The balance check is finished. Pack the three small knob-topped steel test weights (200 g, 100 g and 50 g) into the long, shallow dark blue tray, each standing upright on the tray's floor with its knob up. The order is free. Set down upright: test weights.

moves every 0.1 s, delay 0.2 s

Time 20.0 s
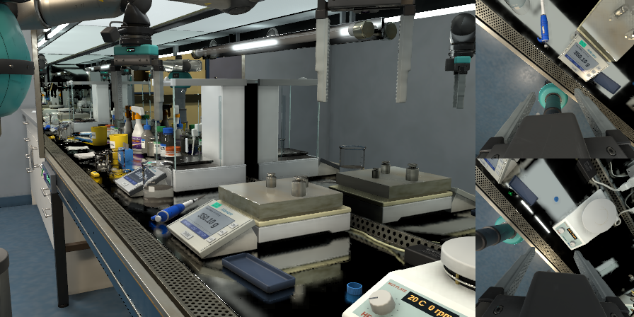C510 R537508393500600499595500470080e499464446 L450522491500600500595500470080e382468489

hold
R500502500 L500502500
R500508500e500508500 L500508500e500508500
R500516500e500516500 L500516500e500516500
R500523500e500522500 L500523500e500522500
R500526500e500523500 L500526500e500524500
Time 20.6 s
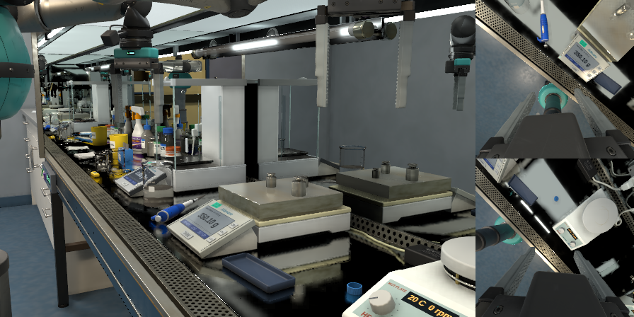C510 R537512393500600499595500470080e499468446 L450525491500600500595500470080e382471489

R500526500e500524500 L500526500e500524500
R500524500e500523500 L500524500e500523500
R500521500e500522500 L500521501e500522500
R500520500e500521500 L500520500e500521500
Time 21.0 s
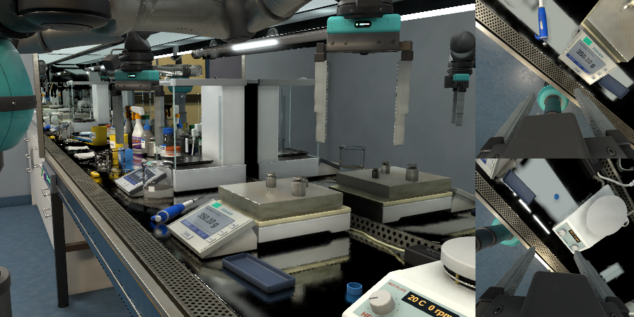C510 R537523393500600499595500470080e499478446 L450537491500600500595500470080e382482489

R500520500e500521500 L500521500e500521500
R500518500e500520500 L500518500e500519500
R500513500e500516500 L500513500e500516500
Re500508500 Le501509500
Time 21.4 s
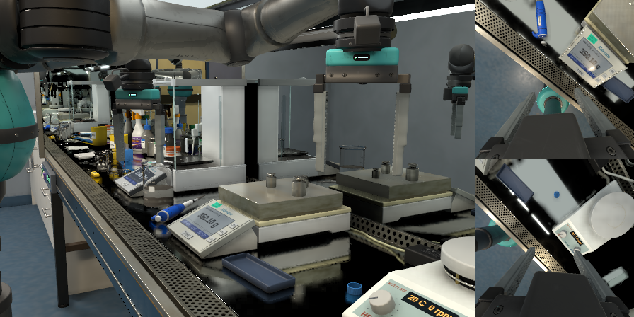C510 R537532393500600499595500470080e499487446 L450545491500600500595500470080e382491489

hold
hold
hold
hold
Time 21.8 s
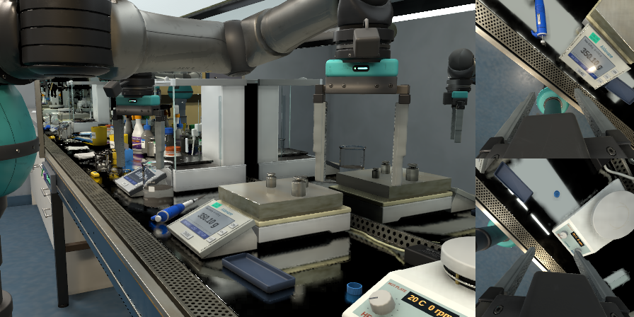C510 R537533393500600499595499470080e499489446 L450546491500600500595500470080e382493489

R500501504 L498500500
R500502508501499500500e494492505 L495500500
R499503514502498500500e490485508 L492500499
R498503519502498500500e486482510 L490501498
R499503526502498500500e483484512 L487501497
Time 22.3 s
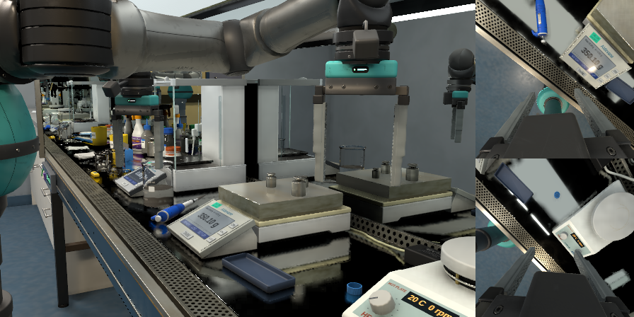C510 R537533394500600500595500470080e498488447 L449546491500600500595500470080e381493490

R500503531503497499500 L485499498
R500505534503497499500 L483500497
R499506536503497500500 L481501497
R499505536504496500500 L482500497
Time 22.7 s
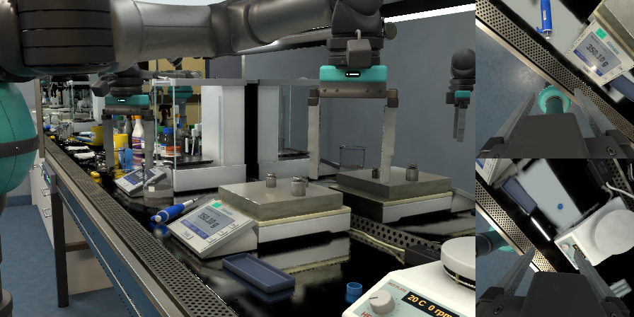C510 R537534405501600504597500474080e491481452 L444546490500600501595500470080e376493490

R498506535504496499500 L482500497
R499506536504497499500 L482500497
R499506537504497500500 L481501498
R499506535504497500500 L482501497
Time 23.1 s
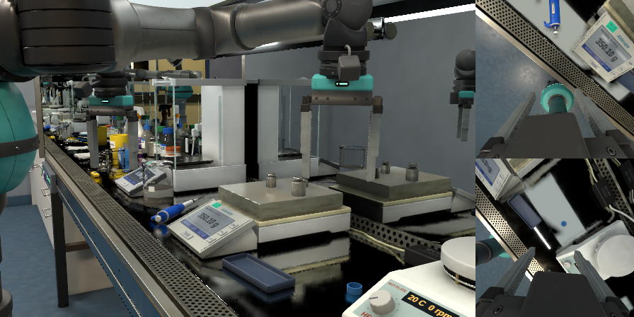C510 R537537420501600509598501479080e483482457 L436546488500600501595500470080e368493491

R499506534503497499500 L482500496
R499505535503496499500 L482500497
R498505537504496500495 L482500497
R499505537504497500500 L482500497
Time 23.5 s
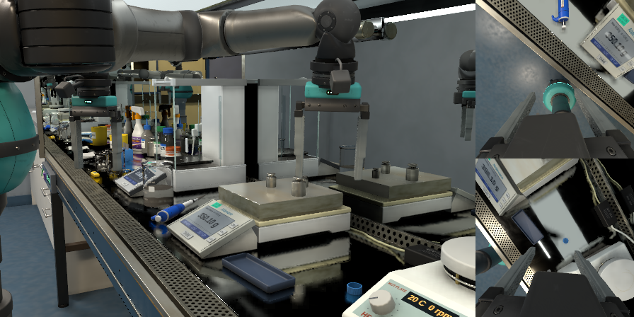C510 R536540436501599514599501483080e477483460 L428547487500600501595500470080e360494491

R499505536504497499495 L482500497
R498504535504496499500 L482500497
R498504535504497499495 L482500496
R497505535504497500500 L482500496
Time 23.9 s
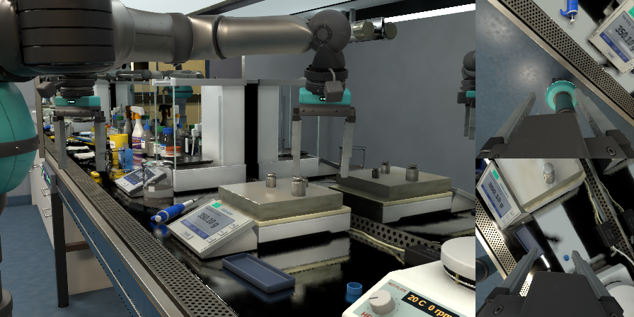C510 R535542453501598519599501489070e470484462 L419547486500600501595500470080e350494490

R497506535503497500495 L483500497
R498507535503496499500 L483500497
R499507535504496499495 L482500497
R499506535504497499500 L482500497
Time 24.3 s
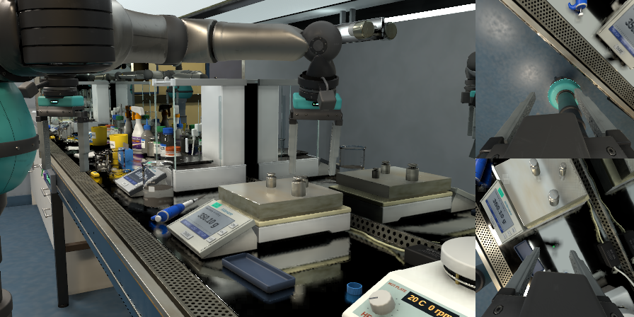C510 R534544469500597524600501494060e467485463 L411547484500600501595500470080e343494487

R499506535504497499495 L483500497
R499505534504497500500 L484500497
R499504531503497500500 L485500497
R499504526503497499500 L487500497
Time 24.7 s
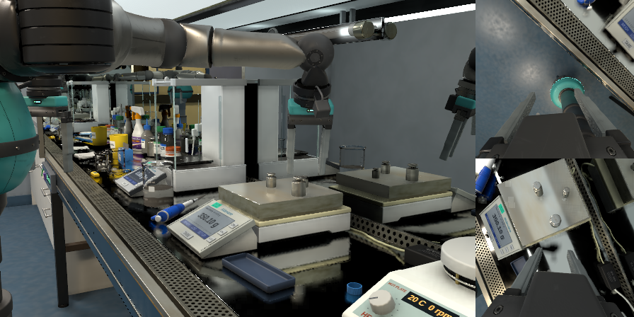C510 R534547484500596529600500500050e467486463 L403547483500600501595500470080e335494485

R499503521503498499500 L489500498
R500502514 L492500499
R500502509501499500500 L495500499
R499501505
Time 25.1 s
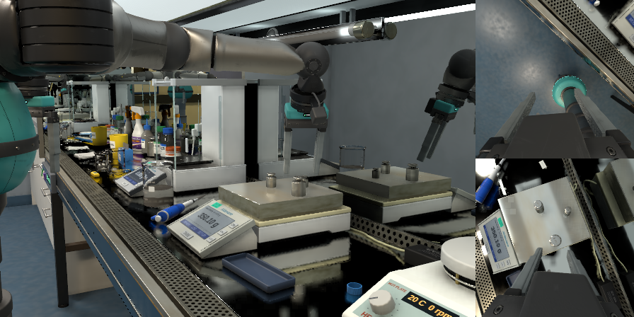C510 R533549494499594533600500503050e468487462 L398546482500600501595500470080e330494482

hold
hold
hold
R500504501
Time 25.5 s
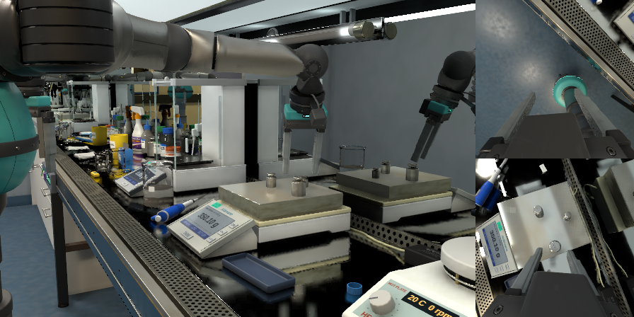C510 R533549496499594533600500504050e469487462 L397546482500600500595500470080e330493482

R500509503
R501513504
R501513505
R501512505
R500511505
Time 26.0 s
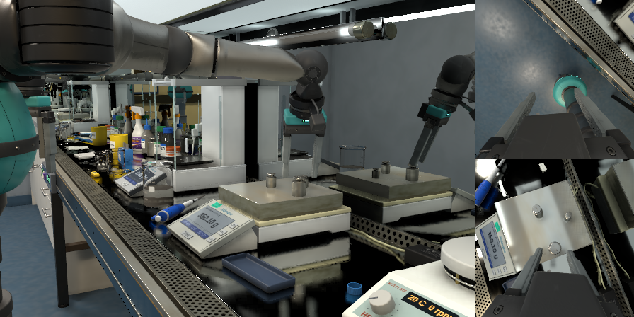C510 R533553498499594533600500504050e469490462 L397547482500600500595500470080e330493482

R500510504
R500507503
R500505502
hold
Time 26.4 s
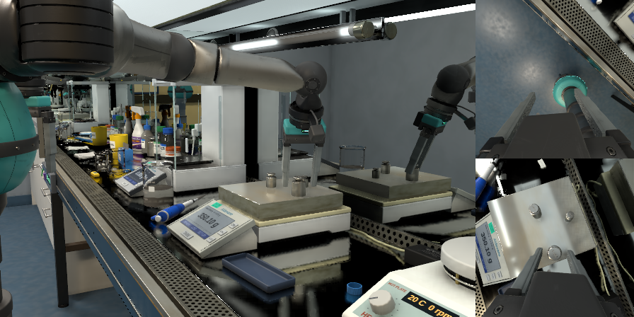C510 R533558500499594533600500504050e470492462 L397547482500600500595500470080e330493482

R499502501
hold
R500500500
hold
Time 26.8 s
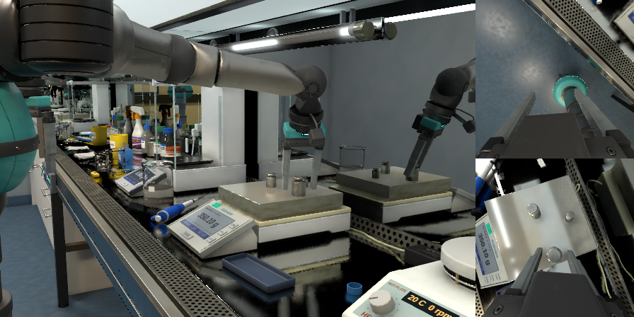C510 R533559500499594533600500504050e470493462 L397546482500600500595500470080e330493482

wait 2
R500500500500500500495
hold
R500500500500500500495
hold
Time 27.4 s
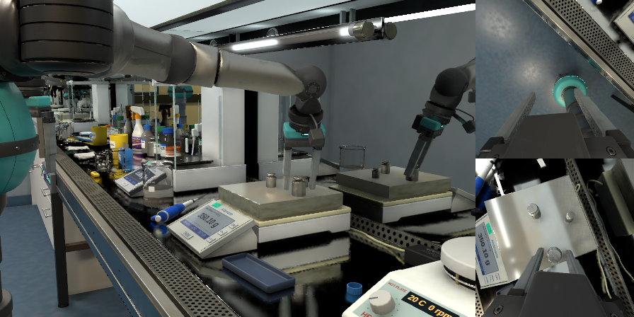C510 R533559500499594533600500504045e470492462 L397547482500600500595500470080e330493482

R500500500500500500495
hold
R500500500500500500495
hold
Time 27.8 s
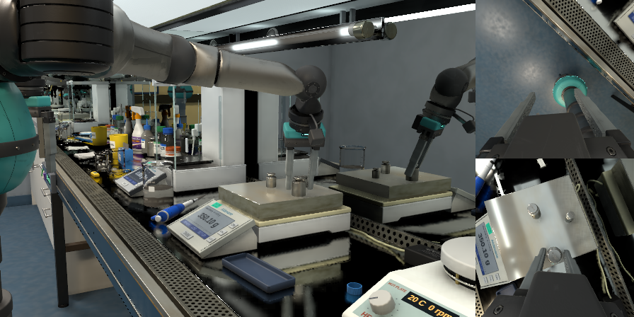C510 R533559500499594533600500504035e470492462 L397547482500600500595500470080e330493482

R500500500500500500495
hold
R500500500500500500495
hold
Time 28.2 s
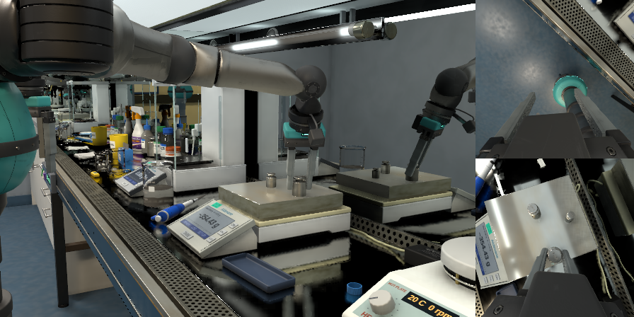C510 R533559500499594533600500504029e470492462 L397547482500600500595500470080e330493482

hold
hold
R500497500
R501494500
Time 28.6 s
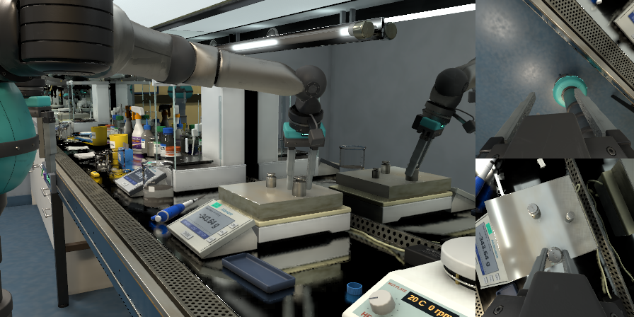C510 R533559500499594533600500504029e470492462 L397547482500600500595500470080e330493482

R501491499
R502490496
R504490490500498500500
R506492483500496500500
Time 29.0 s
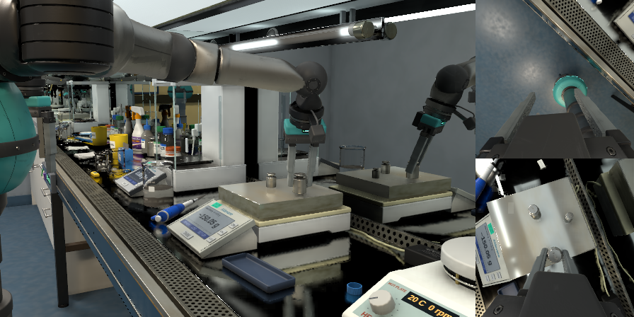C510 R534556499499594533600500504029e470491462 L397547482500600500595500470080e330493482

R506495476500495500500
R504496471500496500500
R500498472500496500500
R495500476500495500500
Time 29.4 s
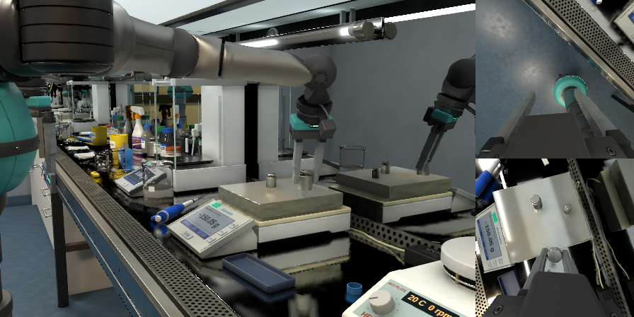C510 R536553490497594533599500510029e472489461 L397547482500600500595500470080e330493482

R491504479500494500500
R489508480500494500500
R487512481500494500500
R486515481500494500500
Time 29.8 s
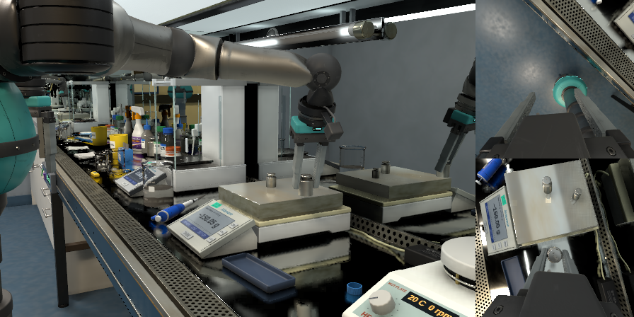C510 R533555480494594533598499518029e470490462 L397547482500600500595500470080e330493482

R485516481499494500500
R484516482499494501500
R483515484500494501500
R483514485500494500500
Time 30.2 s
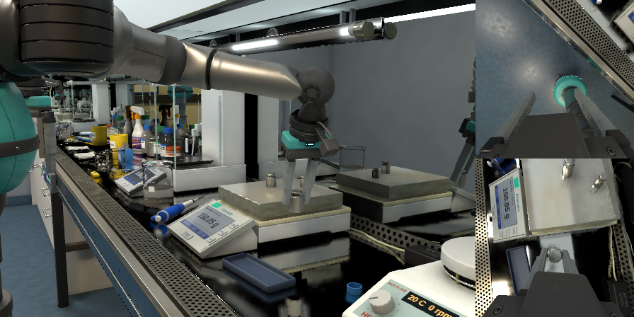C510 R526562472491594532596500527029e467494462 L397547482500600500595500470080e330493482

R482511486500495500500
R480510487500496500500
R478509488500495500500
R478509489500495500500
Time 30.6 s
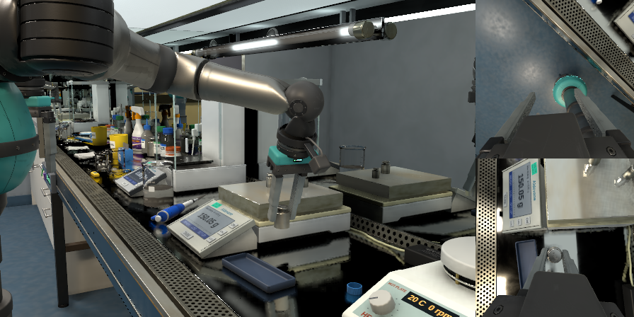C510 R518567466489594532594500534029e462497463 L397547482500600500595500470080e330493482

R478510490499495501500
R478510491499496501500
R480511493500496500500
R483512494500496500500e489504500
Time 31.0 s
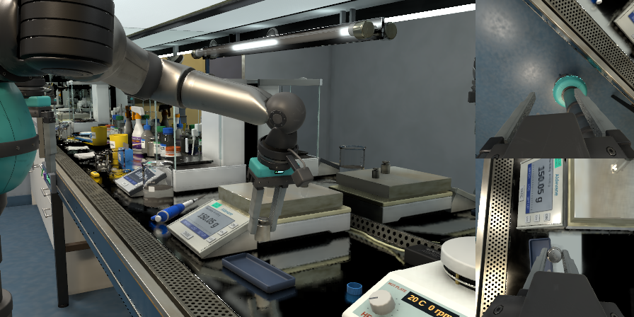C510 R509572461486594530591500541029e455500463 L397547482500600500595500470080e330493482

R487513495500497500500e495498501
R491511498500498500500e500493501
R494509499e502493501
R497505500500499500500
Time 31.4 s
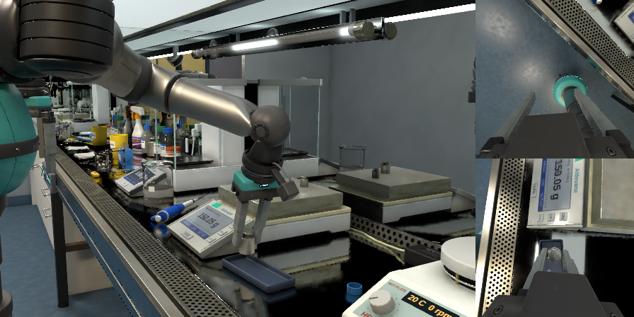C510 R503577459485594530589500545029e452499464 L397546482500600500595500470080e330494482

R498503499e502497500
hold
R501499500
hold
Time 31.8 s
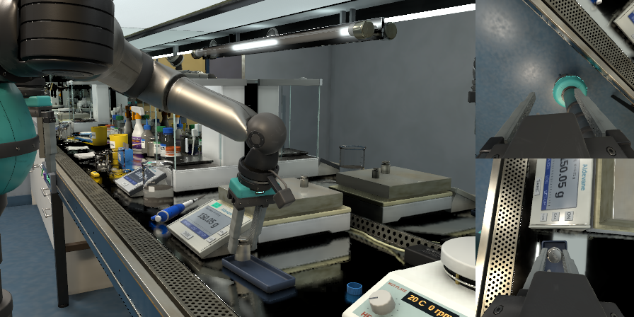C510 R502579459485594530589500546029e453498464 L397546482500600501595500470080e330493482

hold
R500501500
R500503500e503496500
R500504500e505494501
R501504500
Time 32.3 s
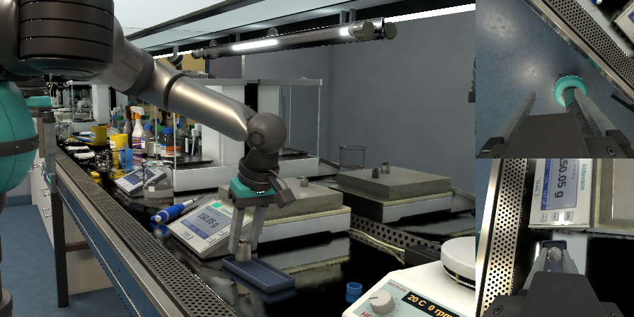C510 R502580459485594530589500546029e454497464 L397547482500600500595500470080e330493482

R499504499e503498500
R500502500
R501501500
R500502499
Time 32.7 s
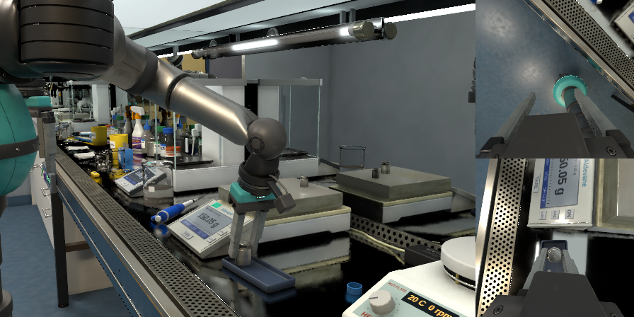C510 R502581459485594530589500546029e455496464 L397546482500600501595500470080e330493482

hold
R500501500
R500501500
hold
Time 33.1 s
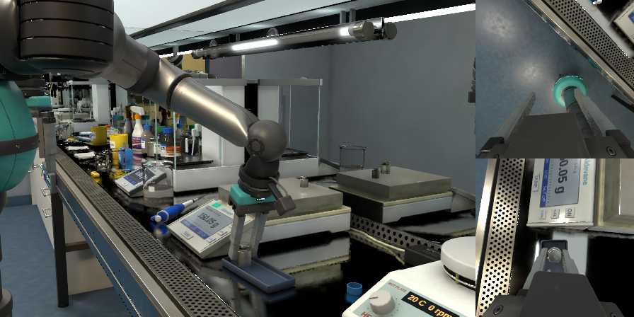C510 R502582459485594530589500546029e456497464 L397547482500600500595500470080e330493482

R500499500
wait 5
R500500500
R500501500500500500515
R500501500500500500513
hold
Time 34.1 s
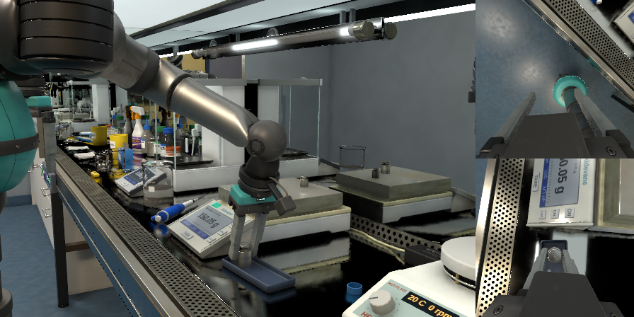C510 R502582459485594530589500546029e455497464 L397546482500600500595500470080e330493482

hold
hold
R500497499
R500493499
R500488500e501487501
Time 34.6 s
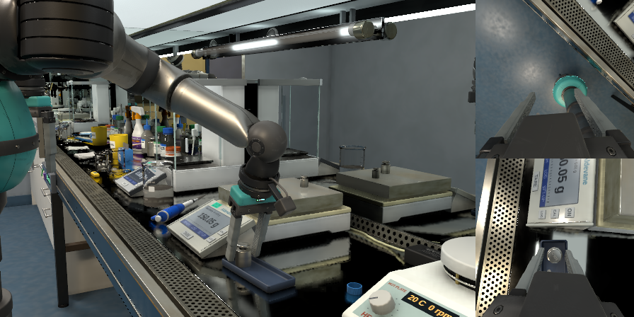C510 R502582459485594530589500546042e456497464 L397547482500600500595500470080e330493482

R499485500e503479502
R500484500
R500484499500500500500
R500488501
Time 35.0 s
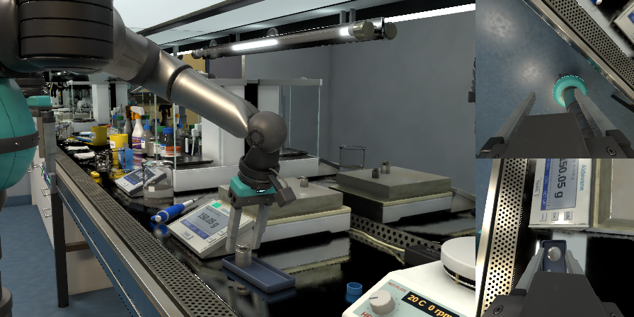C510 R502578459485594530589500546042e456492464 L397547482500600501595500470080e330493482

hold
hold
hold
R504498501500501500500
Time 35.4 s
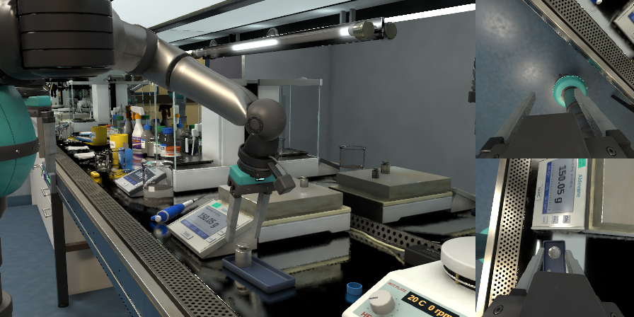C510 R502573459485594530589500546042e455488464 L397546482500600500595500470080e330494482

R508495502500502500500
R513491504500504500500
R516487506500506500500
R520484509500508500500
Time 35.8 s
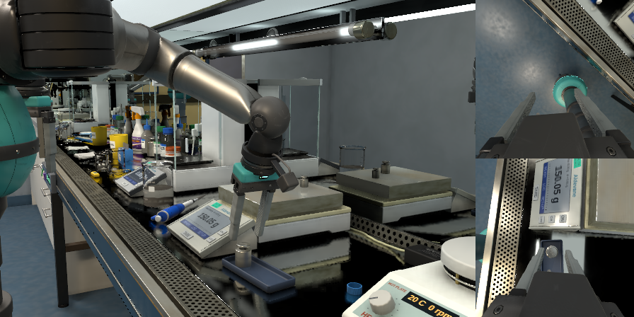C510 R505571460486594531590500543042e457487464 L397547482500600500595500470080e330494482

R523482512500509500500
R521481515500510500500
R517481518500510500500
R513481521500511500500
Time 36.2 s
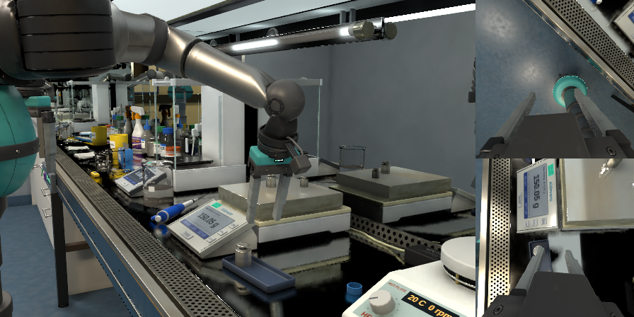C510 R514564465490594532595500531042e461483464 L397547482500600500595500470080e330494482

R510482522500511500500
R507481524499511499500
R506481527499512499500
R504484529500512500500
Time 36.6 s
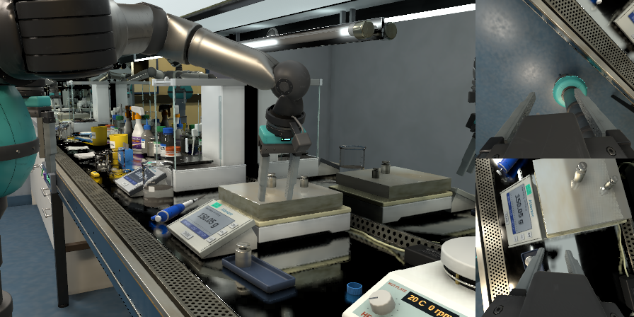C510 R519556474495594533599500515042e459478463 L397547482500600500595500470080e330494482

R504488530500512500500
R503492530499511500500
R502495530499511500500
R501498530500511500500
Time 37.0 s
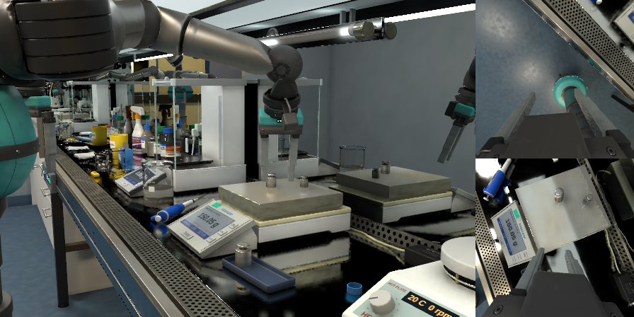C510 R520550487501595532600500497042e455477463 L397546482500600500595500470080e330494482

R500500530500511500500
R499501531500511500500
R499502532500511500500
R498502532500511500500
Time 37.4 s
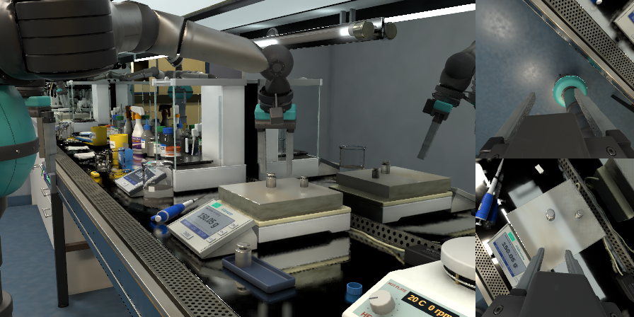C510 R520550501506595530598500481042e454479464 L397546482500600500595500470080e330494482

R498503532500511500500
R498502528500509500500
R497501522500507500500
R498500515500505500500
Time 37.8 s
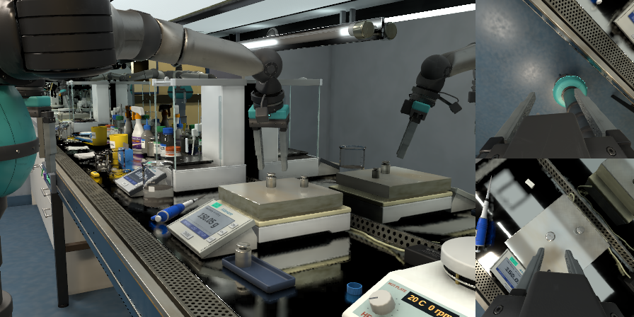C510 R519551514510595528594500466042e456483464 L397547482500600500595500470080e330494482

R498500508500503500500
R499500504
hold
hold
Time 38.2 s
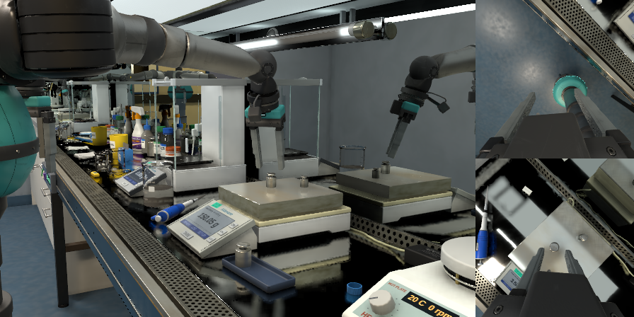C510 R519551519512595527592500461042e457484464 L397547482500600500595500470080e330494482

hold
R500504501
R500509502
R501512502
R502512502
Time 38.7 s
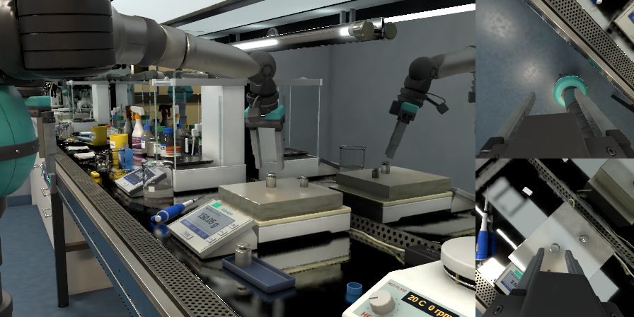C510 R519553519512595528592500461042e457485464 L397547482500600500595500470080e330494482

R502511502
R502510503
R501508502
R501506502
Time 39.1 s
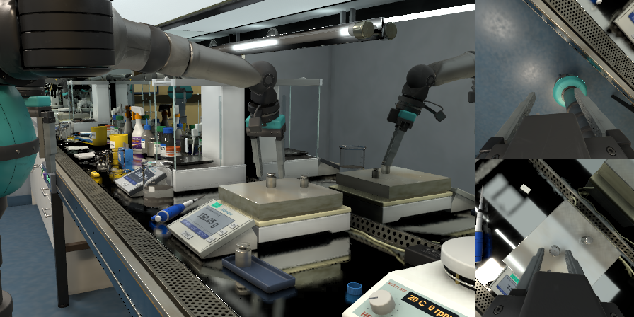C510 R520557520512595528592500461042e459488464 L397546482500600500595500470080e330494482

R501504502
R500503501
hold
hold
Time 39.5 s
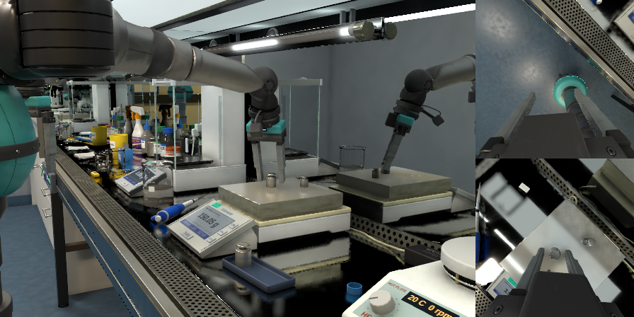C510 R520559521512595528592500461042e460489464 L397547482500600500595500470080e330494482

hold
R500500500500500500496
hold
R500500500500500500496
R500500500500500500496
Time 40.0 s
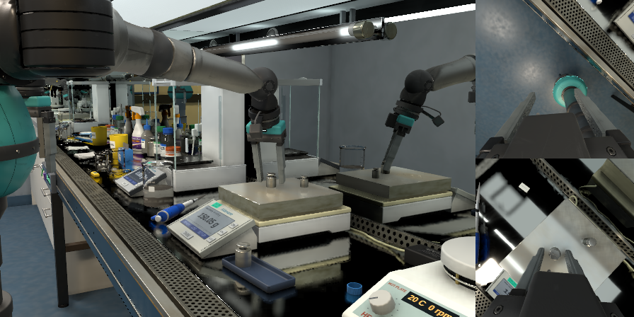C510 R520559521512595528592500461038e460489464 L397547482500600500595500470080e330494482

R500500500500500500496
R500500500500500500496
R500500500500500500496
R500500500500500500496
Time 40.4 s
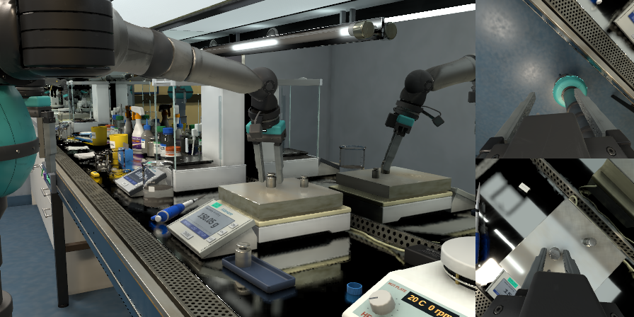C510 R520559521512595528592500461030e460489464 L397547482500600500595500470080e330494482

R501500500500500500496
R501500500500500500496
R500500500500500500496
R500500500500500500496
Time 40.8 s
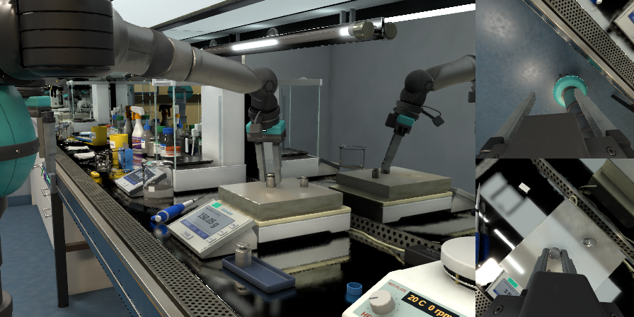C510 R520559521512595528592500461023e460490464 L397547482500600500595500470080e330494482

hold
R500500500500500500496
R500500500500500500505
hold
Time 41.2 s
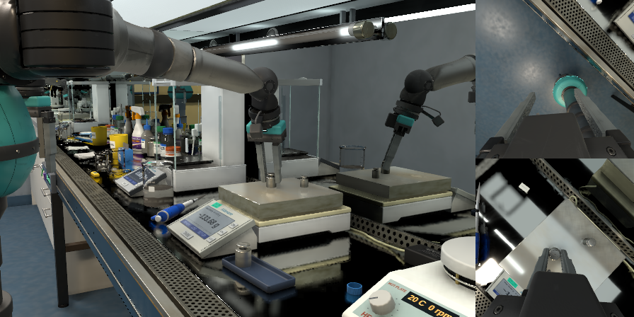C510 R520559521512595528592500461023e460490464 L397547482500600500595500470080e330494482

hold
R500497500
R500493499
R500489497
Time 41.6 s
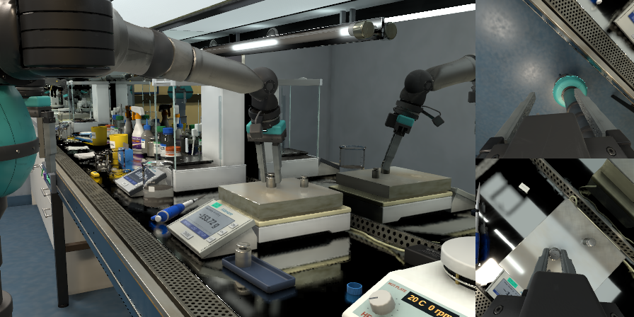C510 R520559521512595528592500461023e460489464 L397547482500600500595500470080e330494482

R500489494
R500492489500499500500
R501495484500498500500
R503496478500498500500
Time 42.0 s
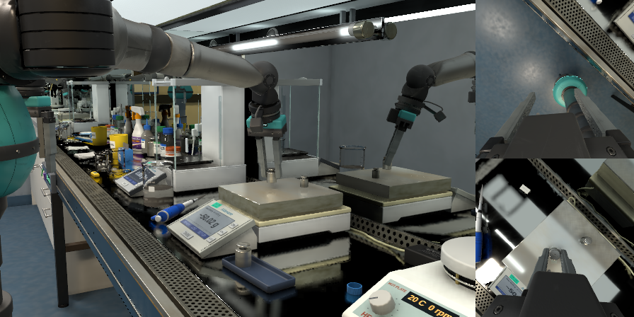C510 R520555519512595528592500462023e458486464 L397547482500600500595500470080e330494482

R503497472500498500500
R504498468500497500500
R505498465
R505499464499498500500e497490499
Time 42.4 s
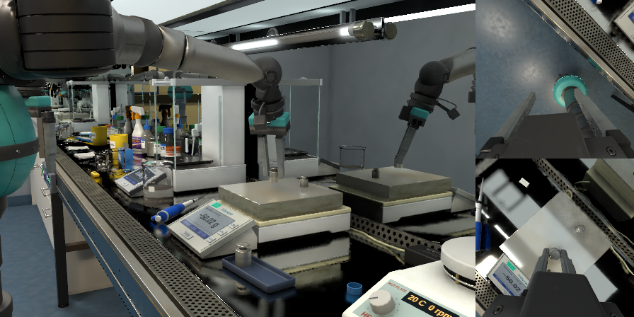C510 R521554508511595529594500465023e454483464 L397547482500600500595500470080e330494482

R504499464499498500500
R504500466499498500500
R504500468500498500500
R504502469500498500500
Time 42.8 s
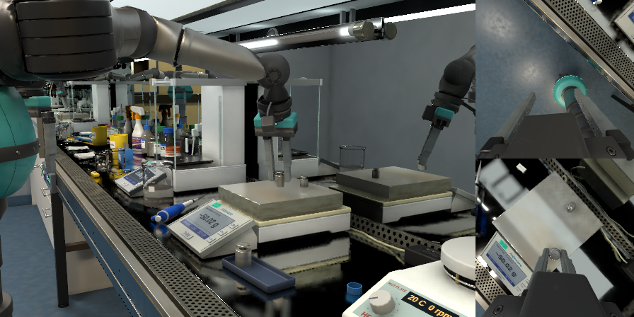C510 R523554495510595529595499467023e453480464 L397547482500600500595500470080e330494482

R505503471500498500500
R505507472
R506511472499498500500
R506514470
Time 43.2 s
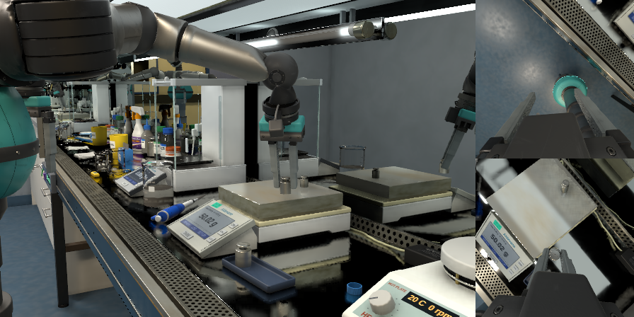C510 R525555480510595529596499471023e455479464 L397546482500600500595500470080e330494482

R504515471500499500500
R501515473500499500500
R498515475500498500500
R495515474
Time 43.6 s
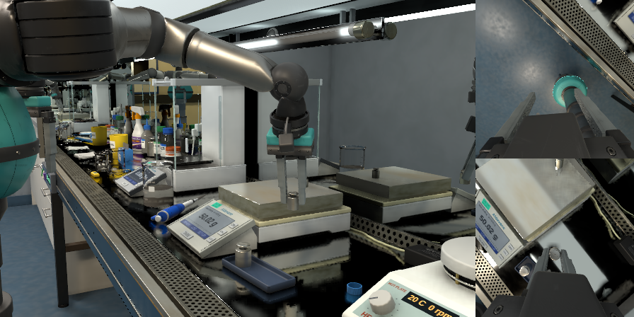C510 R527560469509595529596499472023e459481464 L397546482500600500595500470080e330494482

R493513474500499500500
R490511474500498501500
R488510475
R487511475500499500500
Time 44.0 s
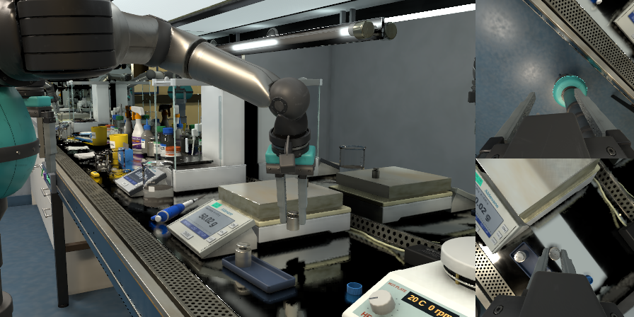C510 R525567456508595529597499475023e463486463 L397547482500600500595500470080e330494482

R486513475
R486514478499499500500
R488514483
R490514488500499500500
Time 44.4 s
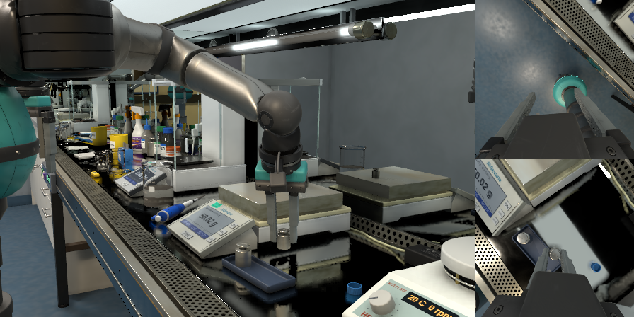C510 R520571447508595530597500476023e464489463 L397547482500600500595500470080e330494482

R494512491500499500500
R496510494
R498507497
hold
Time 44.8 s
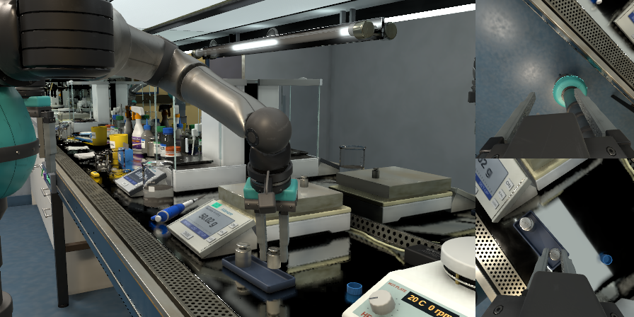C510 R515578441507595529598500478023e464494463 L397547482500600500595500470080e330494482

hold
R500500500
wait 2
R500501500
R500503501
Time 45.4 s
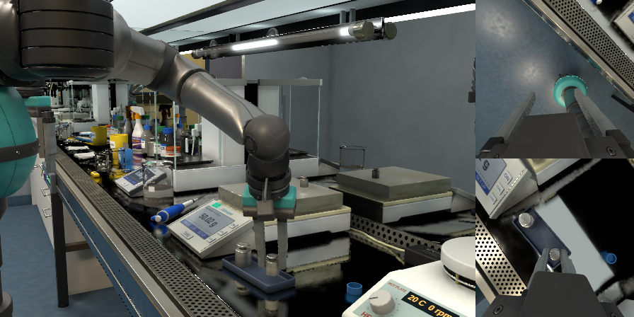C510 R515579440507595529598500478023e465495463 L397547482500600500595500470080e330494482

R500504500
R500504500
R500504500
R500504500
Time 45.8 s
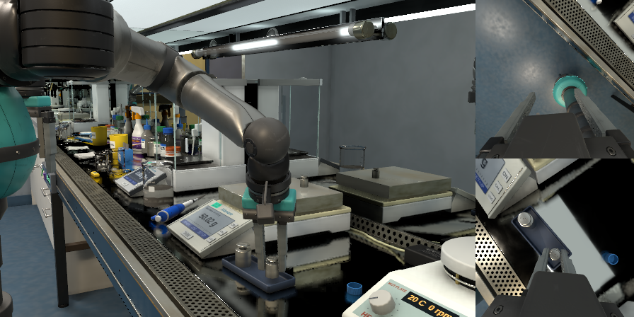C510 R515581440507595529598500478023e465496463 L397547482500600500595500470080e330494482

R500503500
R500502500
R500501500
R500501500
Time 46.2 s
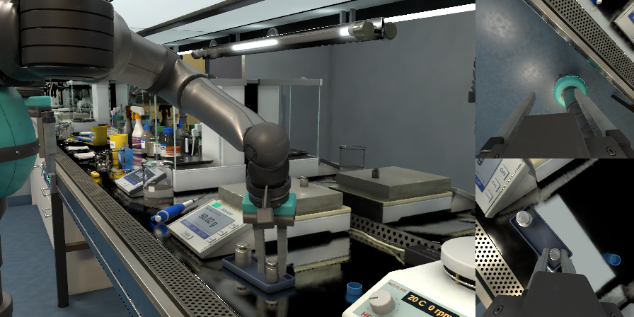C510 R515582440507595529598500478023e465497463 L397547482500600500595500470080e330494482

R500501500
R500501500
hold
R500501500
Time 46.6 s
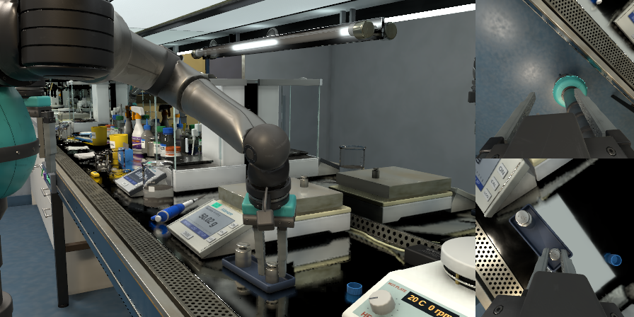C510 R515583440507595529598500478023e465497463 L397547482500600500595500470080e330494482

hold
R500500500
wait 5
R500500500500500500515
R500500500500500500509
hold
hold
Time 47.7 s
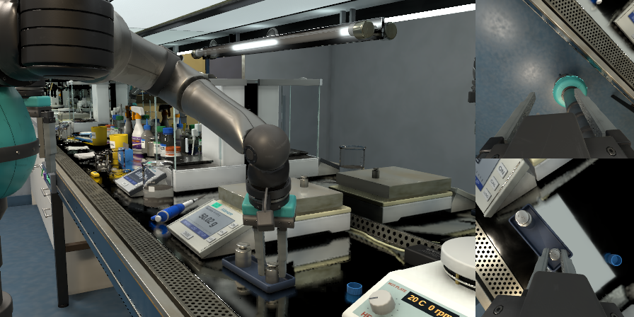C510 R515583440507595529598500478024e465497463 L397547482500600500595500470080e330494482

hold
R500498500
R500495500
R500491500
R500488499
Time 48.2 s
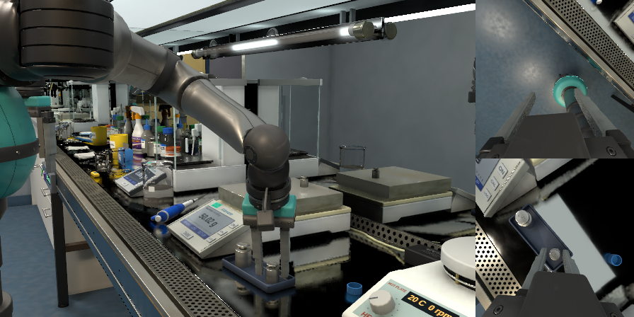C510 R515582440507595529598500478032e465497463 L397547482500600500595500470080e330494482

R500485499
R500484500
R500489500
R500496500
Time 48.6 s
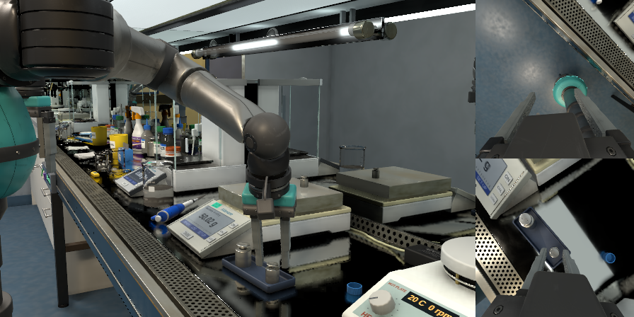C510 R515577440507595529598500478032e464493463 L397547482500600500595500470080e330494482

hold
hold
R502498503
R504496506501501500500
R507493510
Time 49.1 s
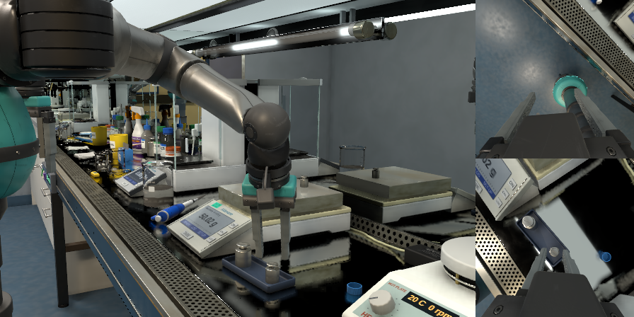C510 R515575440507595529598500478032e464492463 L397547482500600500595500470080e330494482

R510491514501502500500
R513488520501503500500
R514486524501503499500
R513484526501503499500
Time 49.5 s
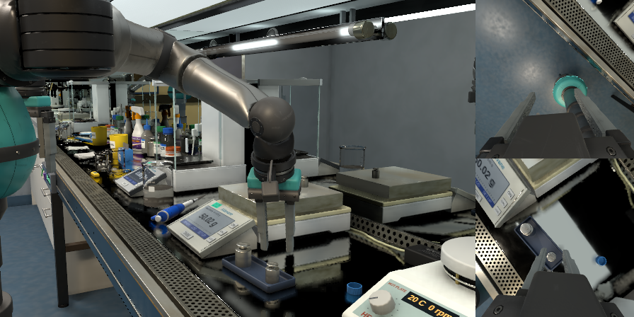C510 R518571445508595530597500475032e464488463 L397547482500600500595500470080e330494482

R513484527501503500505
R512485528501504500500
R511485528502504499500
R508484530502504499500
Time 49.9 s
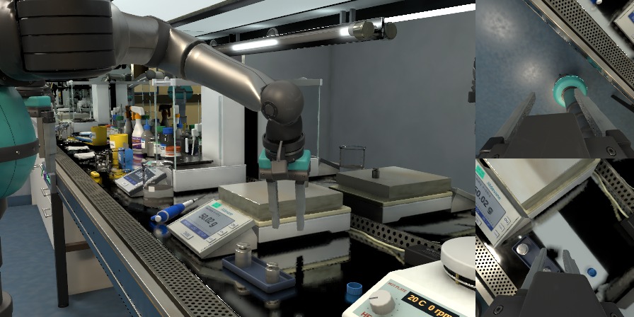C510 R524565457510594531596500471037e461483463 L397547482500600500595500470080e330494482

R506484531502504499500
R505484533502504499500
R505485532502504499500
R505488532502505499500
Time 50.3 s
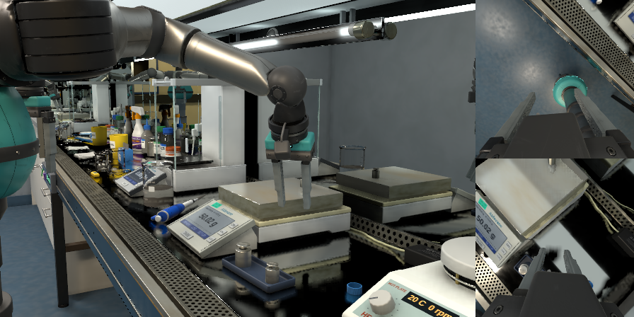C510 R528558470513593533594500465037e458479464 L397547482500600500595500470080e330494482

R505491531502505499500
R506494531502504499500
R507497532502504499500
R508500532502504500500
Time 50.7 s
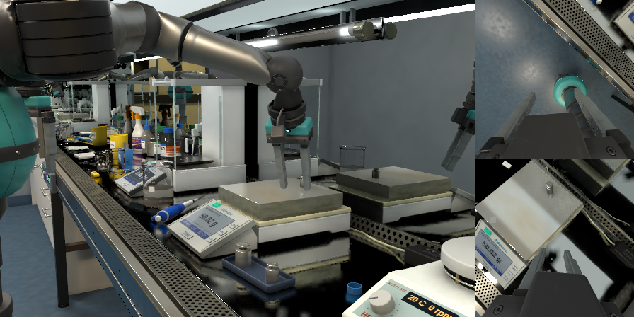C510 R530553484516592534591499459037e456479464 L397547482500600500595500470080e330494482

R508500533502503499500
R507501533501503499500
R507501534501504499500
R508502532502504499500
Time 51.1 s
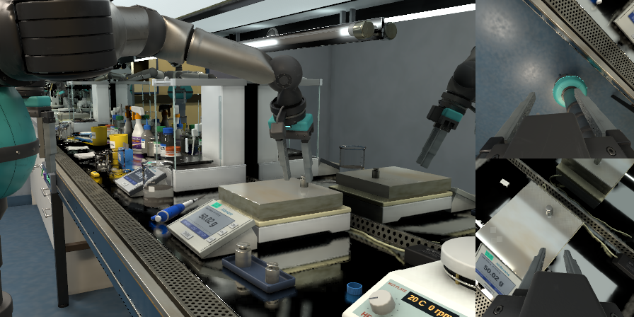C510 R533553498519592536589499454037e459482464 L397546482500600500595500470080e330494482

R507502530502503499500
R506501525502503499500
R504500521
R503499515501502500500
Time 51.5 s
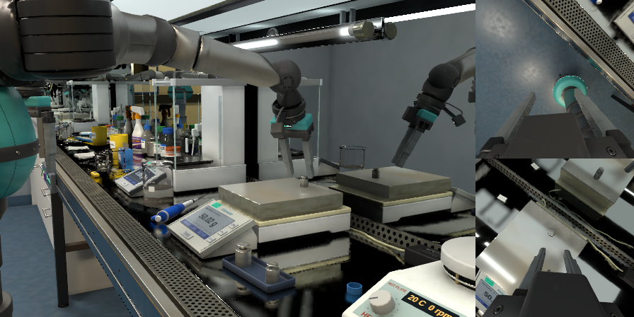C510 R536554511522591536586499449037e463486463 L397546482500600500595500470080e330494482

R502500510
R501500505
hold
hold
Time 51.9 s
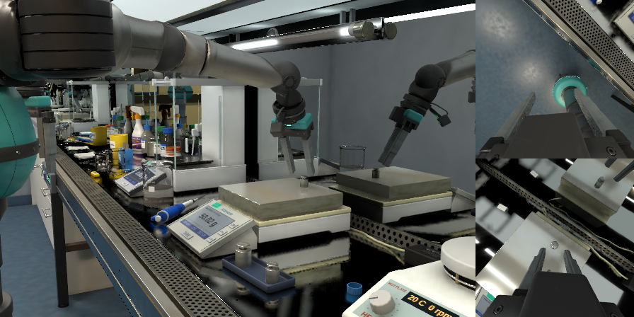C510 R537554517523590536585500447037e466487463 L397547482500600500595500470080e330494482

R501503502
R502507504
R503510505
R503510505
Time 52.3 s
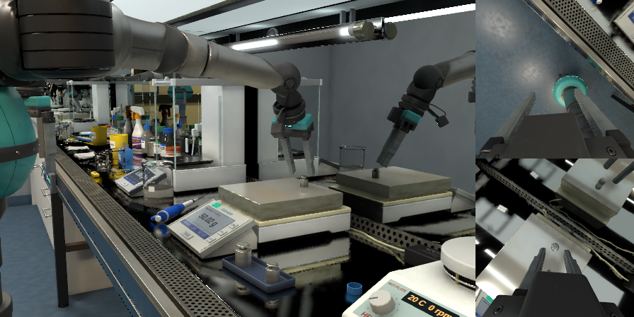C510 R538555518523590537585500447037e467488463 L397547482500600500595500470080e330494482

R503509504
R502508504
R502506503
R502505502
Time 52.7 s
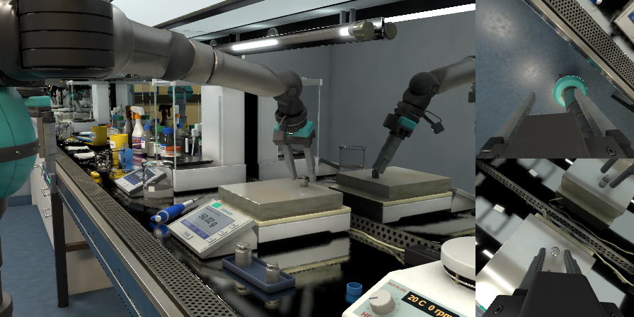C510 R539559520523590536585500447037e470491462 L397547482500600500595500470080e330494482

R501504502
R501503502
hold
hold
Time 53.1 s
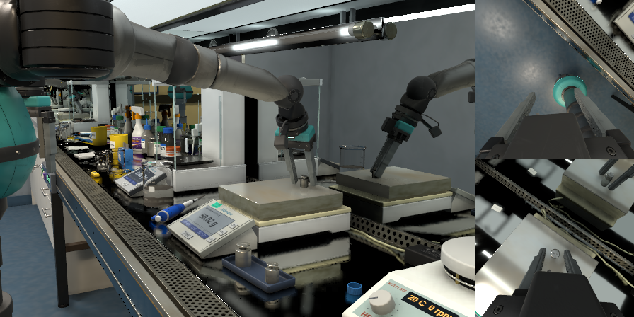C510 R539561521523590537585500447037e472493461 L397547482500600500595500470080e330494482

hold
R500500500500500500496
hold
R500500500500500500496
hold
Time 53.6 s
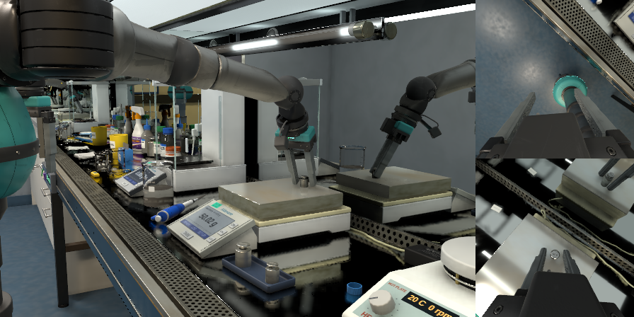C510 R539561521523590536585500447033e472493461 L397547482500600500595500470080e330494482

R500500500500500500496
hold
R500500500500500500496
hold
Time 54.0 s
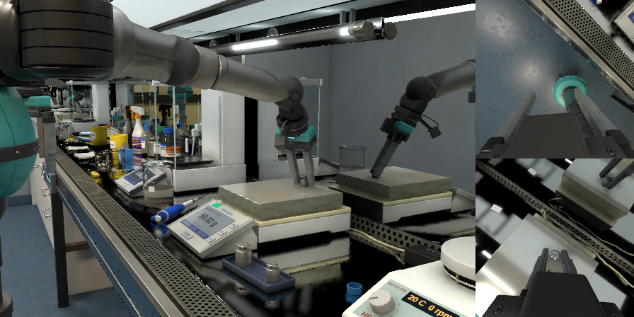C510 R539561521523590536585500447025e472493461 L397547482500600500595500470080e330494482

R500500500500500500496
hold
R500500500500500500496
hold
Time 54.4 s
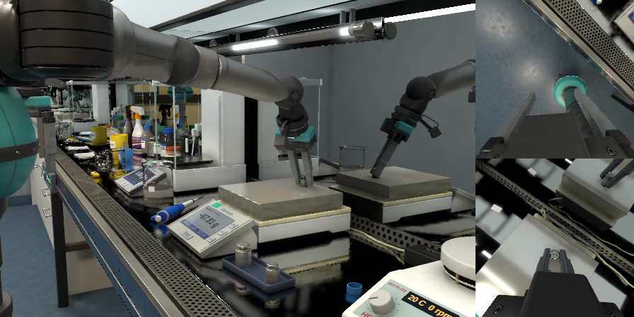C510 R539561521523590536585500447018e472493461 L397547482500600500595500470080e330494482

hold
hold
R500496499
R500493499
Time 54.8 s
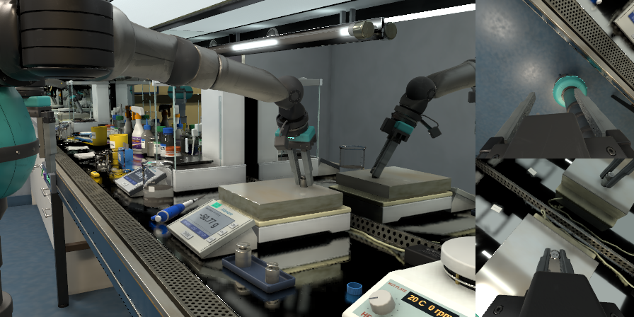C510 R539561521523590536585500447018e472493461 L397547482500600500595500470080e330494482

R499490497
R499489494
R497491489
R496495484500499500500
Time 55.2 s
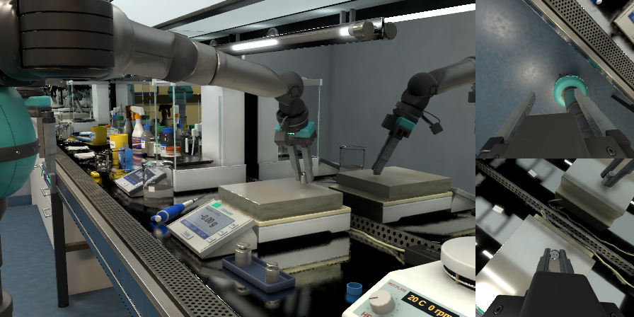C510 R539557520523590537585500447018e470490462 L397547482500600500595500470080e330494482

R494497478
R493498472500499500500
R491499468
R489499465499499500500
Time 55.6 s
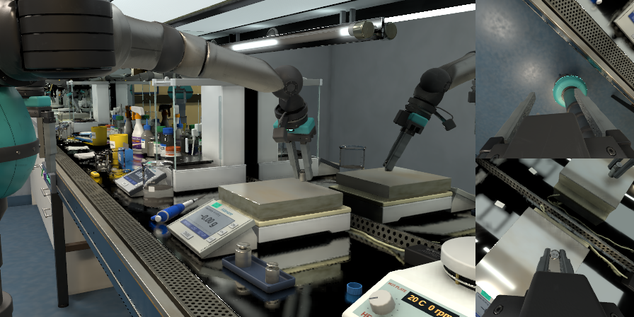C510 R537555510523590537586500448018e463486463 L397547482500600500595500470080e330494482

R489500464499499500500
R490500464499499500500e488489500
R492500466
R492501468500499500500
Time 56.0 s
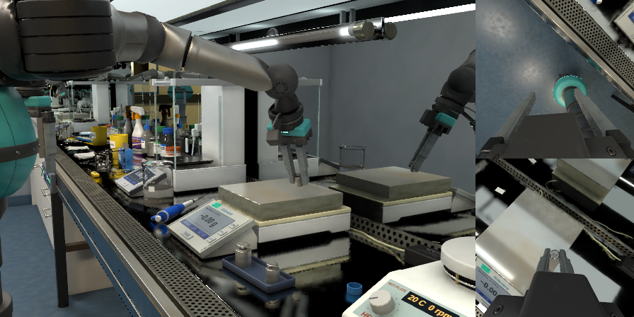C510 R532555495522590537586499450018e456481464 L397547482500600500595500470080e330494482

R492502470
R492504472500499501500e500492499
R493507472499499501500e505489498
R494510472499499500500
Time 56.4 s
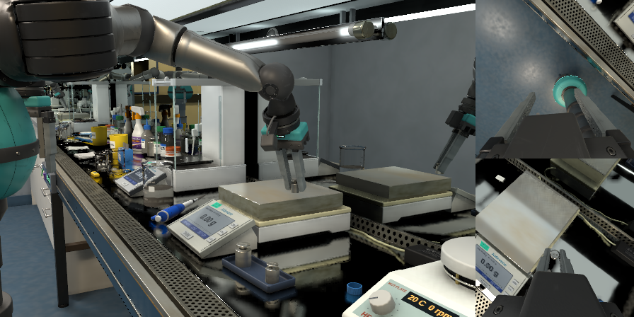C510 R529556482522590538587500451018e453479464 L397546482500600500595500470080e330494482

R494512472500498500500
R493513473
R493513472
R491513472499500500500
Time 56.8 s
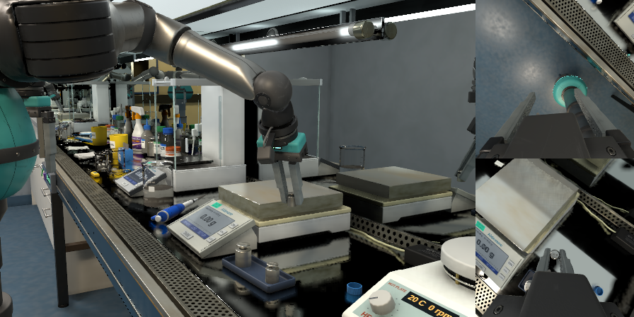C510 R527560471521590538588500453018e455478463 L397547482500600500595500470080e330494482

R487512475
R483512476e501500500
R479512478500501500500e501496500
R478513480500502500500
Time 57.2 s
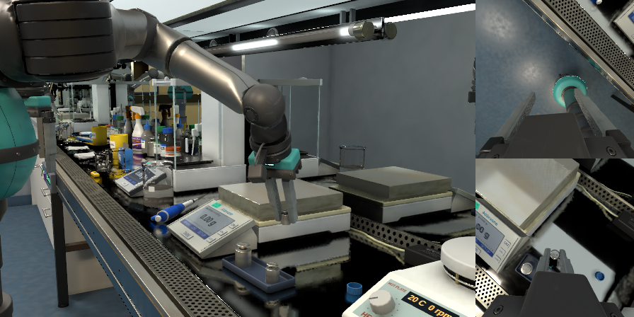C510 R521566459521590538588499453018e456481464 L397546482500600500595500470080e330494482

R479515483e497503500
R482515487500501500500e502501499
R487514491500501501500
R492513495
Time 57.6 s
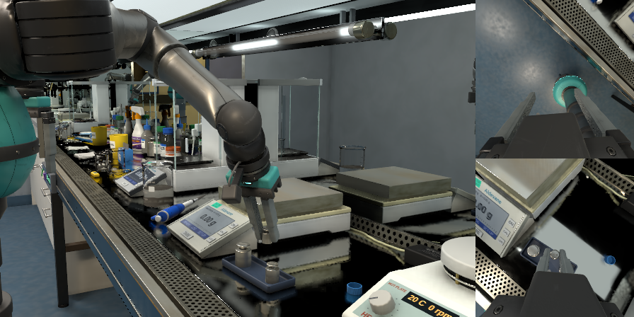C510 R512573451522590538587499451018e456482464 L397547482500600500595500470080e330495482

R495512497
R497508499
hold
hold
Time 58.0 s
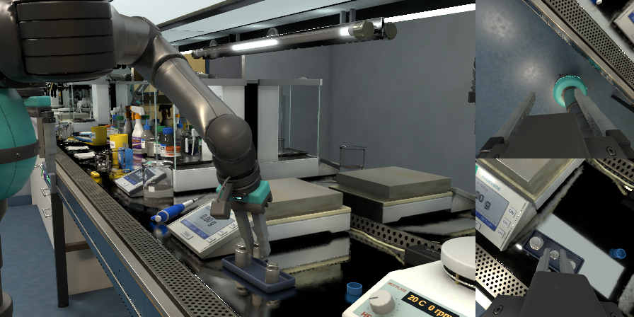C510 R509577450521590537587500450018e456486464 L397547482500600500595500470080e330494482

R500500500
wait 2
R500502500
R499505500
R500506500
R500506500
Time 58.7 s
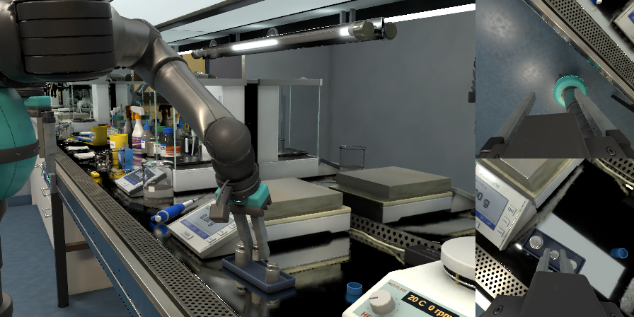C510 R509578449521590537587500451018e456487464 L397547482500600500595500470080e330494482

R500506500
R500506500
R500505500
R500505500
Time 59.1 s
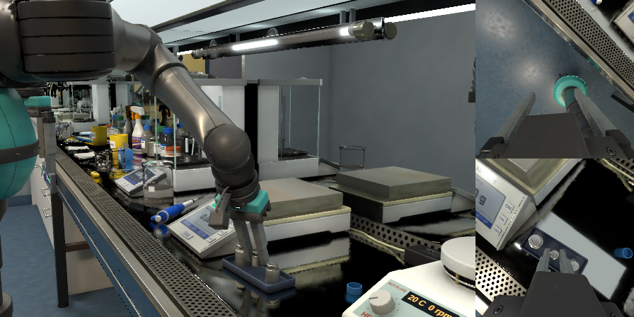C510 R509581450521590537587500451018e456489464 L397547482500600500595500470080e330494482

R500505500
R499504500
R499502500
R500501500
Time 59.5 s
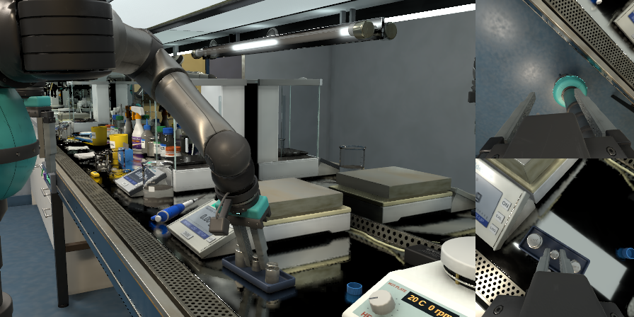C510 R509583450521590537587500451018e456491464 L397547482500600500595500470080e330494482

R500501500
R500501500
R500501500
R500501500
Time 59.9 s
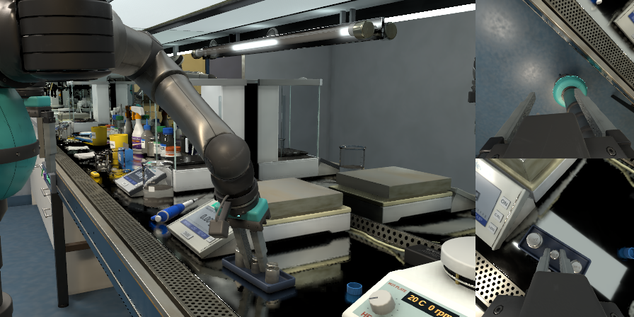C510 R509584450521590537587500451018e456491464 L397547482500600500595500470080e330494482

hold
R500501500
hold
R500500500
hold
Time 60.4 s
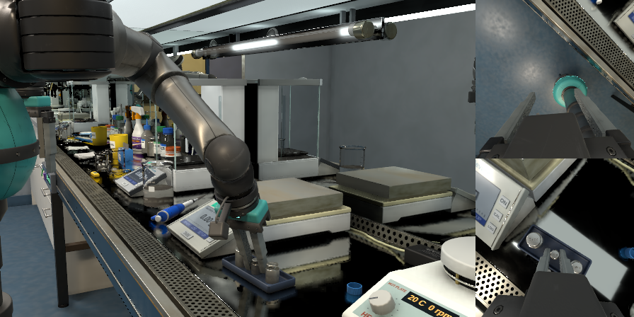C510 R509584450521590537587500451018e456491464 L397547482500600500595500470080e330494482

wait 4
R500500500500500500514
R501500500500500500508
hold
hold
hold
R500498500
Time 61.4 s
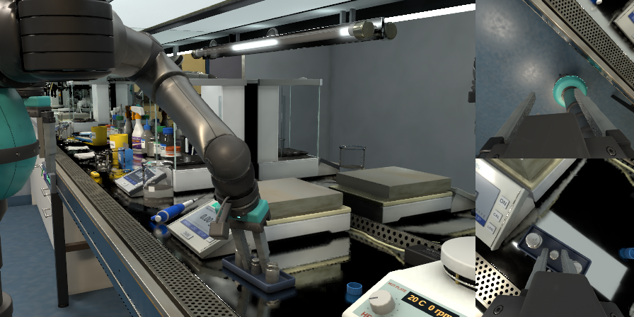C510 R509584450521590537587500451026e457491464 L397547482500600500595500470080e330494482

R500495500
R500492500
R499489500
R499487500
R500485500
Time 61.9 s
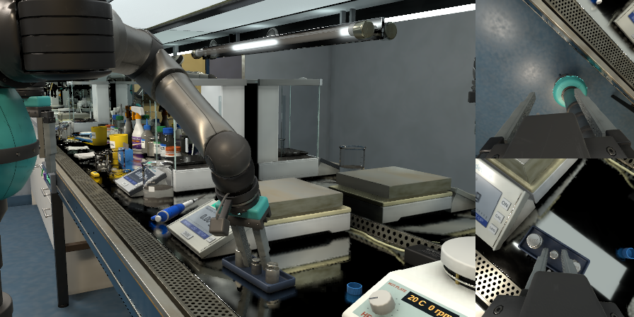C510 R509582450521590537587500451026e456489464 L397547482500600500595500470080e330494482

R500482500
R500480500
R502479499
R506478498498498500514
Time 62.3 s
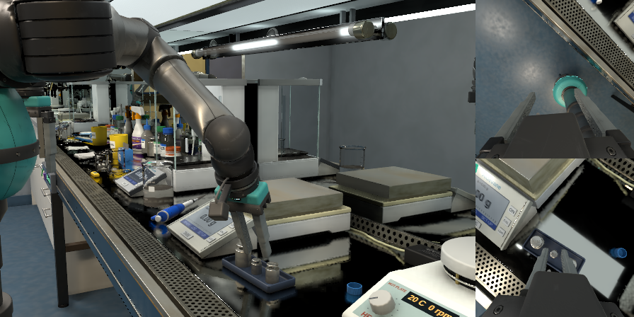C510 R509575450521590537587500451026e454483464 L397547482500600500595500470080e330494482

R510479496497496501500
R514480495496495502528
R517481493495495503500
R520482492494494503523
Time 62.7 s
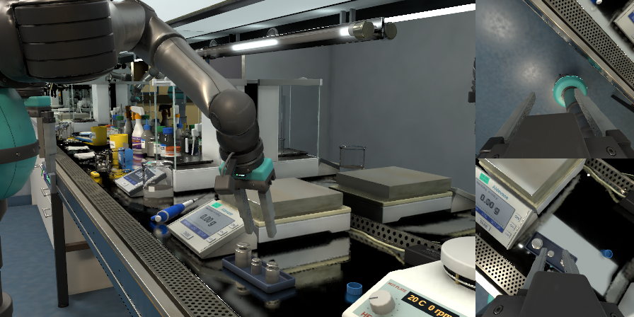C510 R512565448519592535589499454040e457475463 L397547482500600500595500470080e330495482

R521484492493493503500
R520487492494493502517
R518489493495494502500
R515491493495496502500
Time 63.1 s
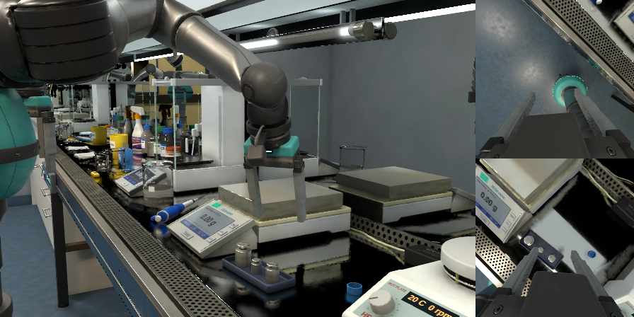C510 R520558445512595528593499463072e464471461 L397547482500600500595500470080e330494482

R512494495496497501500
R508497497497497501500
R505498498
hold
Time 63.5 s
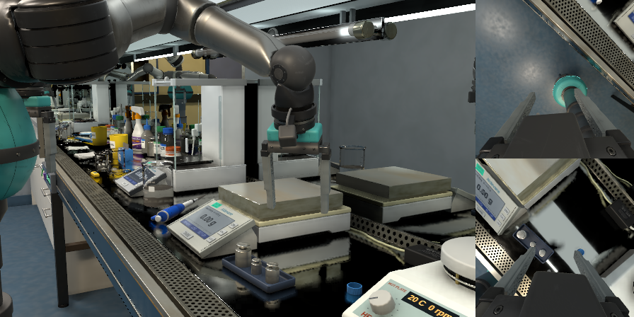C510 R526555442508597523595499469079e469470460 L397547482500600500595500470080e330495482

hold
hold
hold
hold
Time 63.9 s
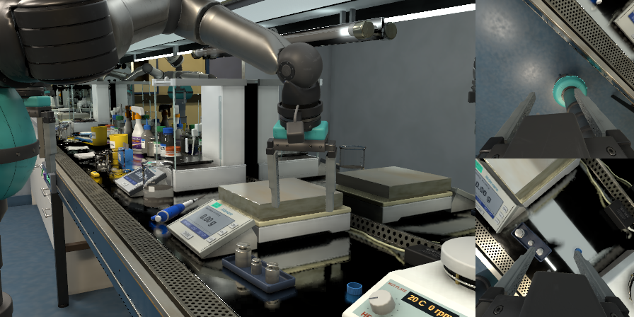C510 R527554442508597522595500469079e469470460 L397547482500600500595500470080e330494482

hold
hold
hold
hold
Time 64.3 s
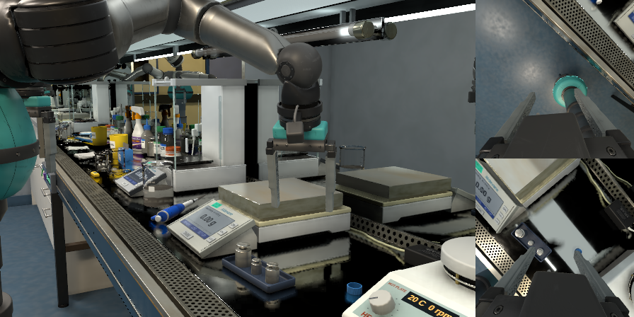C510 R527554442508597522595500469079e469470460 L397547482500600500595500470080e330494482

hold
hold
hold
hold
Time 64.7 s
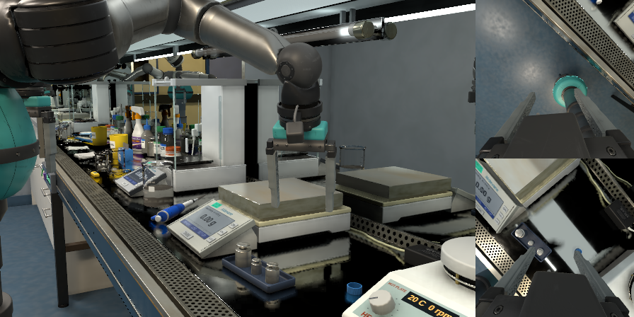C510 R527554442508597522595500469079e469470460 L397547482500600500595500470080e330494482

done
